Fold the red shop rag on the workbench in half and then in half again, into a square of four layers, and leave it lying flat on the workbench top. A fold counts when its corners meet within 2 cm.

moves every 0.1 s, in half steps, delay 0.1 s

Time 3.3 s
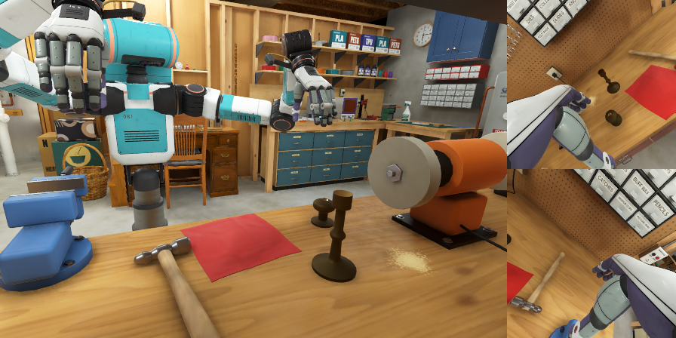C516 R443506351500600500538500407093t515490622i521603619m504605623r487605619l472601598e358487394 L536517426500600500462500593093t515510622i521397619m504395623r487394619l472398598e529522512

hold
Re497490503
Re492470508
Re489458513 L499498502
R499496502e490456515 L499498502
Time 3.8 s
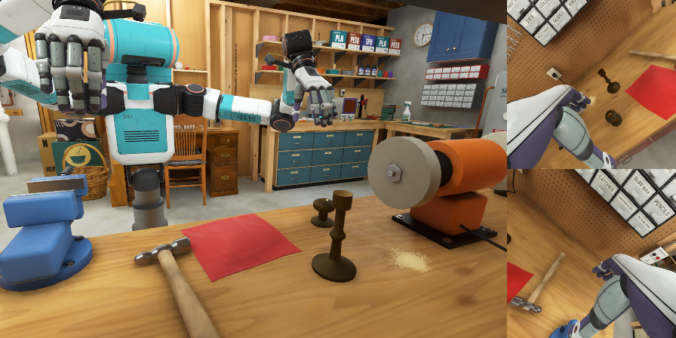C516 R443506351500600500538500407093t515490622i521603619m504605623r487605619l472601598e357482396 L536517426500600500462500593093t515510622i521397619m504395623r487394619l472398598e529522512

Re492456517
Re493452521
Re497458519
hold
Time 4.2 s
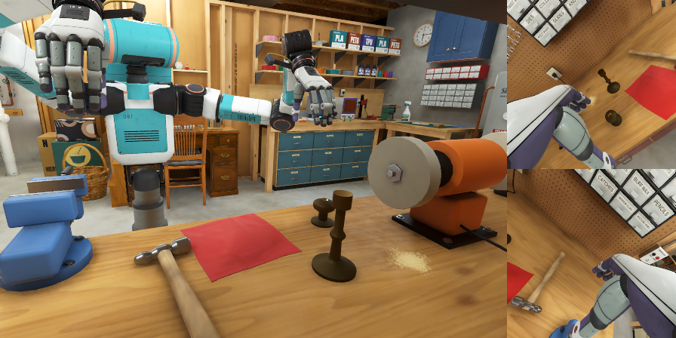C516 R443506351500600500538500407093t515490622i521603619m504605623r487605619l472601598e356474399 L536517426500600500462500593093t515510622i521397619m504395623r487394619l472398598e529522512

Re499492504
hold
hold
R512526520502494501500t500501500i500499500m500499500r500499500l500499500 L481518491502502501500t500499500i500501500m500501500r500501500l500501500
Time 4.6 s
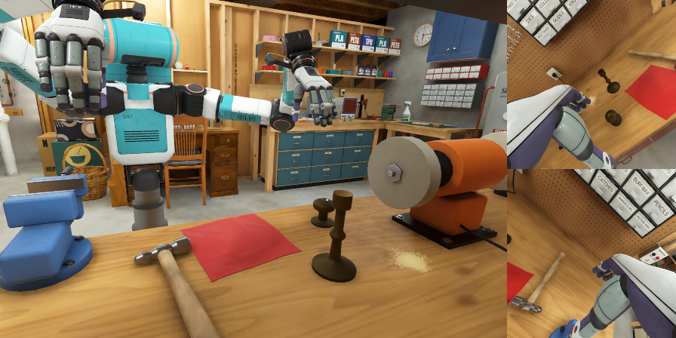C516 R443506351500600500538500407093t515490622i521603619m504605623r487605619l472601598e355471401 L536517426500600500462500593093t515510622i521397619m504395623r487394619l472398598e529522512

R525554539504486501500t500504500i500496501m500495500r500496500l500497502 L461538480503504503500t500496500i500504501m500504500r500505500l500503502
R531566543504484501500t500508500i500493502m500492500r500492500l500495503 L455548473503506503500t500492500i500507502m500508500r500508500l500505503
R531562543504484501500t500510500i500491503m500490500r500490500l500493504 L455546473503506503500t500490500i500509503m500510500r500510500l500507504
R531562545504484501500t500511500m500489500r500489500l501493503 L456544475505506503500t500489500m500511500r500510500l500507503
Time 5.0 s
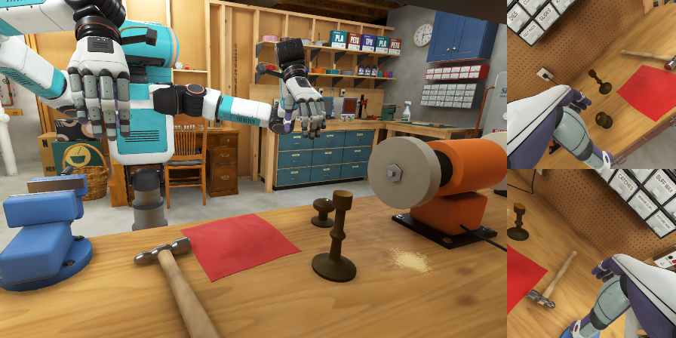C516 R448517359499600503546503411087t515496622i521598621m504599623r488599620l472598601e356474399 L528526422498600502465497594088t515504622i521402621m504401623r488401620l472402601e528525510

R531562545505484503500t500511500i500494501m500489500r500490500l501493503 L456546477505506503500t500489500i500506501m500511500r500510500l501507503
R531564545505482503500t500511500i500494501m500489500r500489500l500492503e517520493 L456546477505506503500t500489500i500506501m500511500r500511500l501508503
R531564545506480500500t500509500i500492501m500489500r500489500l500493503e517522493 L456548477503508503500t500491500i500508501m500511500r500511500l500507502
R529562544506480500500t500507500i500490501m500489500r500489500l500492502 L458550476503508503500t500493500i500510501m500511500r500511500l500508502
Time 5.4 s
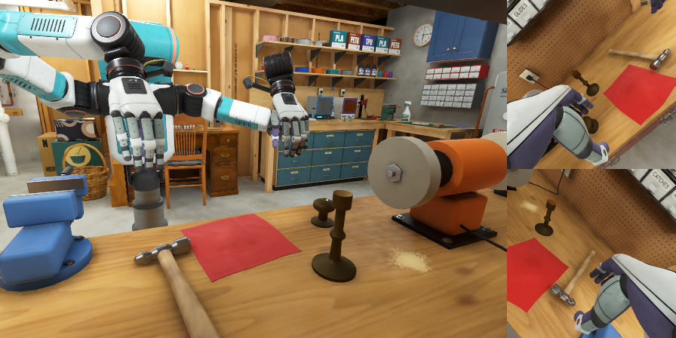C516 R455532369497600506558507419063t515509622i521590622m504585623r488586620l472588605e359479397 L518536417496600506470493595064t515491622i521410622m504414623r488414620l472412605e527530506

R528566542507482502500t500506500i500489500m500495500r500496500l500491502 L458550475505506503500t500494500i500511500m500505500r500505500l500508502
R526564542504486501500t500505500i500490500m500495500r500496500l500497501 L457550479505506503500t500495500i500510500m500505500r500505500
R527564544502488501500t500506500i500497500r500497500 L459552480t500494500i500503500l500505501
R530564539502490501500t500499500i500497500l500498500 L464554481501502502500t499500500i500503500l500501500
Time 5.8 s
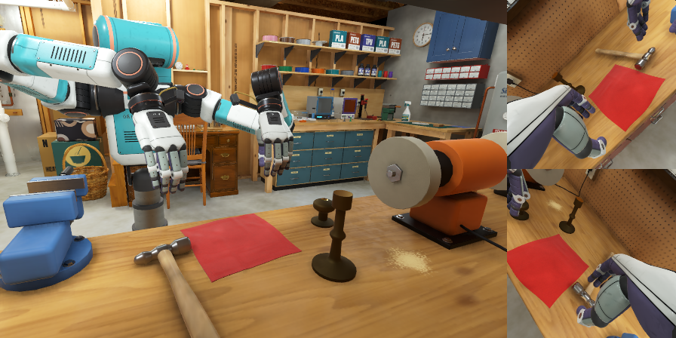C516 R462548379494599510568511427044t515518622i521577623m504576623r488577620l472581607e365488395 L507549411494599510475489596044t515483622i521423623m504424623r488423620l472421607e524537500

R529562536502492499500t500500499l500496501 L468556482502502501500t499500500l500502500
R521556531502494499500t500501500 L471552485502502501500t500499500
R516550529502494499500t500502500i500498500m500499500 L474548489501502502500i500502500m500501500
R514542521502496499500t501510498i500494499m500497499 L478542489t501490498i500506499m500503499
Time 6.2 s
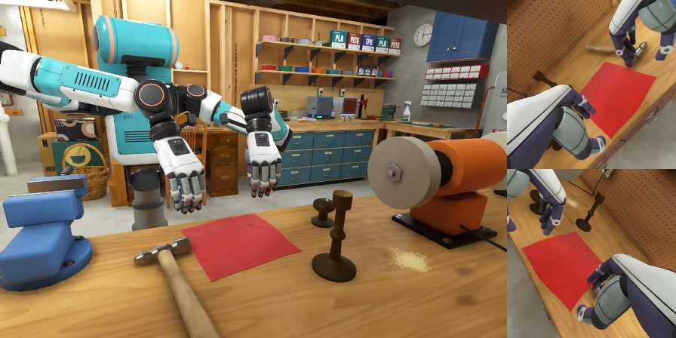C516 R468561386494599511572512432041t515518622i521575623m504575623r488576620l472577607e371494395 L501561408493599511476488596042t515482622i521425623m504425623r488424620l472423607e522543498

R511540516502496499500t500502500i499500500m500500499 L480538487500502500500t500498500i500501500m500501500
R507532510500496500500i500502500m500501500 L483530490i500499500m500499500l501502501
R505524511 L488524495500502500500
R504510507500498500500 L495512497t500502500i500498500m500499500l500501500
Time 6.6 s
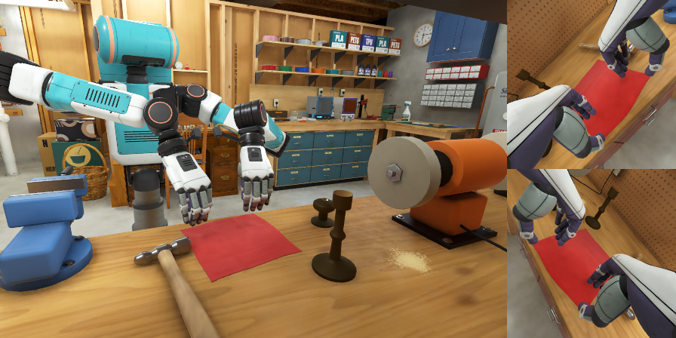C516 R470568389493599511574513434039t515521622i521575623m504575623r488576620l472577607e374498395 L497568405493599512478487597038t515479622i521426623m504425623r488424620l473424607e520547497

Rt500499500 Ll500498500
L498498501
hold
hold
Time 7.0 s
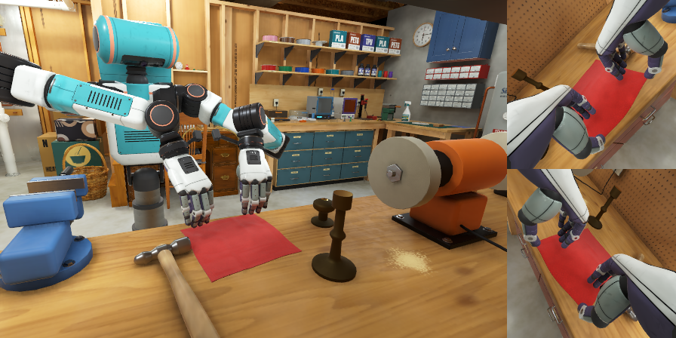C516 R470569389493599512574513434040t515520622i521575623m504575623r488576620l472577607e374498395 L497568405493599511478487597040t515480622i521425623m504425623r488424620l473423607e520547497

R500500500
hold
hold
hold
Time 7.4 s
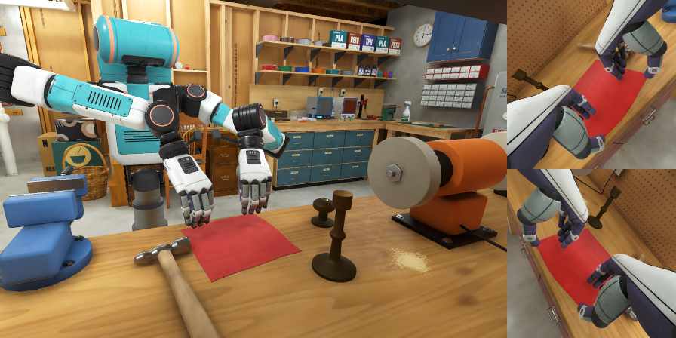C516 R470569389493599512574513434040t515520622i521575623m504575623r488576620l472577607e374498395 L497569405493599511478487597040t515480622i521425623m504425623r488424620l473423607e520547497

R500510500 L502510499502500501500
R499522498 L501522498
R501524498 L501526498
R502520499 L500522500
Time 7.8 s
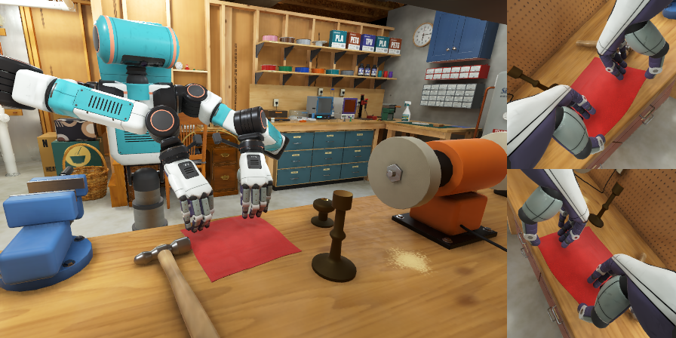C516 R470572389493599512574513434040t515520622i521575623m504575623r488576620l472577607e374500394 L498572405493599513478486597040t515480622i521425623m504425623r488424620l473423607e519548497

R500516500501500502500 L498516501
R498512501 L500512500
R498506501 L500506500
hold
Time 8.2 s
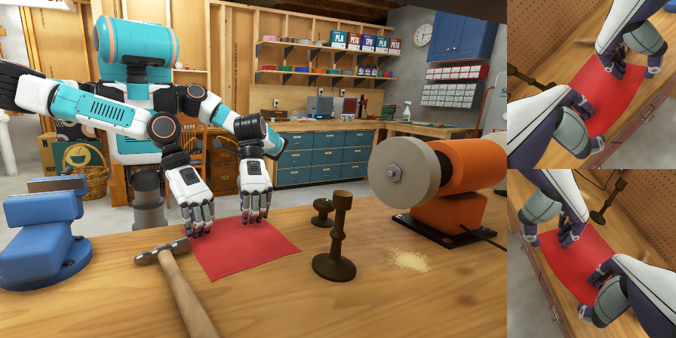C516 R470575389492599512574514434040t515520622i521575623m504575623r488576620l472577607e376502394 L498575405493599512478486597040t515480622i521425623m504426622r488424620l473423607e519549498

hold
hold
R498504501 L501504502
R497504503502502499500 L499506504m500498501
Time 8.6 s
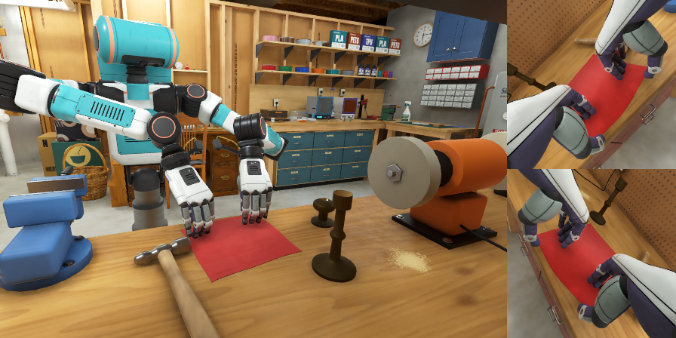C516 R470575389493599512574513434040t515520622i521575623m504574622r488576620l472577607e375502394 L498575405493599512478487597040t515480622i521425623m504426622r488424620l473423607e519549498

R494504516502504499500 L497504513500502500500
R492504531501508502500 L496506524502506499500
R490504538501510502500m500501501 L496506530502508501500m499499501
R490506538500508500500 L496506530500510500500
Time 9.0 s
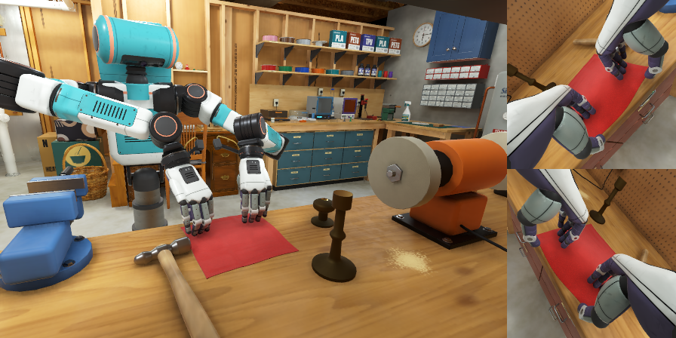C516 R469575394494599512571513430040t515520622i521575623m504575622r488576620l472577607e376501394 L497575408494599512482487597041t515480622i521425623m504424623r488424620l473423607e520548502

R487508537488508493500 L494510531488508495500
R487512537474508489500 L494512531476506488500
R490512538469506486500 L495512533471506485500m500501501
R490510538469506486500 L494510531469506486500
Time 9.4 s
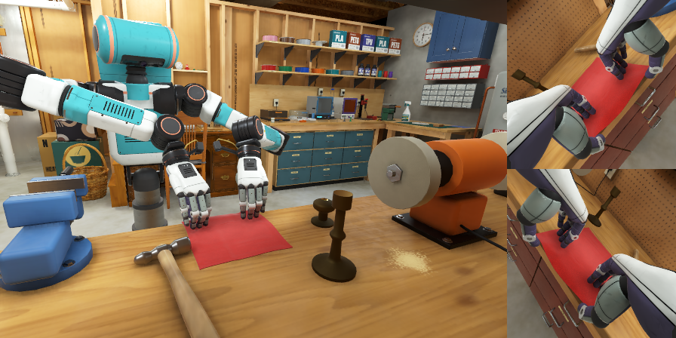C516 R468576401502600495567495426041t515520622i521575623m504576623r488576620l472577607e376500395 L497576414502600495487505599041t515480622i521425623m503422624r488424620l473423607e522546516

R491508534469508486500 L495508526469508486500
R491508527467506486500 L494508522469508486500m501503499
R495508518467504486500m500499500 L494508514467504486500
R498508509467502484500 L496506507467502486500m500501499
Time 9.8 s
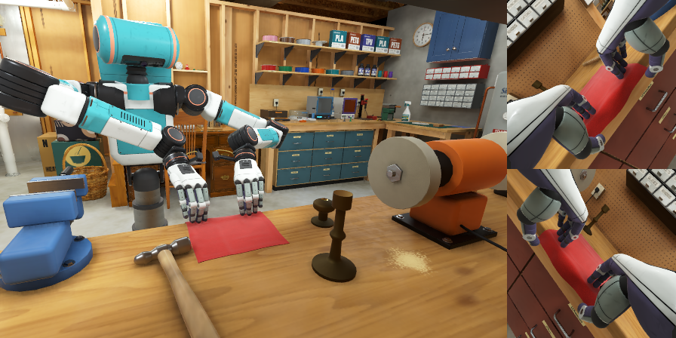C516 R466578406510596474563473427040t515520622i521576623m504576623r488576620l472577607e381503396 L496578418511596474492527596040t515480622i521425623m504425623r488424620l473423607e522543528

R499510504467500484500 L497508503467500486500
R498514507467500486500 L497510503465500485500m500499500
R499516504465500487500 L501512504465500485500
R501514502468500488500i500499500 L503512503469500486500
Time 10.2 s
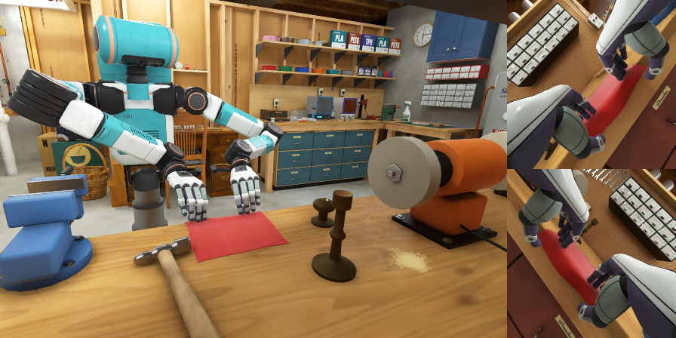C516 R466580406522582448557446438041t515520622i521577623m504575623r488576620l472577607e393505401 L495579417521582448498554584040t515480622i521425623m504425623r488424620l473423607e516550540

R502510499481500493500 L503508503481498493500
Ri500497500 L502502499493498498500
R499502496
Ri500496500
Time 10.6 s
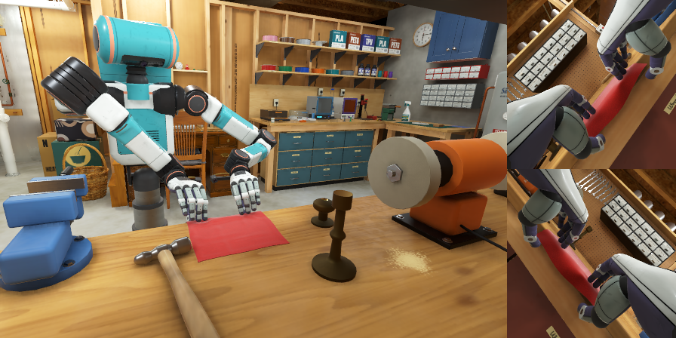C516 R467581405525577441555438444041t515520622i521577623m504575623r488576620l472577607e401501406 L496580417524577441499561579040t515480622i521424623m504425623r488424620l473423607e511555543

R499502498i500496500e514486513 L500500500
R498502499501500502500i500496500e508486508
Ri500495500e503498503
Li500501500
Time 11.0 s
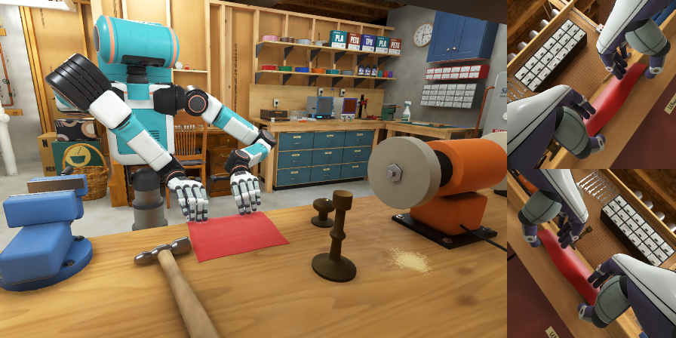C516 R467581405525576441555438444040t515520622i521576623m504575623r488576620l472577607e402499408 L496580417524577441499561579040t515480622i521424623m504425623r488424620l473423607e511555543

hold
hold
Ri501494499
hold
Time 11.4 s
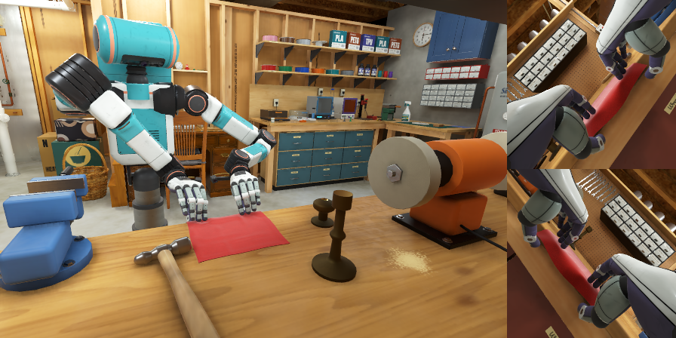C516 R467580405525576440555438444040t515520622i521576623m504575623r488576620l472577607e403499408 L496580417524577441499561579040t515480622i521425623m504425623r488424620l473423607e511556543

hold
hold
Ri500494500
hold
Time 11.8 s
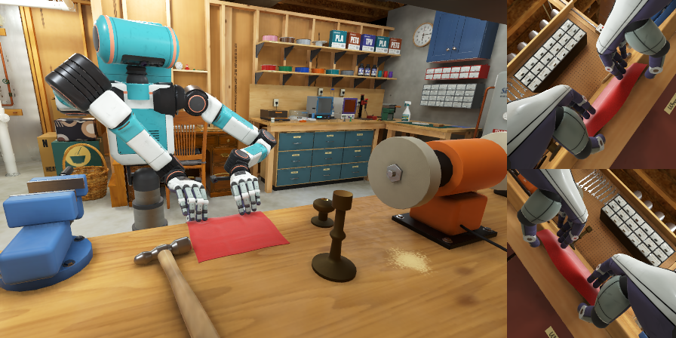C516 R467580405525576440555438444040t515520622i522576623m504575623r488576620l472577607e403499408 L496580417524577441499561579040t515480622i521425623m504425623r488424620l473423607e511556543

Ri499494500
R499504498t500496500i499498500m500504500r500503500l500504499 Lt500504500i500497500m500496500r500497500l500496499
Rt500493500i499502500m500507500r500507500l500507498 L501500498t500507500i500492500m500493500r500493500l500493499
R502504491t500491500i500506500m500508499r500508500l500508498 L502500493t500508500i500490500m500492500r500492500l499492498
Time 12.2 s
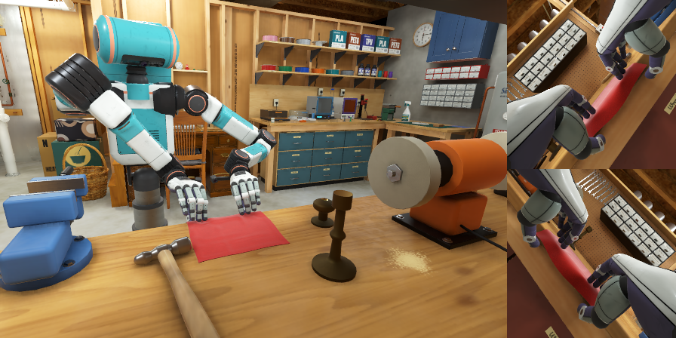C516 R467580405525576440555438444043t515518622i521576623m504577623r488577620l472579607e403499408 L496580417524577441499561579044t515482622i521423623m504423623r488423620l473421607e511556543

R504504486t500494500i500506500 L503502489t500506500i500494500
R506502484i500505500m500503500 L506502484
R507500481i500504500e501492502 L507502481
R507500481e501492502 L507502481
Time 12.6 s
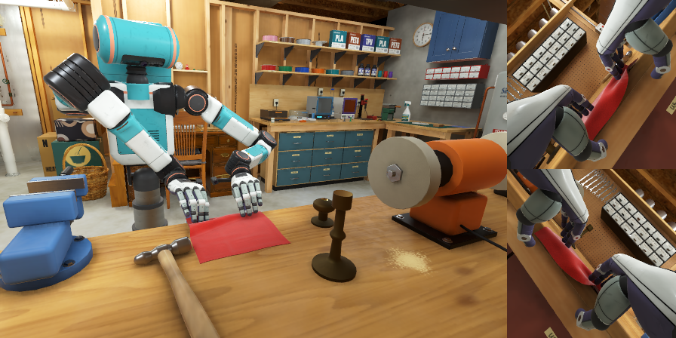C516 R468581402525577441556439444057t515511622i521583623m504584623r488584620l472586605e402499407 L497581414524577441499561579058t515489622i521416623m504416623r488416620l472414605e511557541

R506500484i500501500e501492502 L506500484
R503500489i500499500e498496499 L506500490
R503498495
L500500500
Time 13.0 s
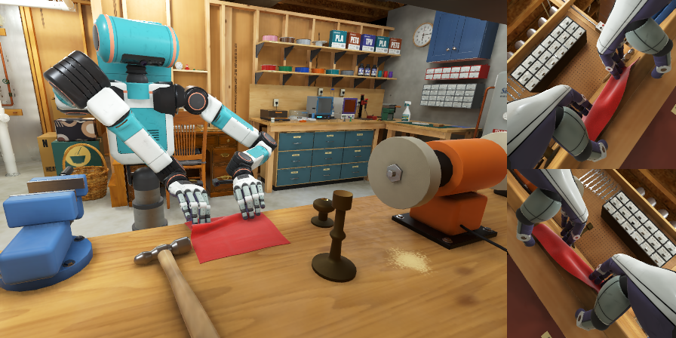C516 R469582399524577441556439444058t515511622i521585623m504585623r488584620l472586605e402498408 L499581411524577441499561579058t515489622i521416623m504416623r488416620l472414605e511557538

hold
hold
hold
R498500501
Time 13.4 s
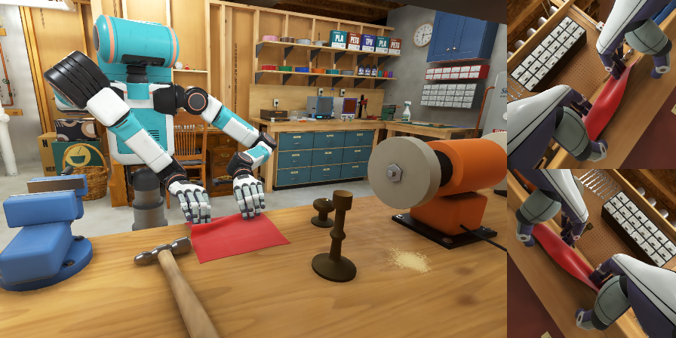C516 R469581399524577441556439444058t515511622i521584623m504585623r488584620l472586605e402498408 L499581411524577441499561579058t515489622i521416623m504416623r488416620l472414605e512558537

R498502501
R499504502
R496506507
R494504514
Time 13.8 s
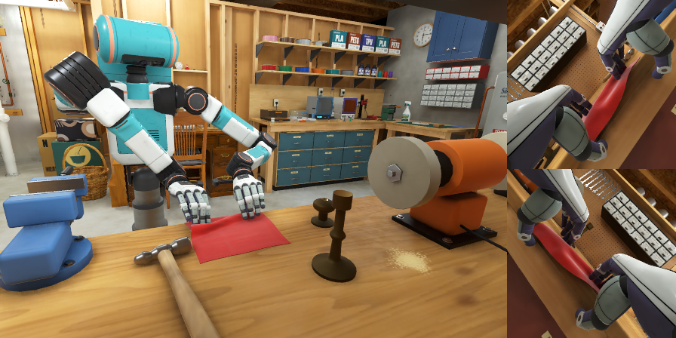C516 R469582400525577441555439444059t515511622i521586623m504585623r488584620l472586605e402498408 L499581411524577441499561579058t515489622i521416623m504416623r488416620l472414605e512558537

R492502517i501497500
R490502517i501496500
R490502517i501495500
R492502517
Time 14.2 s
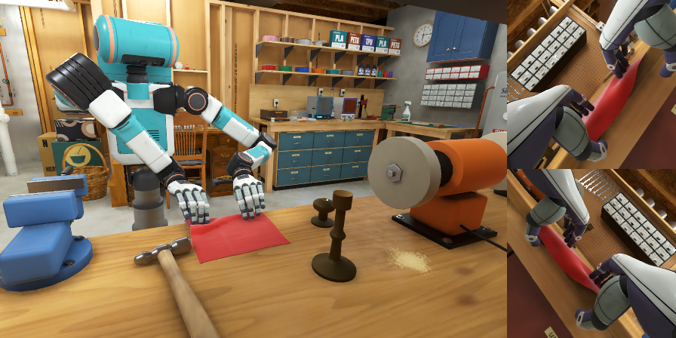C516 R467582403525577441555439444059t515511622i521587623m504585623r488584620l472586605e403499408 L499581411524577441499561579058t515489622i521416623m504416623r488416620l472414605e512558537

R495502512i500494500
hold
Ri500494501
Ri500494501
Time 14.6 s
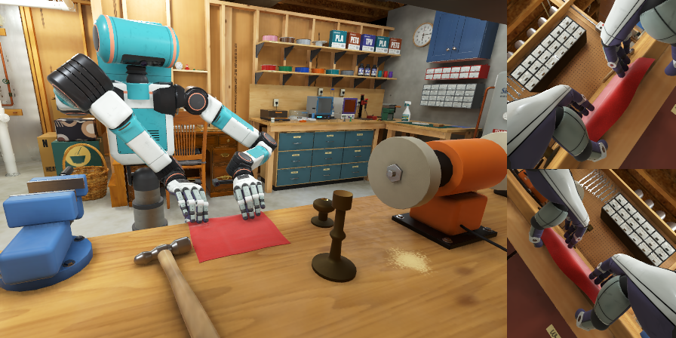C516 R466582404525577441555439444059t515511622i521586623m504585623r488584620l472586605e403499408 L499581411524577441499561579058t515489622i521416623m504416623r488416620l472414605e512558537

Ri500493501
R500498500500500500500i500493500
R500494500i500493500
R500492500501500502500i500494500e490498493
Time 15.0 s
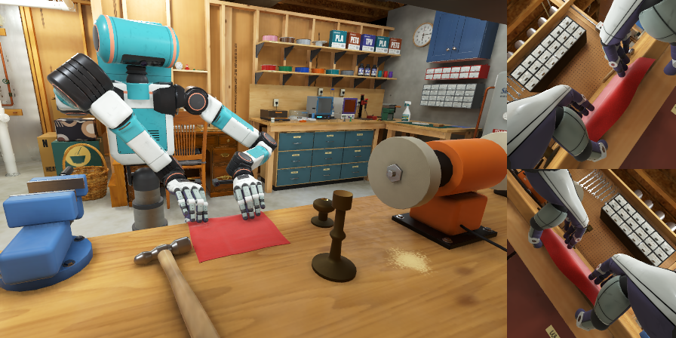C516 R466581405525576440555438444057t515511622i521583623m504585623r488584620l472586605e403499408 L499581411524577441499561579058t515489622i521416623m504416623r488416620l472414605e512558537

R504494493e490498493
R507498481i499500500e498494499 L498500501
R512500476i500504500e498492499
R514500475i500505500e501494502
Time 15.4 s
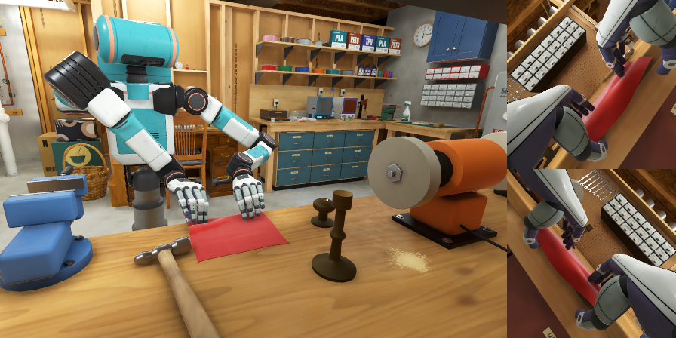C516 R468581401524577441556439444056t515511622i521581623m504585623r488584620l472586605e402498408 L499581411524577441499561579058t515489622i521416623m504416623r488416620l472414605e512558537

R508498483
R501500496
hold
hold
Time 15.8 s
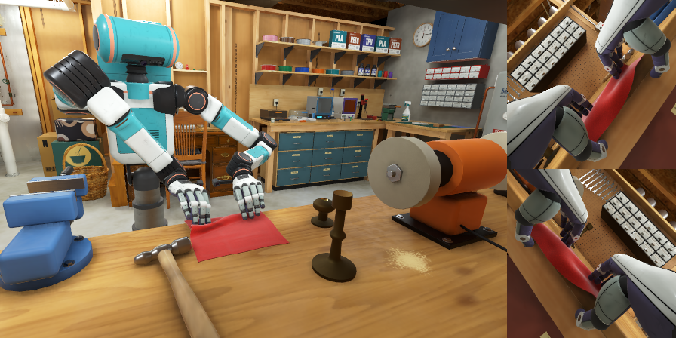C516 R469581399524577441556439444058t515511622i521584623m504585623r488584620l472586605e402497408 L499581411524577441500561579058t515489622i521416623m504416623r488416620l472414605e511558538

hold
hold
hold
R499498502
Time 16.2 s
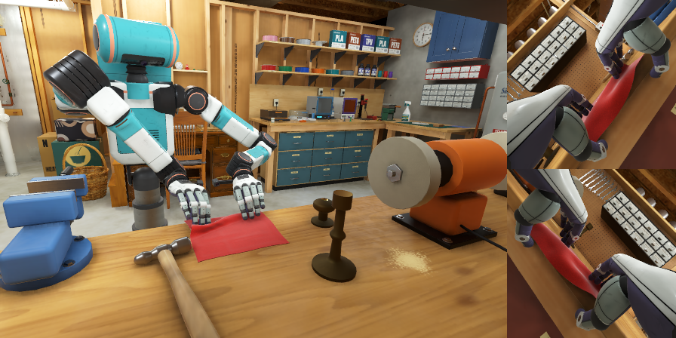C516 R469581399524577441556439444058t515511622i521584623m504585623r488584620l472586605e402497408 L499581411524577441499561579058t515489622i521416623m504416623r488416620l472414605e511558538

hold
hold
hold
R502500499t500503500i500498500m500496500r500497500l500497501 L501498498t500497500i500504500m500504500r500503500l501503501
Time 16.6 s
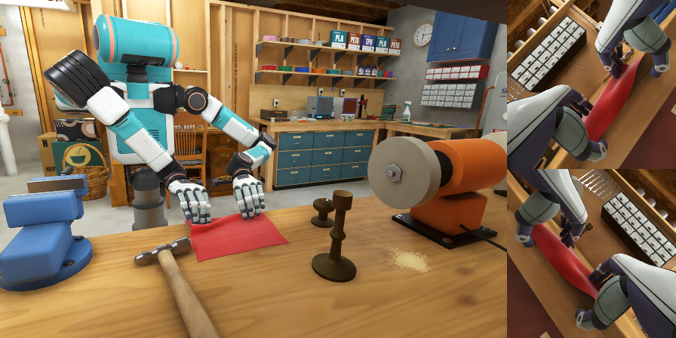C516 R469581399524577441556439444058t515511622i521584623m504585623r488584620l472586605e402497408 L499581411524577441499561579058t515489622i521416623m504416623r488416620l472414605e511558538

Rt500505500i500497500m500495500r500496500l500495501 L501496496t500495500i500506500m500505500r500504500l501505501
R498498501i500497500m500495500r500496500 L499494498m500505500r500504500
R497496503i500497500m500494500r500495500l501496501 L499490502i500505500m500505500r500505500l500504501
R499494504i500497500m500494500r500495500l500499500 L496488507i500505500m500505500r500505500l500501500
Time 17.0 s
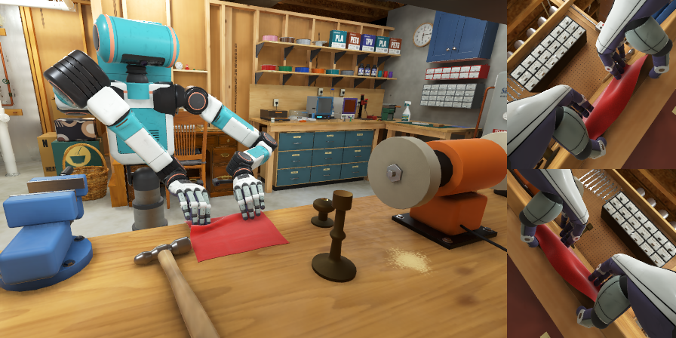C516 R469581399524577441556439444050t515515622i521581623m504580623r488580620l472581606e402497408 L499580410524577441499561579048t515484622i521421623m504421623r488420620l473419606e512557537

R499494504t500501500i500497500m500494500r500494500l500499500 L494490510t500499500i500505500m500505500r500505500l500501500
R497494505t500502500i500497500m500494500r500494500l500496501e495502495 L495492512t500498500i500505500m500505500r500506500l500502501
R497492503t500503500i500496500m500494500r500494500l500497501e492504494 L493494512t500497500i500505500m500505500r500506500
R499492504t500503500i500495500m500494500r500494500l500497501e492500494 L493494512t500496500i500504500m500505500r500506500l500506501
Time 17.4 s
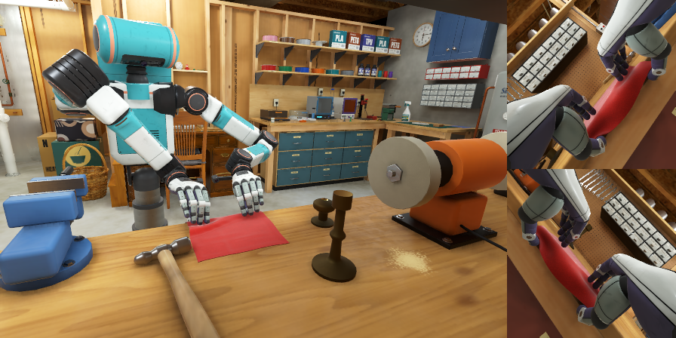C516 R469580400524577441556439444042t515517622i521577623m504572623r488573620l472578607e402497407 L498579413524577441499561579040t515483622i521427623m504428623r488427620l473421607e512556538

R500490506t500504500i500494500m500494500r500494500l500495500e492498494 L496492509t500495500i500505500m500505500r500506500l500503501
R498492507t500505500i500493500m500494500r500494500l500495500 L498494507t500495500i500505500m500505500r500506500l500505501
R497492503t500505500i500493500m500494500r500494500l500495500 L497494505t500495500i500505500m500505500r500506500l500505500
R497492505t500505500i500493500m500494500r500494500l500494500 Lt500495500i500505500m500505500r500506500l500505500
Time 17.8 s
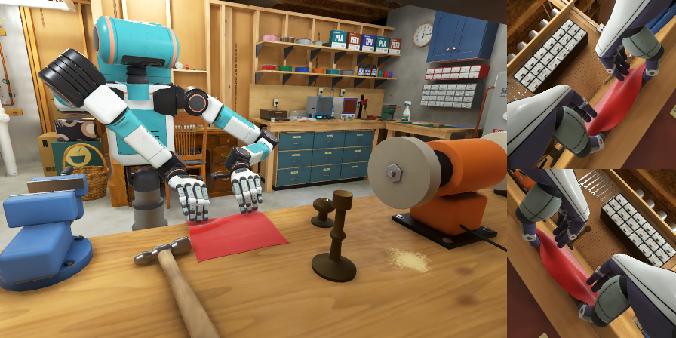C516 R468577401524577441556439444028t516523622i521569623m504563623r488565620l472572607e400497407 L497577415524577441499561579028t515477622i521434623m504435623r488435620l472427608e513554540

R498494507t499505500i500493500m500494500r500494500l500493500 L497496505t500495500i500505500m500505500r500506500l500504500
R499496504t499505500i500493499m500494500r500494500l500494500e495504495 Lt500495500i500505499m500505500r500506500l500505500
R499496504t500505500i500494499m500494500r500494500l501495500 L499498502t500495500i500505499m500505500r500506500l500506500
Rt500506500i500495499m500494500r500494500l501496500 Lt500495500m500505500r500506500l500505500
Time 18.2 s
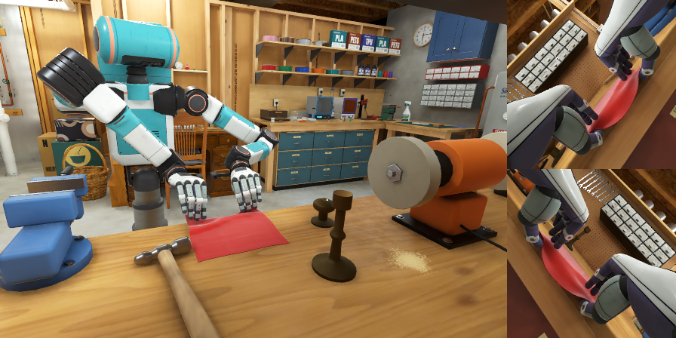C516 R468577402524577441556439444016t515528622i521561622m504557623r488558620l472565608e400497406 L497577415524577441499561579017t515472622i521440622m504440623r488442620l472432608e513554541

R499498504t500506500i500496499m500494500r500494499l500496500 L499498502t500495500i500501500m500505500r500506500l500505500
R498500507t500506500i500496499m500494500r500494499l500497500 L497498503t500494500m500505500r500506500l500504500
Rt500506500i500496499m500495500r500494500l500497500 Lt500494500i500501500m500505500r500506499l500505500
R499500502t500506500i500499500r500496500l500497500 Lt500494500i500504499m500505500l500505500
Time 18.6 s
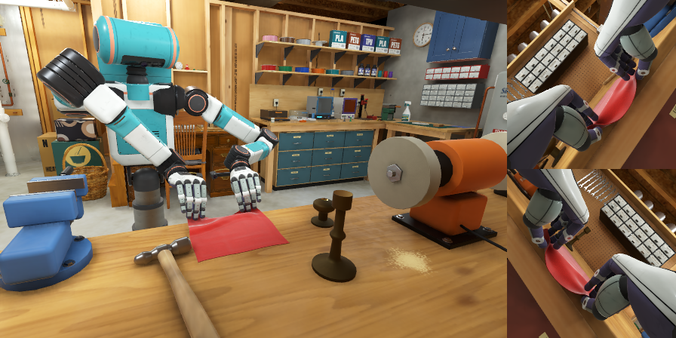C516 R468576403524577441556439444003t515534622i521556621m504549623r488551619l472560608e400497406 L496576416524577441499561579007t516466622i521441622m504446623r488449620l472439608e513554541

Rt500506499i500498499l500497500 Lt499494500i500504499m500505500l500505499
Rt500506499i500496499m500499499l500496500 Lt499494500i500504499m500504500r500501500l500505499
Rt500506499i500498499l500496499 Lt500494499i500503499
Rt500506500l500496499 Lt500493499i500503499l500501500
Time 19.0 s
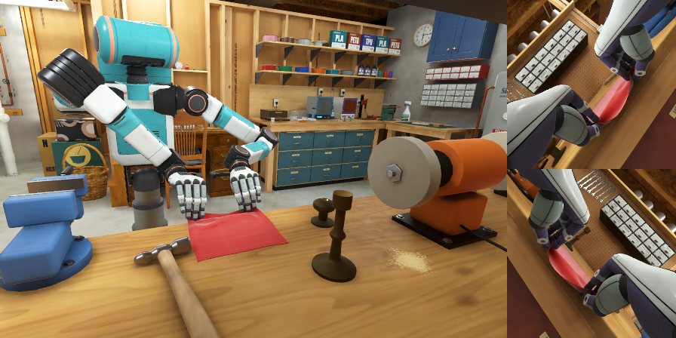C516 R468576403524577441556439444000t515539622i521553621m504549624r488547619l472556607e400497406 L496576416524577441499561579000t515461623i521446621m504450624r488452619l472445607e513554541

Rt500506500i500497499l500496499 Lt500492499i500503499
Rt500507499i500496499l500501500 Lt500497499i500501500
Rt500503499 Ll500501500
Li500502499
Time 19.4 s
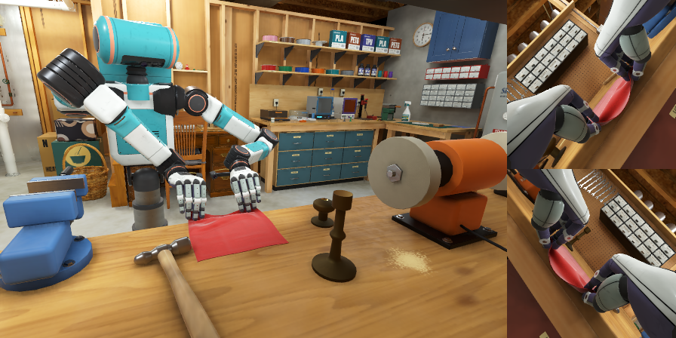C516 R468576403524577441556439444000t515541624i521554621m504550624r488547619l472553607e400497406 L496576416524577441499561579000t515460624i521446621m504449625r488452619l472445607e513554541

R500498500i500495499 Li500504499l500502500
R501480496509500504500l500501501e475490486 L501480496509500504500i500503499l500504499
R504458491519500507500t500510496i500497499m500496498l500498500 L504458491519500507500i500501500
R506448484524500510500t501517493i499494498m501494498l500495499e442464477 L506446484523500508500i500504499
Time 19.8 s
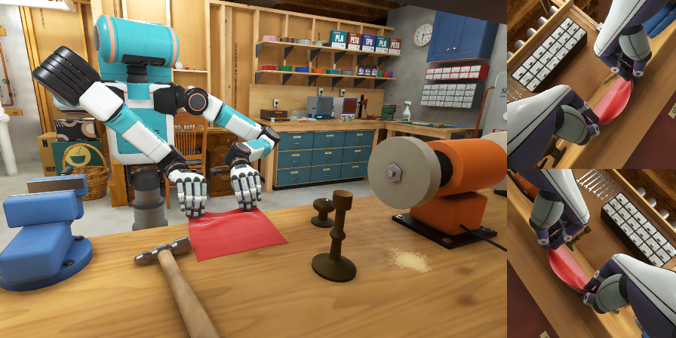C516 R468573403523580444557443441000t515540624i522552620m504549624r488547619l472555607e398496405 L496573415523580444498557582000t515461623i521447620m504450624r488452619l472449606e515551539

R509450479526500511500t502523489i499491496m501493496 L511452478526500509500t500491497i499503499m500505498
R511454472526500509500 L513454471524500510500t501484494i499506498m500506497
R512456470521500509500t502522490 L512458470522500511500t502478490i499509496m501508496
R513468471519500507500 L510468470522500511500
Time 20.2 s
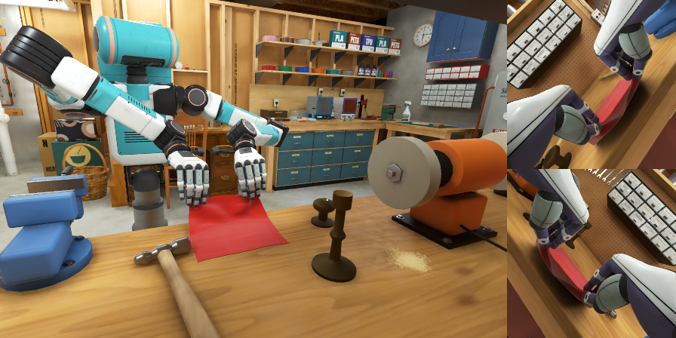C516 R470564398516590460560459431000t516541623i522553620m504549623r488547619l472550606e386487401 L499564410517590460495541591000t515460623i521448620m503451624r488452619l472450606e523542528

R513476471519500507500 L512476470519500507500i499510496
R509482474516500506500 L511484474514502506500
R507486479511500503500 L507488479510500506500
R505492488 L503492489507500502500
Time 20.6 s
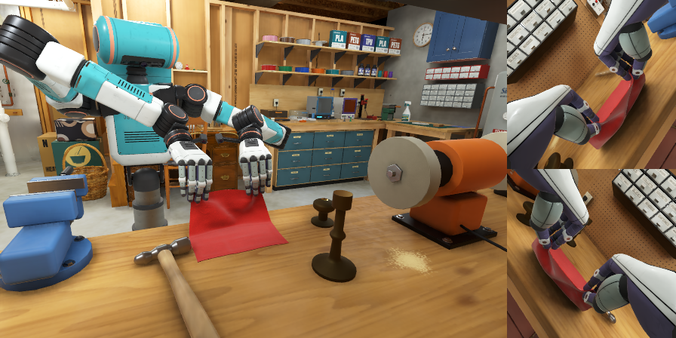C516 R472559393511595472562471427000t516542623i522553620m504549623r488547619l472550606e381483401 L501559404512595472493529596000t516459623i521447621m504450624r488452619l472450606e524542516

R503496495502500501500 L501496496
hold
hold
R498500501
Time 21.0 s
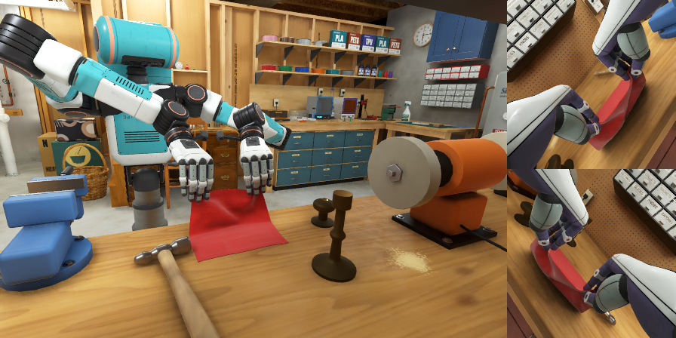C516 R473558392511596474562473426000t516542623i522553620m504549623r488547619l472550606e381483401 L501559403511596474493526596000t516459623i521447621m504450624r488452619l472450606e524543513

hold
R498500501
R498500501
hold
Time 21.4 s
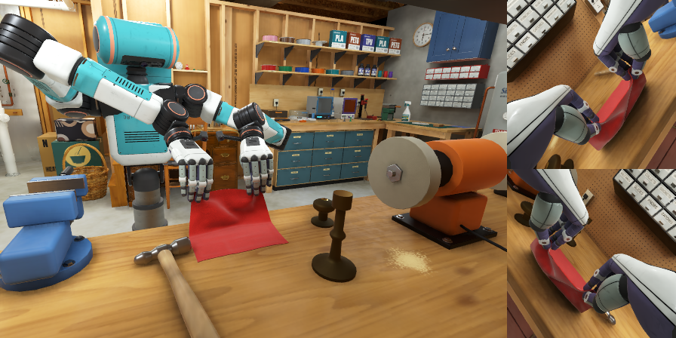C516 R473559391511596474562473426000t516542623i522553620m504549623r488547619l472550606e380483401 L501559403511596474493527596000t516459623i521447621m504450624r488452619l472450606e524543513

hold
hold
hold
hold
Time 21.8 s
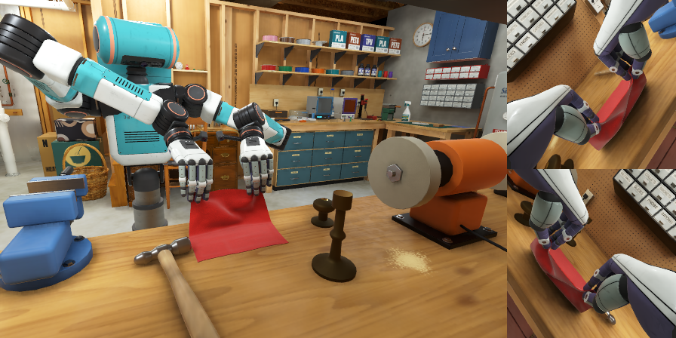C516 R473559391511596474562473426000t516542623i522553620m504549623r488547619l472550606e380483400 L501559403511596474493527596000t516459623i521447621m504450624r488452619l472450606e524543513

R501500496 L503498495501500502500
R506498478509498504500 L512496478510500506500
R513496457519498509500 L521494457521498509500
R517500443526500511500 L524500445526498511500
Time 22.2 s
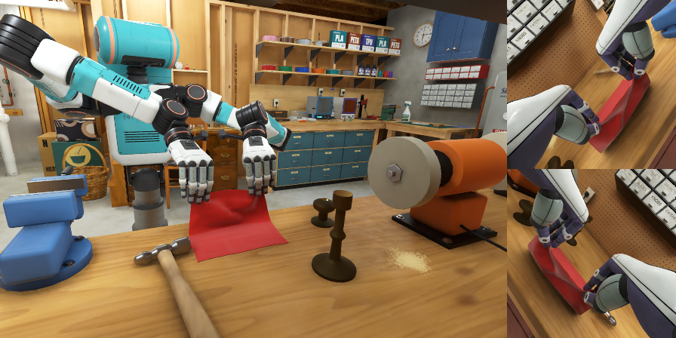C516 R473558388509597479563478426000t516542623i522553620m504549623r488547619l472550606e380483400 L503558400508597479492521597000t516459623i521447621m504450624r488452619l472450606e523543510

R518508445528500511500 L527508447526500511500
R518518451526500511500 L524518452526502511500
R516526454526500511500 L521528455526500511500
R516534460526500509500 L516536460526500509500
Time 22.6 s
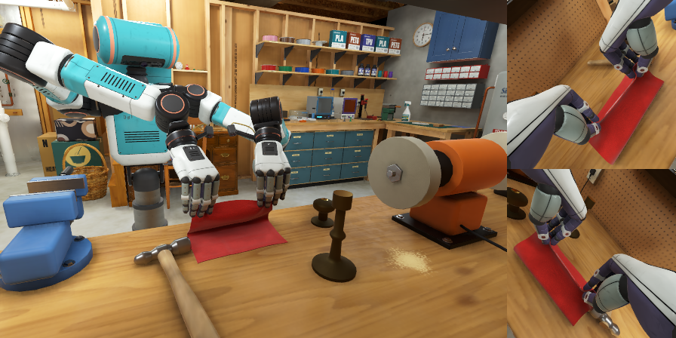C516 R477562376499600502564503423000t516542623i522553620m504549623r488547619l472550606e383489399 L509562388498600503491497600000t516459623i521447621m504450624r488452619l472450606e519543487

R512540470526500509500 L512540468526500509500
R509540479523500508500 L511538478523500508500
R506538486519500507500 L506536486519500507500
R504530491514500506500 L504530491516500504500
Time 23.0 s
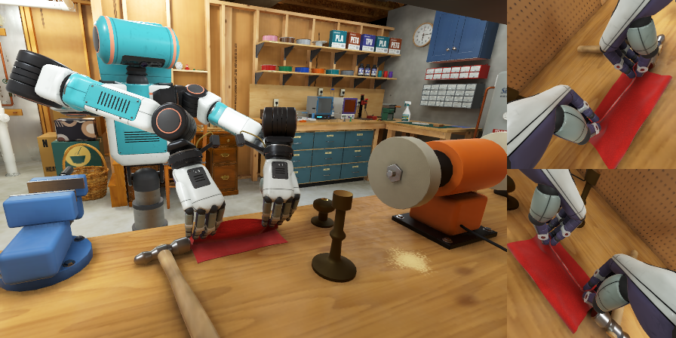C516 R480571371492598520563520425000t516542623i522553620m504549623r488547619l472550606e389501399 L510571383491597521492479597000t516459623i521447621m504450624r488452619l472450606e514542476

R501522496510500506500 L503524495511500503500
R499512498505500503500
hold
R499500502500500500500 L498498501500500500500
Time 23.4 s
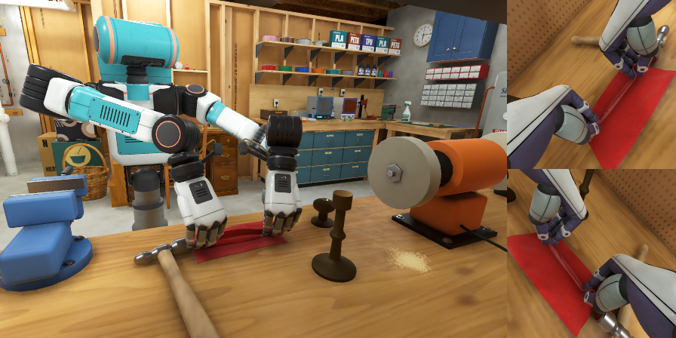C516 R480575371490596525563526426000t516542623i522553620m504549623r488547619l472550606e391505400 L511574383490596526493474596000t516458623i521447621m504450624r488452619l472450606e513542473

hold
L500500500
R500498500
hold
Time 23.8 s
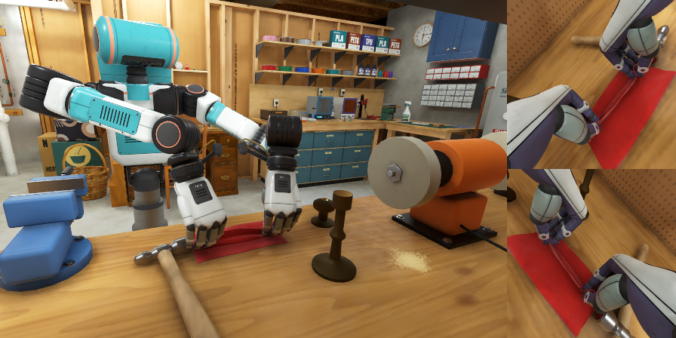C516 R480575371490596525563526426000t516542623i522553620m504549623r488547619l472550606e391505400 L511574383489596526493473596000t516458623i521447621m504450624r488452619l472450606e513542473

hold
R499498498l501499500 L500498500
R501498496498500499500t501514493i499494498m500497498r499504501l500503501 L501498498498500499500t501486493i499506498m500503497r499496501l499496501
R503498495495500497500t500499497i499505501m500508500r499513501l498511502 L502496493495500497500t500501497i500495501m499491499r499486501l498489502e502494506
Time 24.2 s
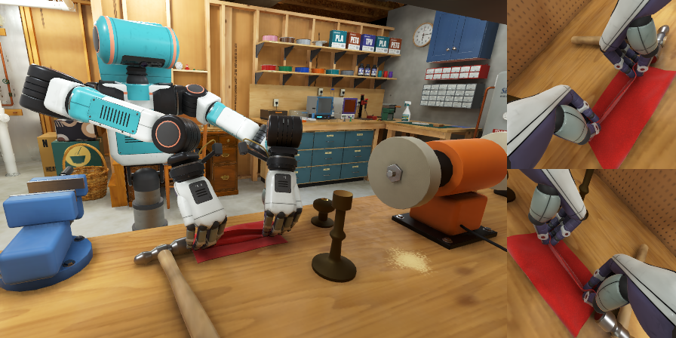C516 R480574370490596525563526426000t516542623i522553620m504549623r488548619l472550606e391505400 L511574383490596525493474596000t516458623i521447621m504450624r488452619l472450606e513542473

R503496495493500498500t499485500i499514502m500517500r500521500l500518502 L502496493493500498500t499514499i500490502m500485500r499481501l501485502
R502496493493500498500t499482500i500515502r500518500l501518501 L502496493493500498500t499517500i500483502m500482499l501483501
R504496493493500496500i499512501m500510499r501512500 L502498493493500496500t499516501r501493499
R504496491493500496500t500493500m500507500r501504499l501505500 L504496491493500496500t500507500i500493500m500493499r501494499l501493500
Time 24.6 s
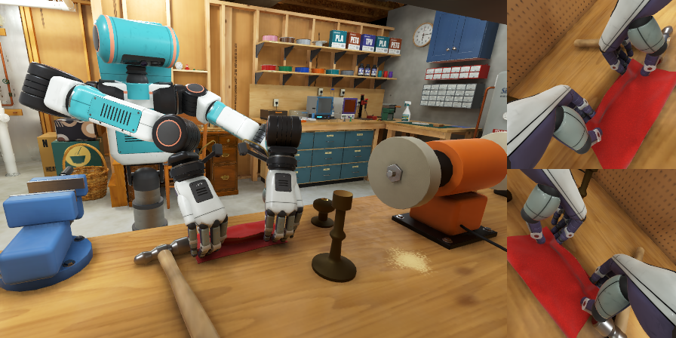C516 R481574369492598520563521425022t515528622i522567623m504565623r487568620l472569608e391504400 L511574381491597521492478597022t515471622i521434623m504434623r486434620l472433608e513541474

R502496491493500498500t500498500m500504500l500502500 L504496493493500498500t500502500i500498500r501496499
R504496491493500496500 L504496491491500496500
R506496490491500496500 L506496490491500496500l500499500
R504494491491500496500 L506496490491500496500
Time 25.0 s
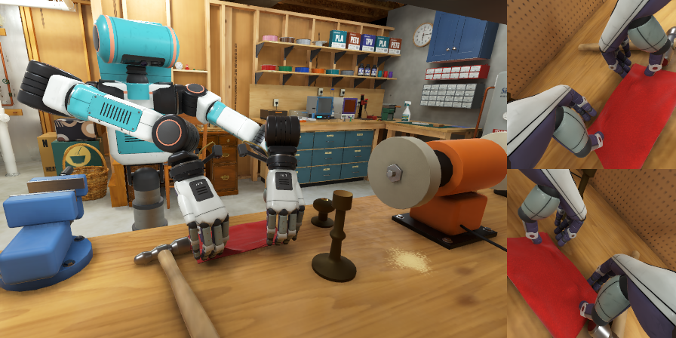C516 R482574366495599515564515424030t515524622i521570623m504570623r488570619l473572608e391503400 L513573378494599515492485599031t515475622i521430623m504430623r488430619l473428608e513542474

R504488493493500496500 L504494491493500496500
R498456501493500496500 L501478496495508497500
R490422509493500496500e477438498 L498460501496516499500e501492498
R477410513493502496500 L491458505498520501500e506482498
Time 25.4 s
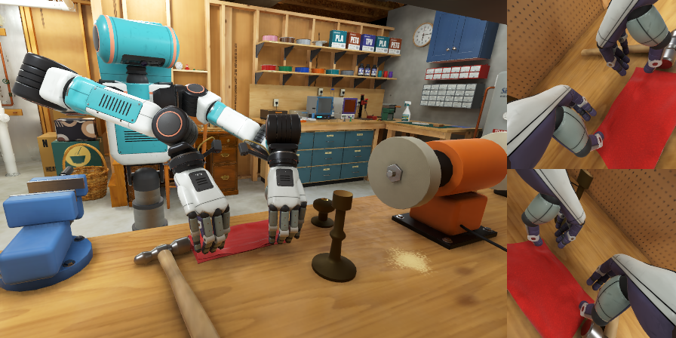C516 R482567365498600508564508424030t515524622i521570623m504570623r488570619l473572608e390500400 L513570376497599510496490599031t515475622i521430623m504430623r488430619l473428608e513542475

R468422513493502496500 L483468507498524501500
R465442508495500497500 L485480506498528501500
R466456505495500497500 L483488507498534501500
R464462506495500497500 L483490507498536501500
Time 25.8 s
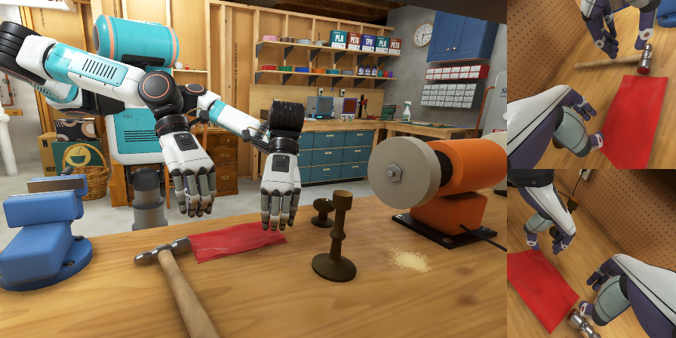C516 R475552367500600503564502423030t515524622i521570623m504570623r488570619l473572608e381486399 L511564378498600509516491598031t515475622i521430623m504430623r488430619l473428608e514539474

R460464507495500497500 L479492508498536501500
R456462506495502497500 L477494508499536502500
R454462505495502497500 L478494510497536503500
R452464507495500497500 L480496510496536501500
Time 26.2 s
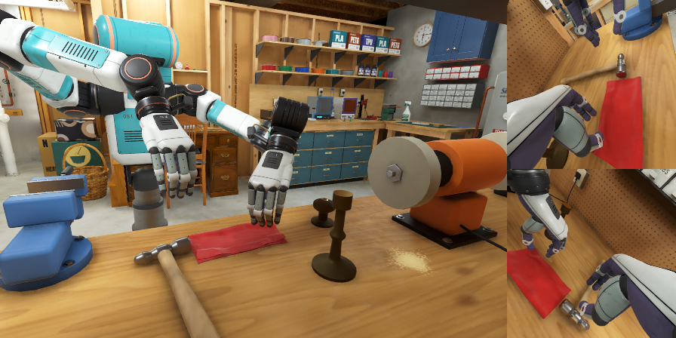C516 R465542368503600498563496422030t515524622i521570623m504570623r488570619l473572608e367477399 L506563380500600507546494589031t515475622i521430623m504430623r488430619l473428608e514539473

R450466508495500497500 L480498510498536501500
R448464508497500497500 L479500508498536501500
R444464507495500497500 L479502508498536501500
R434462510495500497500 L478506510498536501500
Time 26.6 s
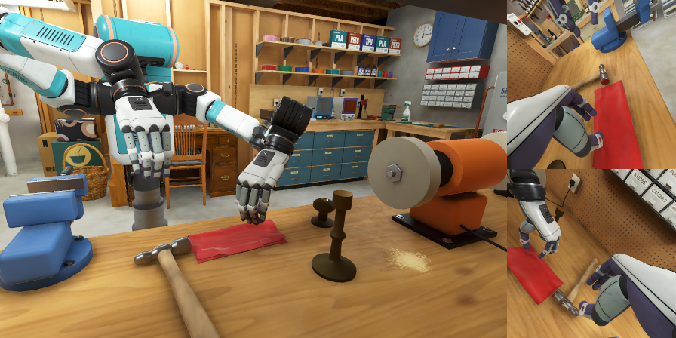C516 R455536370506600495563492423030t515524622i521570623m504570623r488570619l473572608e358474399 L502563381501600505566495575031t515475622i521430623m504430623r488430619l473428608e513539471

R427458512495502495500e421474516 L478510510496536501500
R423458515495502495500 L477514508496536501500
R423462515493500498500 L479516508498536501500
R423464513493500498500 L482520509498536501500
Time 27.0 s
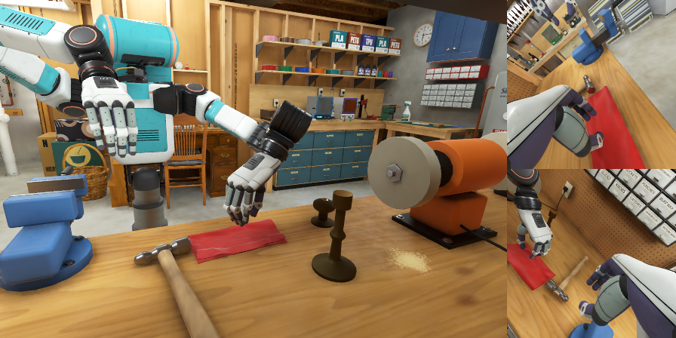C516 R439527372509599490562486422030t515524622i521570623m504570623r488570619l473572608e340469403 L497565383502600502584498554031t515475622i521430623m504430623r488430619l473428608e511539469

R427466514495502497500 L481518507498534501500
R455478510 L489510505498520501500
R487492504 L497502503500506500500
L502500501
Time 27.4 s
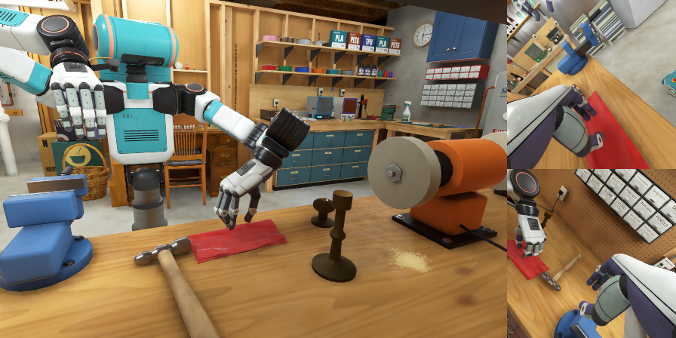C516 R427521375511598487561483423030t515524622i521570623m504570623r488570619l473572608e325468407 L494568384501600501593498536031t515475622i521430623m504430623r488430619l473428608e509540466

hold
hold
hold
L500500500
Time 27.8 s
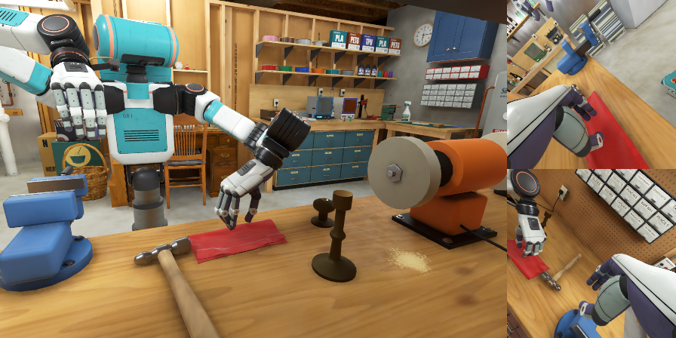C516 R427521375511599487561483422030t515524622i521570623m504570623r488570619l473572608e325468407 L494568384502600501593498536031t515475622i521430623m504430623r488430619l473428608e509540466

hold
L498498501
hold
hold
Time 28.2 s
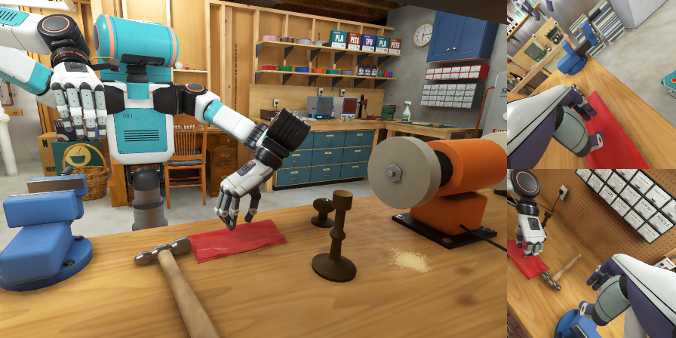C516 R427521375511599487561483422030t515524622i521570623m504570623r488570619l473572608e325468407 L494568384502600501593498537031t515475622i521430623m504430623r488430619l473428608e509540466

L498510499
L495520497
L493524498
L496522499
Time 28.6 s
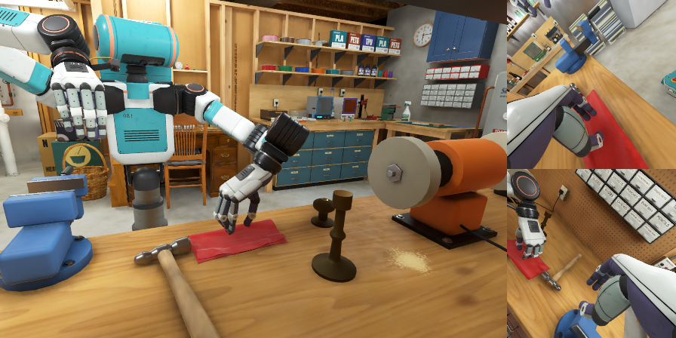C516 R428521375510599487561483422030t515524622i521570623m504570623r488570619l473572608e325468407 L493571384501600501593498537031t515475622i521430623m504430623r488430619l473428608e508541466

L498518501
L498514501
L500512500
L500510500
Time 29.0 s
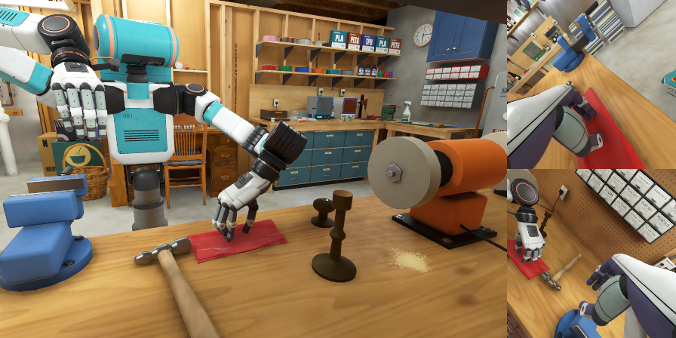C516 R428521375510599487561483422030t515524622i521570623m504570623r488570619l473572608e325468407 L493575383501600501593498536031t515475622i521430623m504430623r488430619l473428608e507543466

hold
L501506502499498498500m500500501
hold
hold
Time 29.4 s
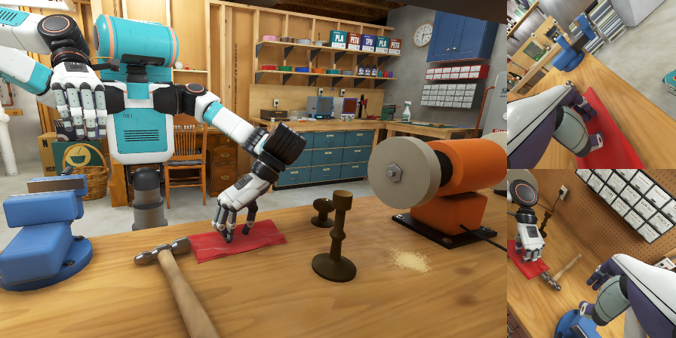C516 R427521375511599487561483422030t515524622i521570623m504570623r488570619l473572608e325468407 L493576383502600500593498537030t515475622i521430623m504430623r488430619l473428608e507543467

Lt500498500r500501500l500499500
L502506501t500495500i500504500m500504500r500505500l500502500
hold
Lt500496500i500504500m500504500r500505500
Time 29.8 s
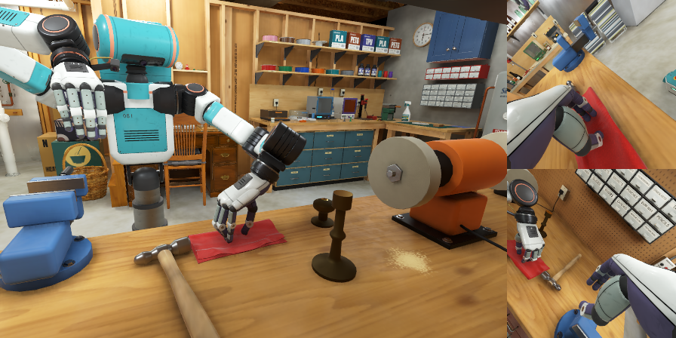C516 R427521375511599487561483422030t515524622i521570623m504570623r488570619l473572608e325468407 L493576383502600500593499537026t515473622i521432623m504432623r488432619l472429608e507543467

Lt500496500i500504500m500504500r500505500l500503500
Lt500496500i500504500m500504501r500505500l500503500
Lt500496500i500505499r500505500
Lt500496500i500505499m500504500r500505500l500503500
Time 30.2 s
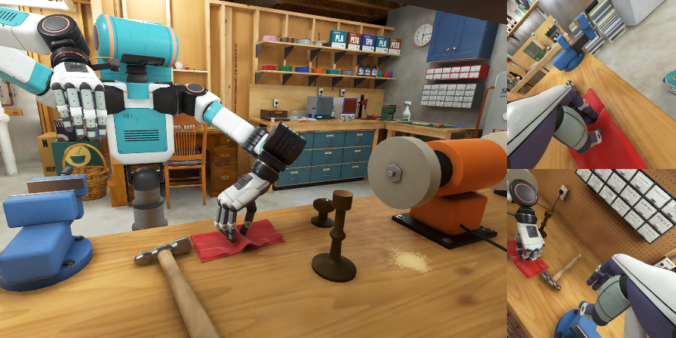C516 R427521375511599487561483422030t515524622i521570623m504570623r488570619l473572608e325468407 L493576383502600500593498537016t515468622i521437623m504438623r488439619l472432608e507543467

R500500500 Lt500496500m500505500r500505500l500504500
Lt500496500i500501500r500505500l500506500
Lt500496500m500504500r500505500l500507500
Lt500496500m500504500r500505500l500507500
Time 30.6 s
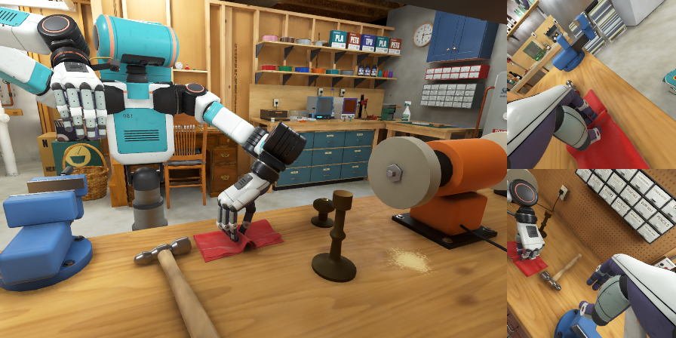C516 R427521375511599487561483423030t515524622i521570623m504570623r488570619l473572608e325468407 L493576383502600500593498537008t515465622i521440622m504443622r488445619l472437608e507543467

Lt500496500i500501500r500505500l500507499
Lt500496500m500504501r500505500l500506499
Lt501495500i500502500m500504501r500504500
Lt501495500i500504499m500504500
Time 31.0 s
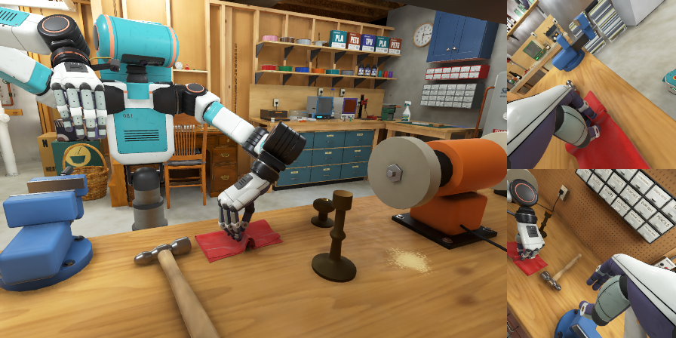C516 R427521375511599487561483422030t515524622i521570623m504570623r488570619l473572608e325468407 L493576383502600500593498537003t515462622i521441622m504447623r488451620l472446607e507543467

Lt500494500i500504499m500502500l500502500
Lt500498499i500504499m500500499l500504499
hold
L500506500
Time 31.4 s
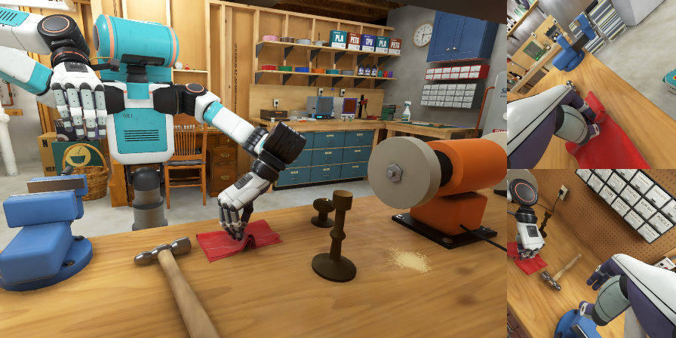C516 R427521375511599487561483422030t515524622i521570623m504570623r488570619l473572608e325468407 L493576383502600500593498537000t515461623i521444621m504447623r488452619l472450606e507543467

Li500504499
L501506502i500504499
Li500505498
hold
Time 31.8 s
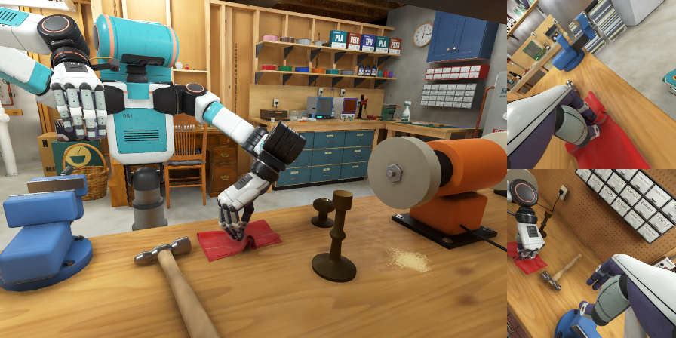C516 R427521375511599487561483422030t515524622i521570623m504570623r488570619l473572608e325468407 L493576383502600500593498537000t515461622i521445621m504447623r488452619l472451606e507543467

L501508502i500504499
Li500495501
hold
Li499499500
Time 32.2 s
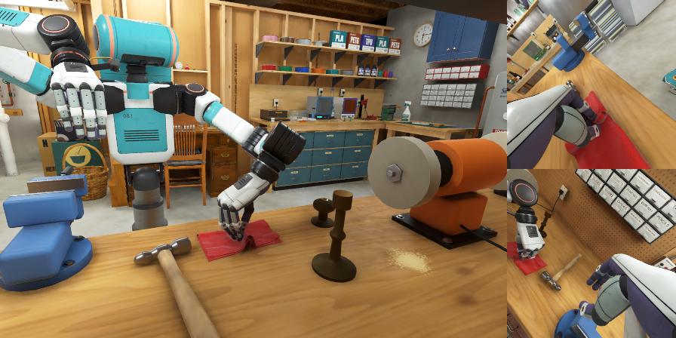C516 R427521375511599487561483422030t515524622i521570623m504570623r488570619l473572608e325468407 L493576383502600500593498537001t515461622i522443622m504447623r488452619l472451606e507543467

Lt500499500i500505499m500499500
Li500503499
Li500499500
Li500502500
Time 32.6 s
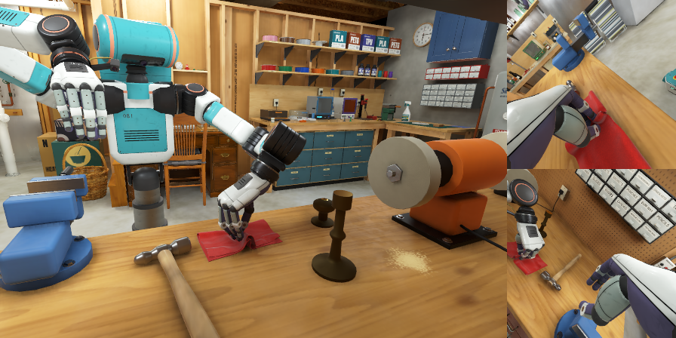C516 R427521375511599487561483422030t515524622i521570623m504570623r488570619l473572608e325468407 L493576383502600500593498537001t515461622i521443622m504447622r488452619l472451606e507543467

L500508500i500505499
hold
Li500505499
Li500505498
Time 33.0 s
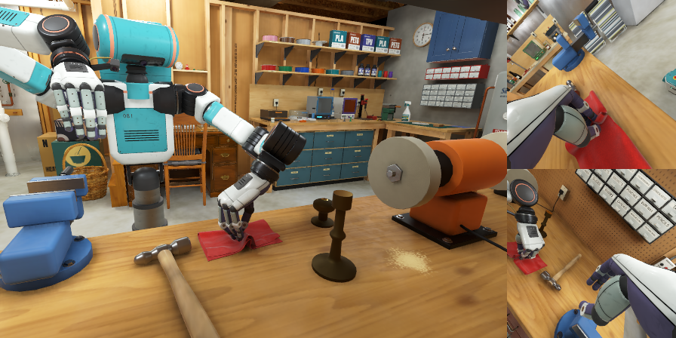C516 R427521375511599487561483422030t515524622i521570623m504570623r488570619l473572608e325468407 L493576383502600500593498537000t515461622i522445621m504446622r488452619l472451606e507543467

Li499506498
Lt501494498i499504499m500501500
Lt502483493i498509497m500504499
Lt504473486i498515494m500507497
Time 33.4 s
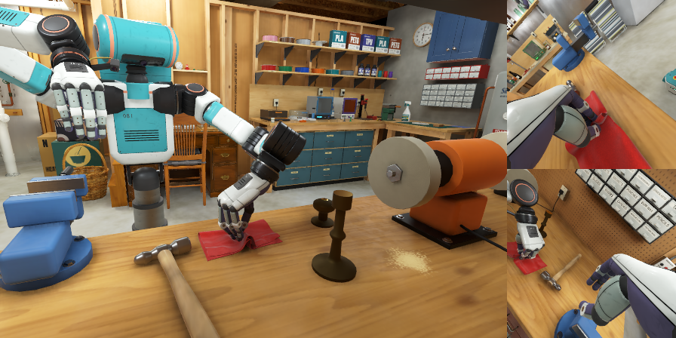C516 R427521375511599487561483422030t515524622i521570623m504570623r488570619l473572608e325468407 L493576383502600500593498537000t515461622i522446621m504447623r488452619l472451606e507543467

Lt504470484i498517493m501507496
Li500517493m501507496
hold
L501508502t505470484i497516493m500509497
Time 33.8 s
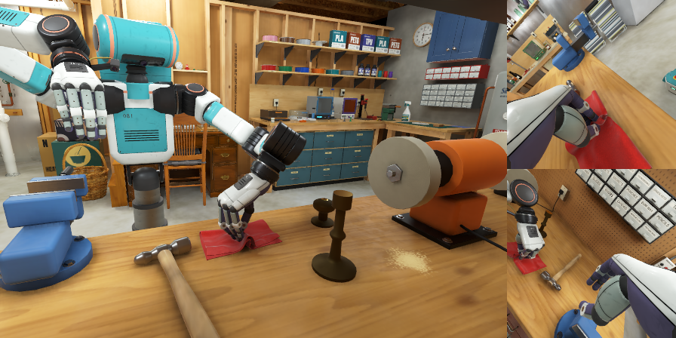C516 R427521375511599487561483422030t515524622i521570623m504570623r488570619l473572608e325468407 L493576383502600500593498537000t514460622i522447621m504447622r488452619l472451606e507543467

Li499517492
L500496500
L500476500506500492500m501508496
L500454500510500483500
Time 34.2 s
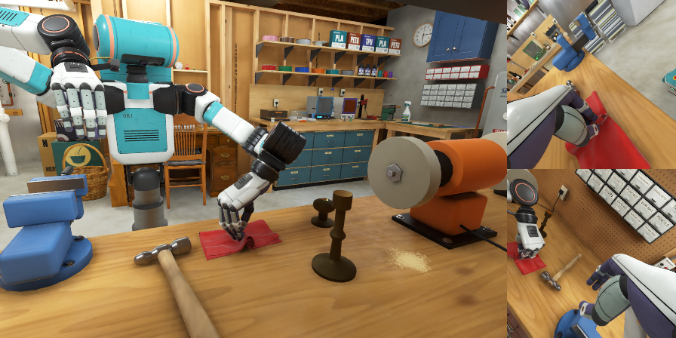C516 R427521375510599487561483422030t515524622i521570623m504570623r488570619l473572608e325468407 L493575383503600501593497537000t514459622i521446621m503447623r488452619l472451606e507543467

L503444503510500476500
L510448507509500474500
L517458508511500474500
L519466509515500471500
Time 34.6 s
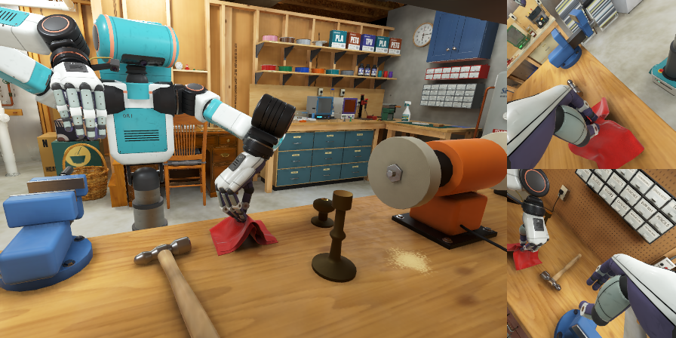C516 R427521375511599487561483422030t515524622i521570623m504570623r488570619l473572608e325468407 L495564384521598508591478536000t514459622i521446621m503447623r488452619l472451606e508536463

L519468509516500468500
L522470511514500467500e502454485
L524472512514500467500e506448490
L527470513514500467500e504448491
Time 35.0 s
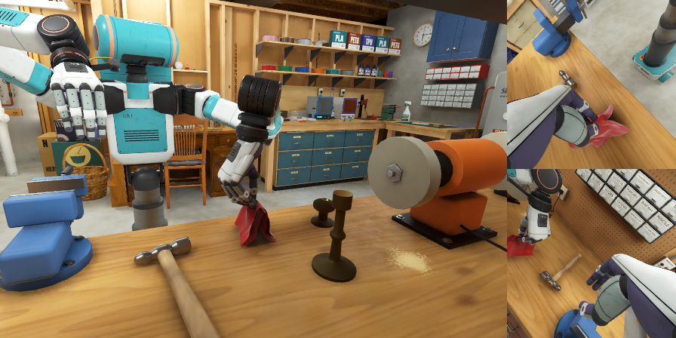C516 R427521374510599487561483422030t515524622i521570623m504570623r488570619l473572608e325468407 L501557387543588519582453532000t514459622i521446621m503447623r488452619l472451606e508527459

L524470512514500469500e499452490
L522472511513500471500e497456490
L515482508509500481500e496474493
Le499488496
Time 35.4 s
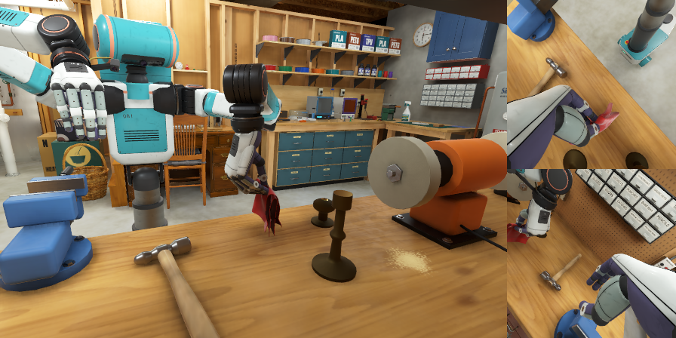C516 R427521374511599487561483422030t515524622i521570623m504570623r488570619l473572608e325468407 L507550390562574527569433527000t514459622i521446621m503447623r488452619l472451606e508516457

hold
hold
hold
hold
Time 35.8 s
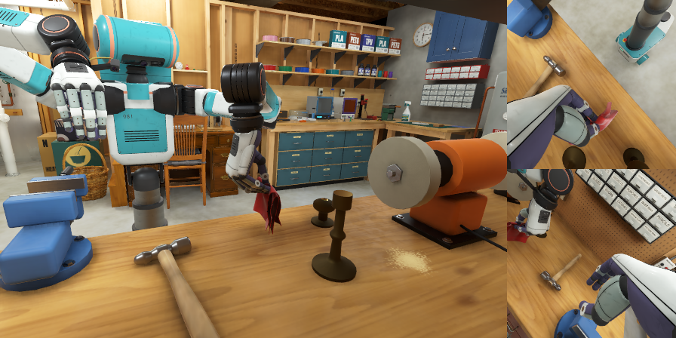C516 R427521375510599487561483422030t515524622i521570623m504570623r488570619l473572608e325469407 L507550390563573527568432526000t514459622i521446621m503447623r488452619l472451606e508515457

hold
L500500500
hold
hold
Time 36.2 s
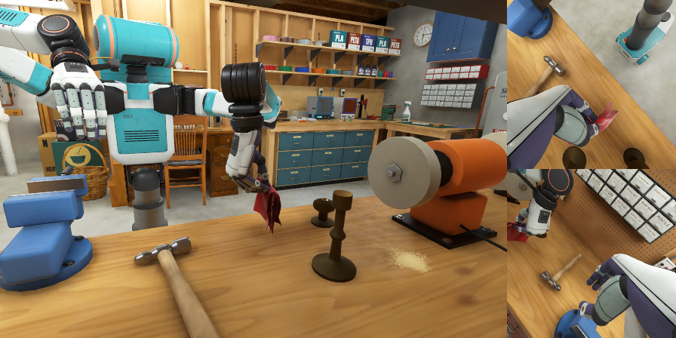C516 R427521374511599487561483422030t515524622i521570623m504570623r488570619l473572608e325469407 L507550390563573527568432526000t514459622i521446621m503447623r488452619l472451606e508515457

hold
hold
hold
hold
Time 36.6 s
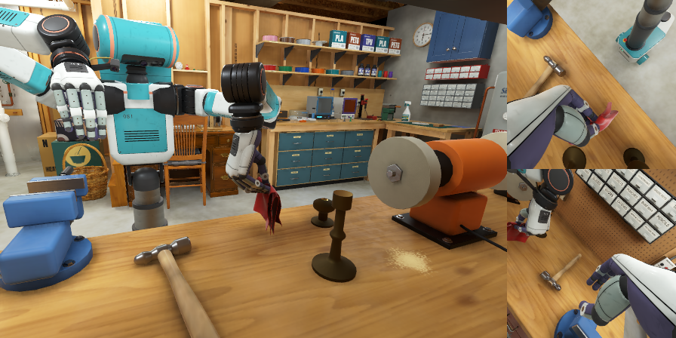C516 R427521375511599487561483422030t515524622i521570623m504570623r488570619l473572608e325469407 L507550390563573527568432526000t514459622i521446621m503447623r488452619l472451606e508515457

hold
hold
hold
L493524496e499504502
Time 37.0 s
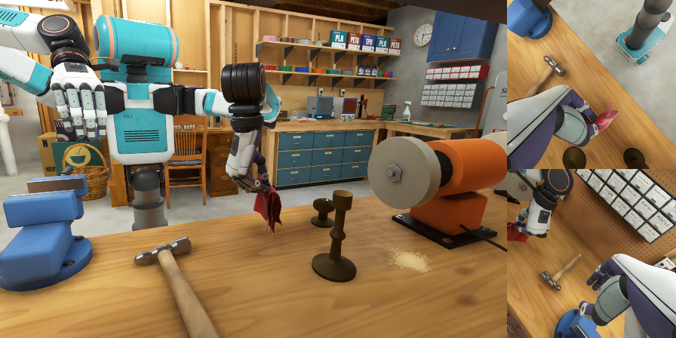C516 R427521375511599487561483422030t515524622i521570623m504570623r488570619l473572608e325469407 L507550390563573527568432526000t514459622i521446621m503447623r488452619l472451606e508515457

L483548492498502499500e500506500
L470550488
L462540484
L455536481
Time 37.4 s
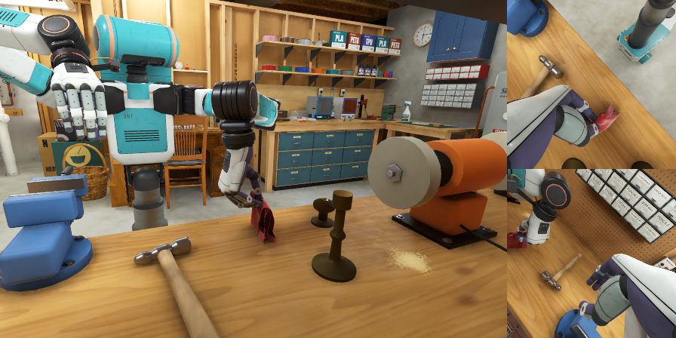C516 R427521375510599487561483422030t515524622i521570623m504570623r488570619l473572608e325468407 L501560387563573526568432526000t514459622i521446621m503447623r488452619l472451606e506517455

L455538481
L457536481
L458534483
L460530484
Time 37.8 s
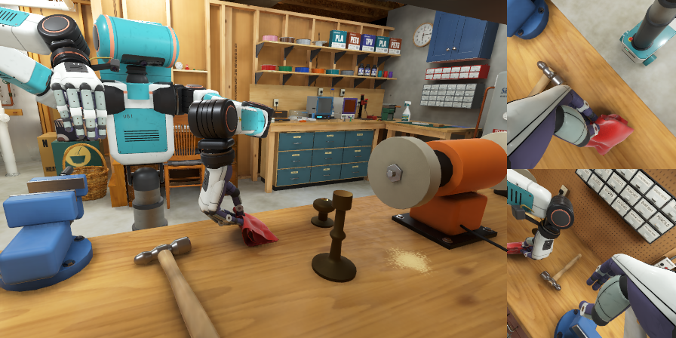C516 R427521374510599487561483422030t515524622i521570623m504570623r488570619l473572608e325468407 L493568383563573526568432526000t514459622i521446621m503447623r488452619l472451606e502521451

L465526485
L472520489
L479514491
L488506495
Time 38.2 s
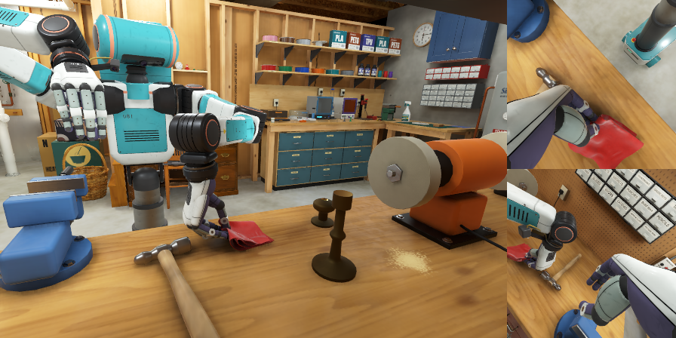C516 R427521374510599487561483422030t515524622i521570623m504570623r488570619l473572608e325468407 L485573380563573526568432526000t514459622i521446621m503447623r488452619l472451606e497524448

hold
hold
hold
L498496501i498517493l501500500
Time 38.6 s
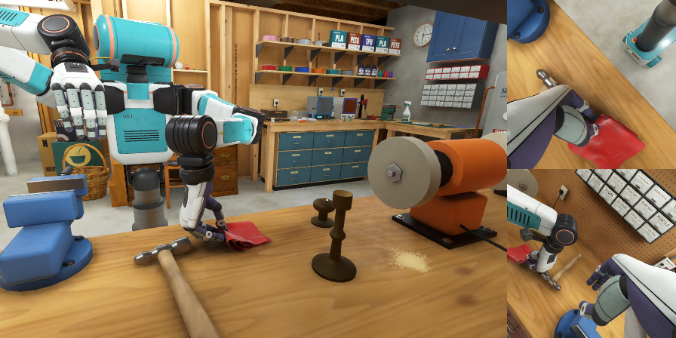C516 R427521375510599487561483422030t515524622i521570623m504570623r488570619l473572608e325468407 L485574380563573526568432526000t514459622i521446621m503447623r488452619l472451606e495524447

L498494501t504483491i499507497m501500498r499492501l499493502
L498490499t501509499i499488502m501487500r499478502l498480502
L496490499t500526500i498476502m500478500r499471500l499472501
L496492499t501531502i499476502m500475500r500475499
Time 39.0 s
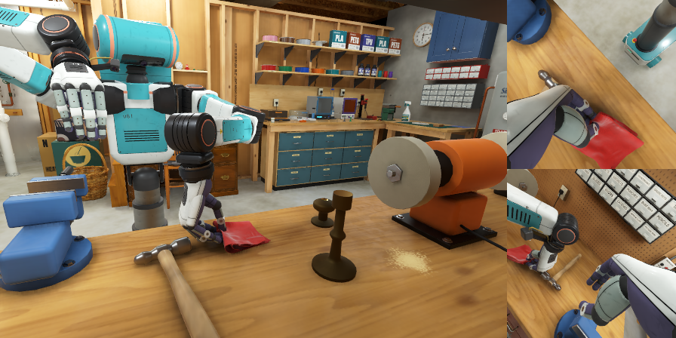C516 R427521375510599487561483422030t515524622i521570623m504570623r488570619l473572608e325468407 L484572379563573526568432526005t515460620i522441622m504440623r486438621l470438608e495524447

L498490501499500502500t500522501i499482500r501487498l502486498
L500478500494498514500t500509500i499492500r501494499l502492498
L501468502489498526500t500501500m500496500
L508470506486498533500
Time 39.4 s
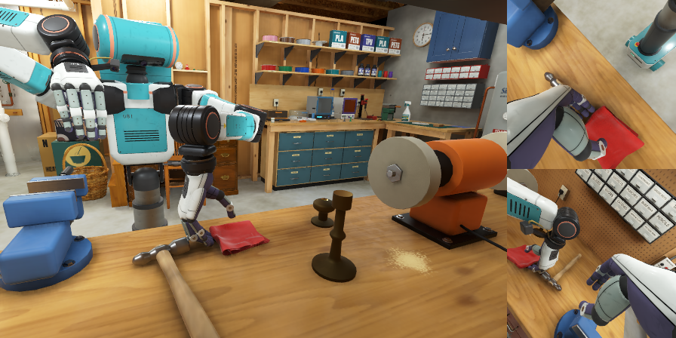C516 R427521374511599487561483422030t515524622i521570623m504570623r488570619l473572608e325468407 L484568379555580523575440530053t515486622i521418623m504418623r487419619l473417606e498523449

L515478510486498533500m500501500
L520488511486498533500i500501500m500501500
L520494513486498533500
L521496515484498532500e536516546
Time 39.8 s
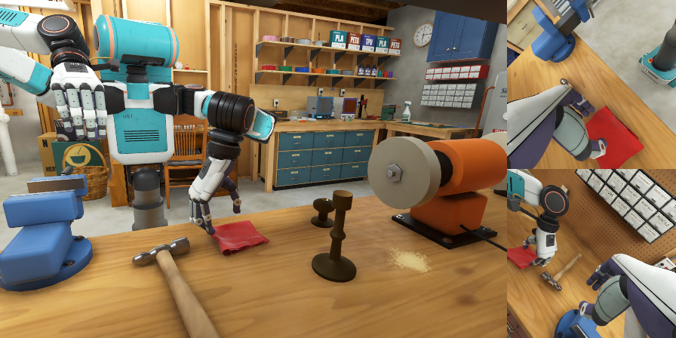C516 R427521374511599487561483422030t515524622i521570623m504570623r488570619l473572608e325468407 L486565381535592515585461535052t515486622i521419623m504419623r487419619l473417606e504525455

L523498516484498532500
L525498516486498533500
L523500514488498530500
L513500509493498519500
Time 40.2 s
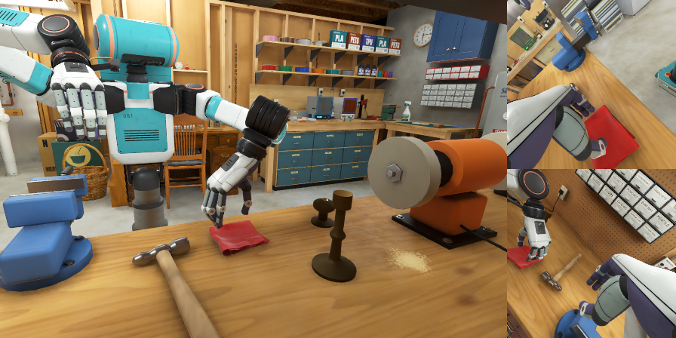C516 R427521375511599487561483422030t515524622i521570623m504570623r488570619l473572608e325468407 L490565383511599505591488540052t515486622i521419623m504419623r487419619l473417606e511530465

hold
hold
L500500500
L503494503500498500500
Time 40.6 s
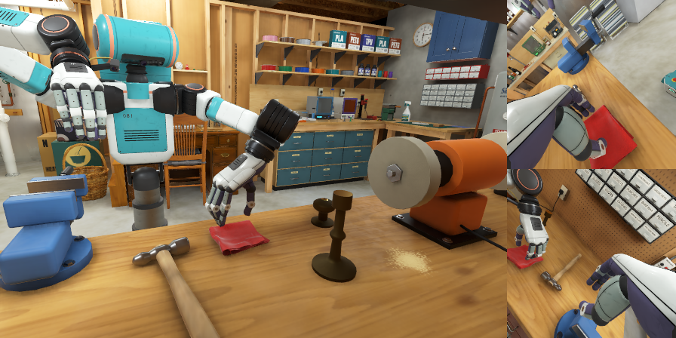C516 R427521374511599487561483422030t515524622i521570623m504570623r488570619l473572608e325468407 L491565384506600503591493540052t515486622i521419623m504419623r487419619l473417606e513532468

L517470518498490501500
L531446535497478503500
L537434544497474503500
L540434545499474502500
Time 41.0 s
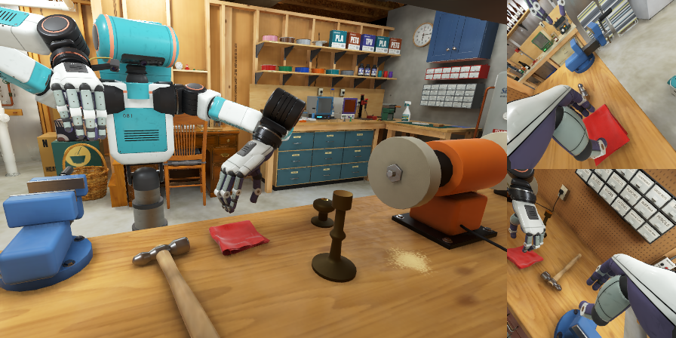C516 R428521375510599487561483423030t515524622i521570623m504570623r488570619l473572608e325468407 L497556390504600502585495552052t515486622i521419623m504419623r487419619l473417606e518529476

L539432541499472502500
L537434542499472502500
L537434544499474502500e525468551
L539432541499474502500
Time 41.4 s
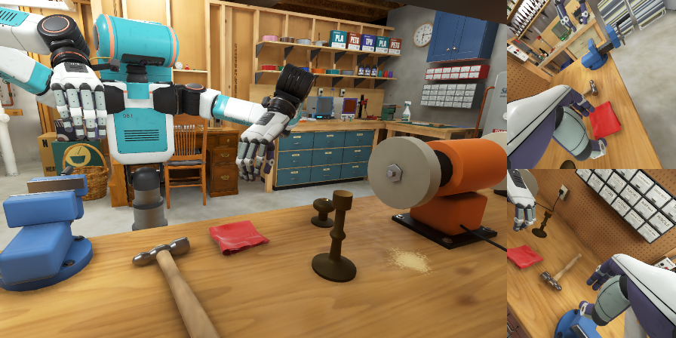C516 R427521375510599487561483422030t515524622i521570623m504570623r488570619l473572608e325468407 L505541400502600501572498569052t515486622i521419623m504419623r487419619l473417606e524523488

L539432541499472502500
L534438540497476503500
L520464526499486502500
L507488509
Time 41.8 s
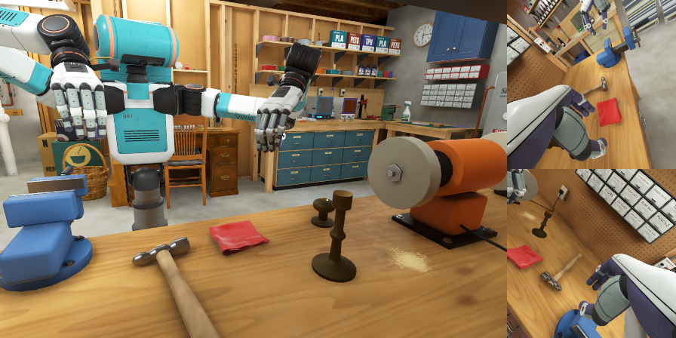C516 R427521375511599487561483422030t515524622i521570623m504570623r488570619l473572608e325468407 L512529407501600499560500580052t515486622i521419623m504419623r487419619l473417606e527519495

hold
L499500498500500500500
hold
hold
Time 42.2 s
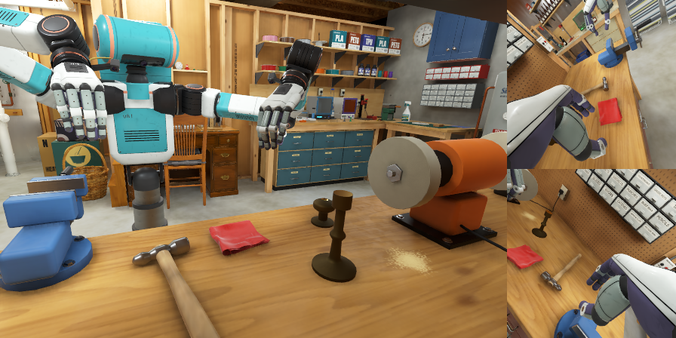C516 R427521375510599487561483422030t515524622i521570623m504570623r488570619l473572608e325468407 L512529407500600500559500580052t515486622i521419623m504419623r487419619l473417606e527518496

hold
hold
hold
hold
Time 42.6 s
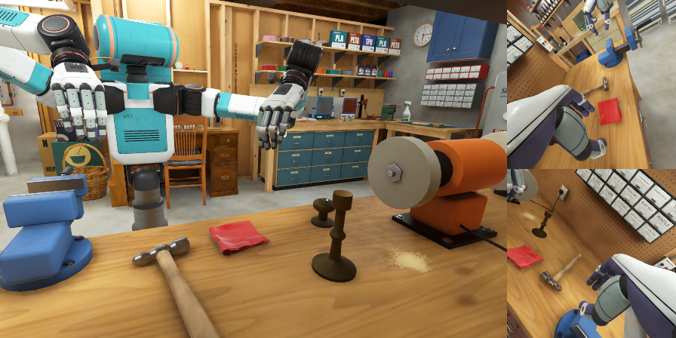C516 R427521375510599487561483422030t515524622i521570623m504570623r488570619l473572608e325468407 L512529407500600500559500580052t515486622i521419623m504419623r487419619l473417606e527518496

hold
hold
hold
hold
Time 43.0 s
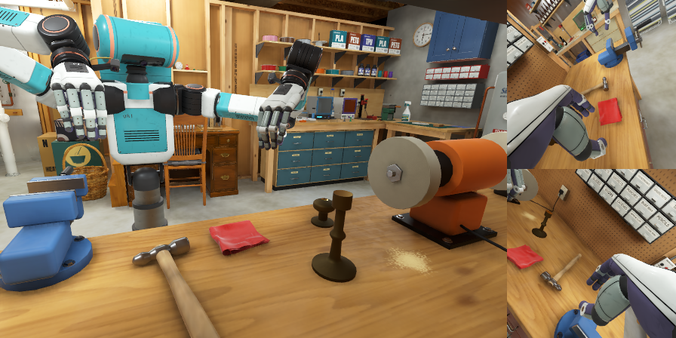C516 R427521375510599487561483422030t515524622i521570623m504570623r488570619l473572608e325468407 L512529407500600500559500580052t515486622i521419623m504419623r487419619l473417606e527518496

hold
hold
hold
hold
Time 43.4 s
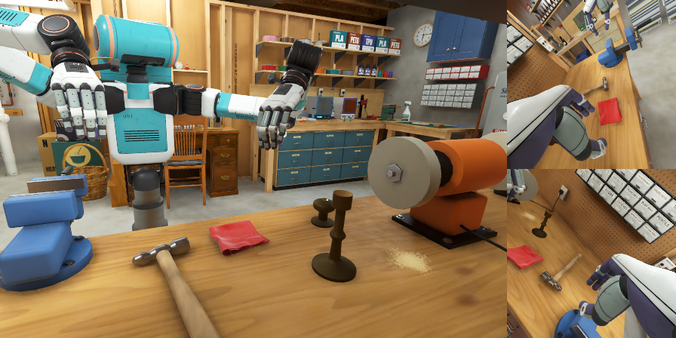C516 R427521375510599487561483422030t515524622i521570623m504570623r488570619l473572608e325468407 L512529407500600500559500580052t515486622i521419623m504419623r487419619l473417606e527518496

done
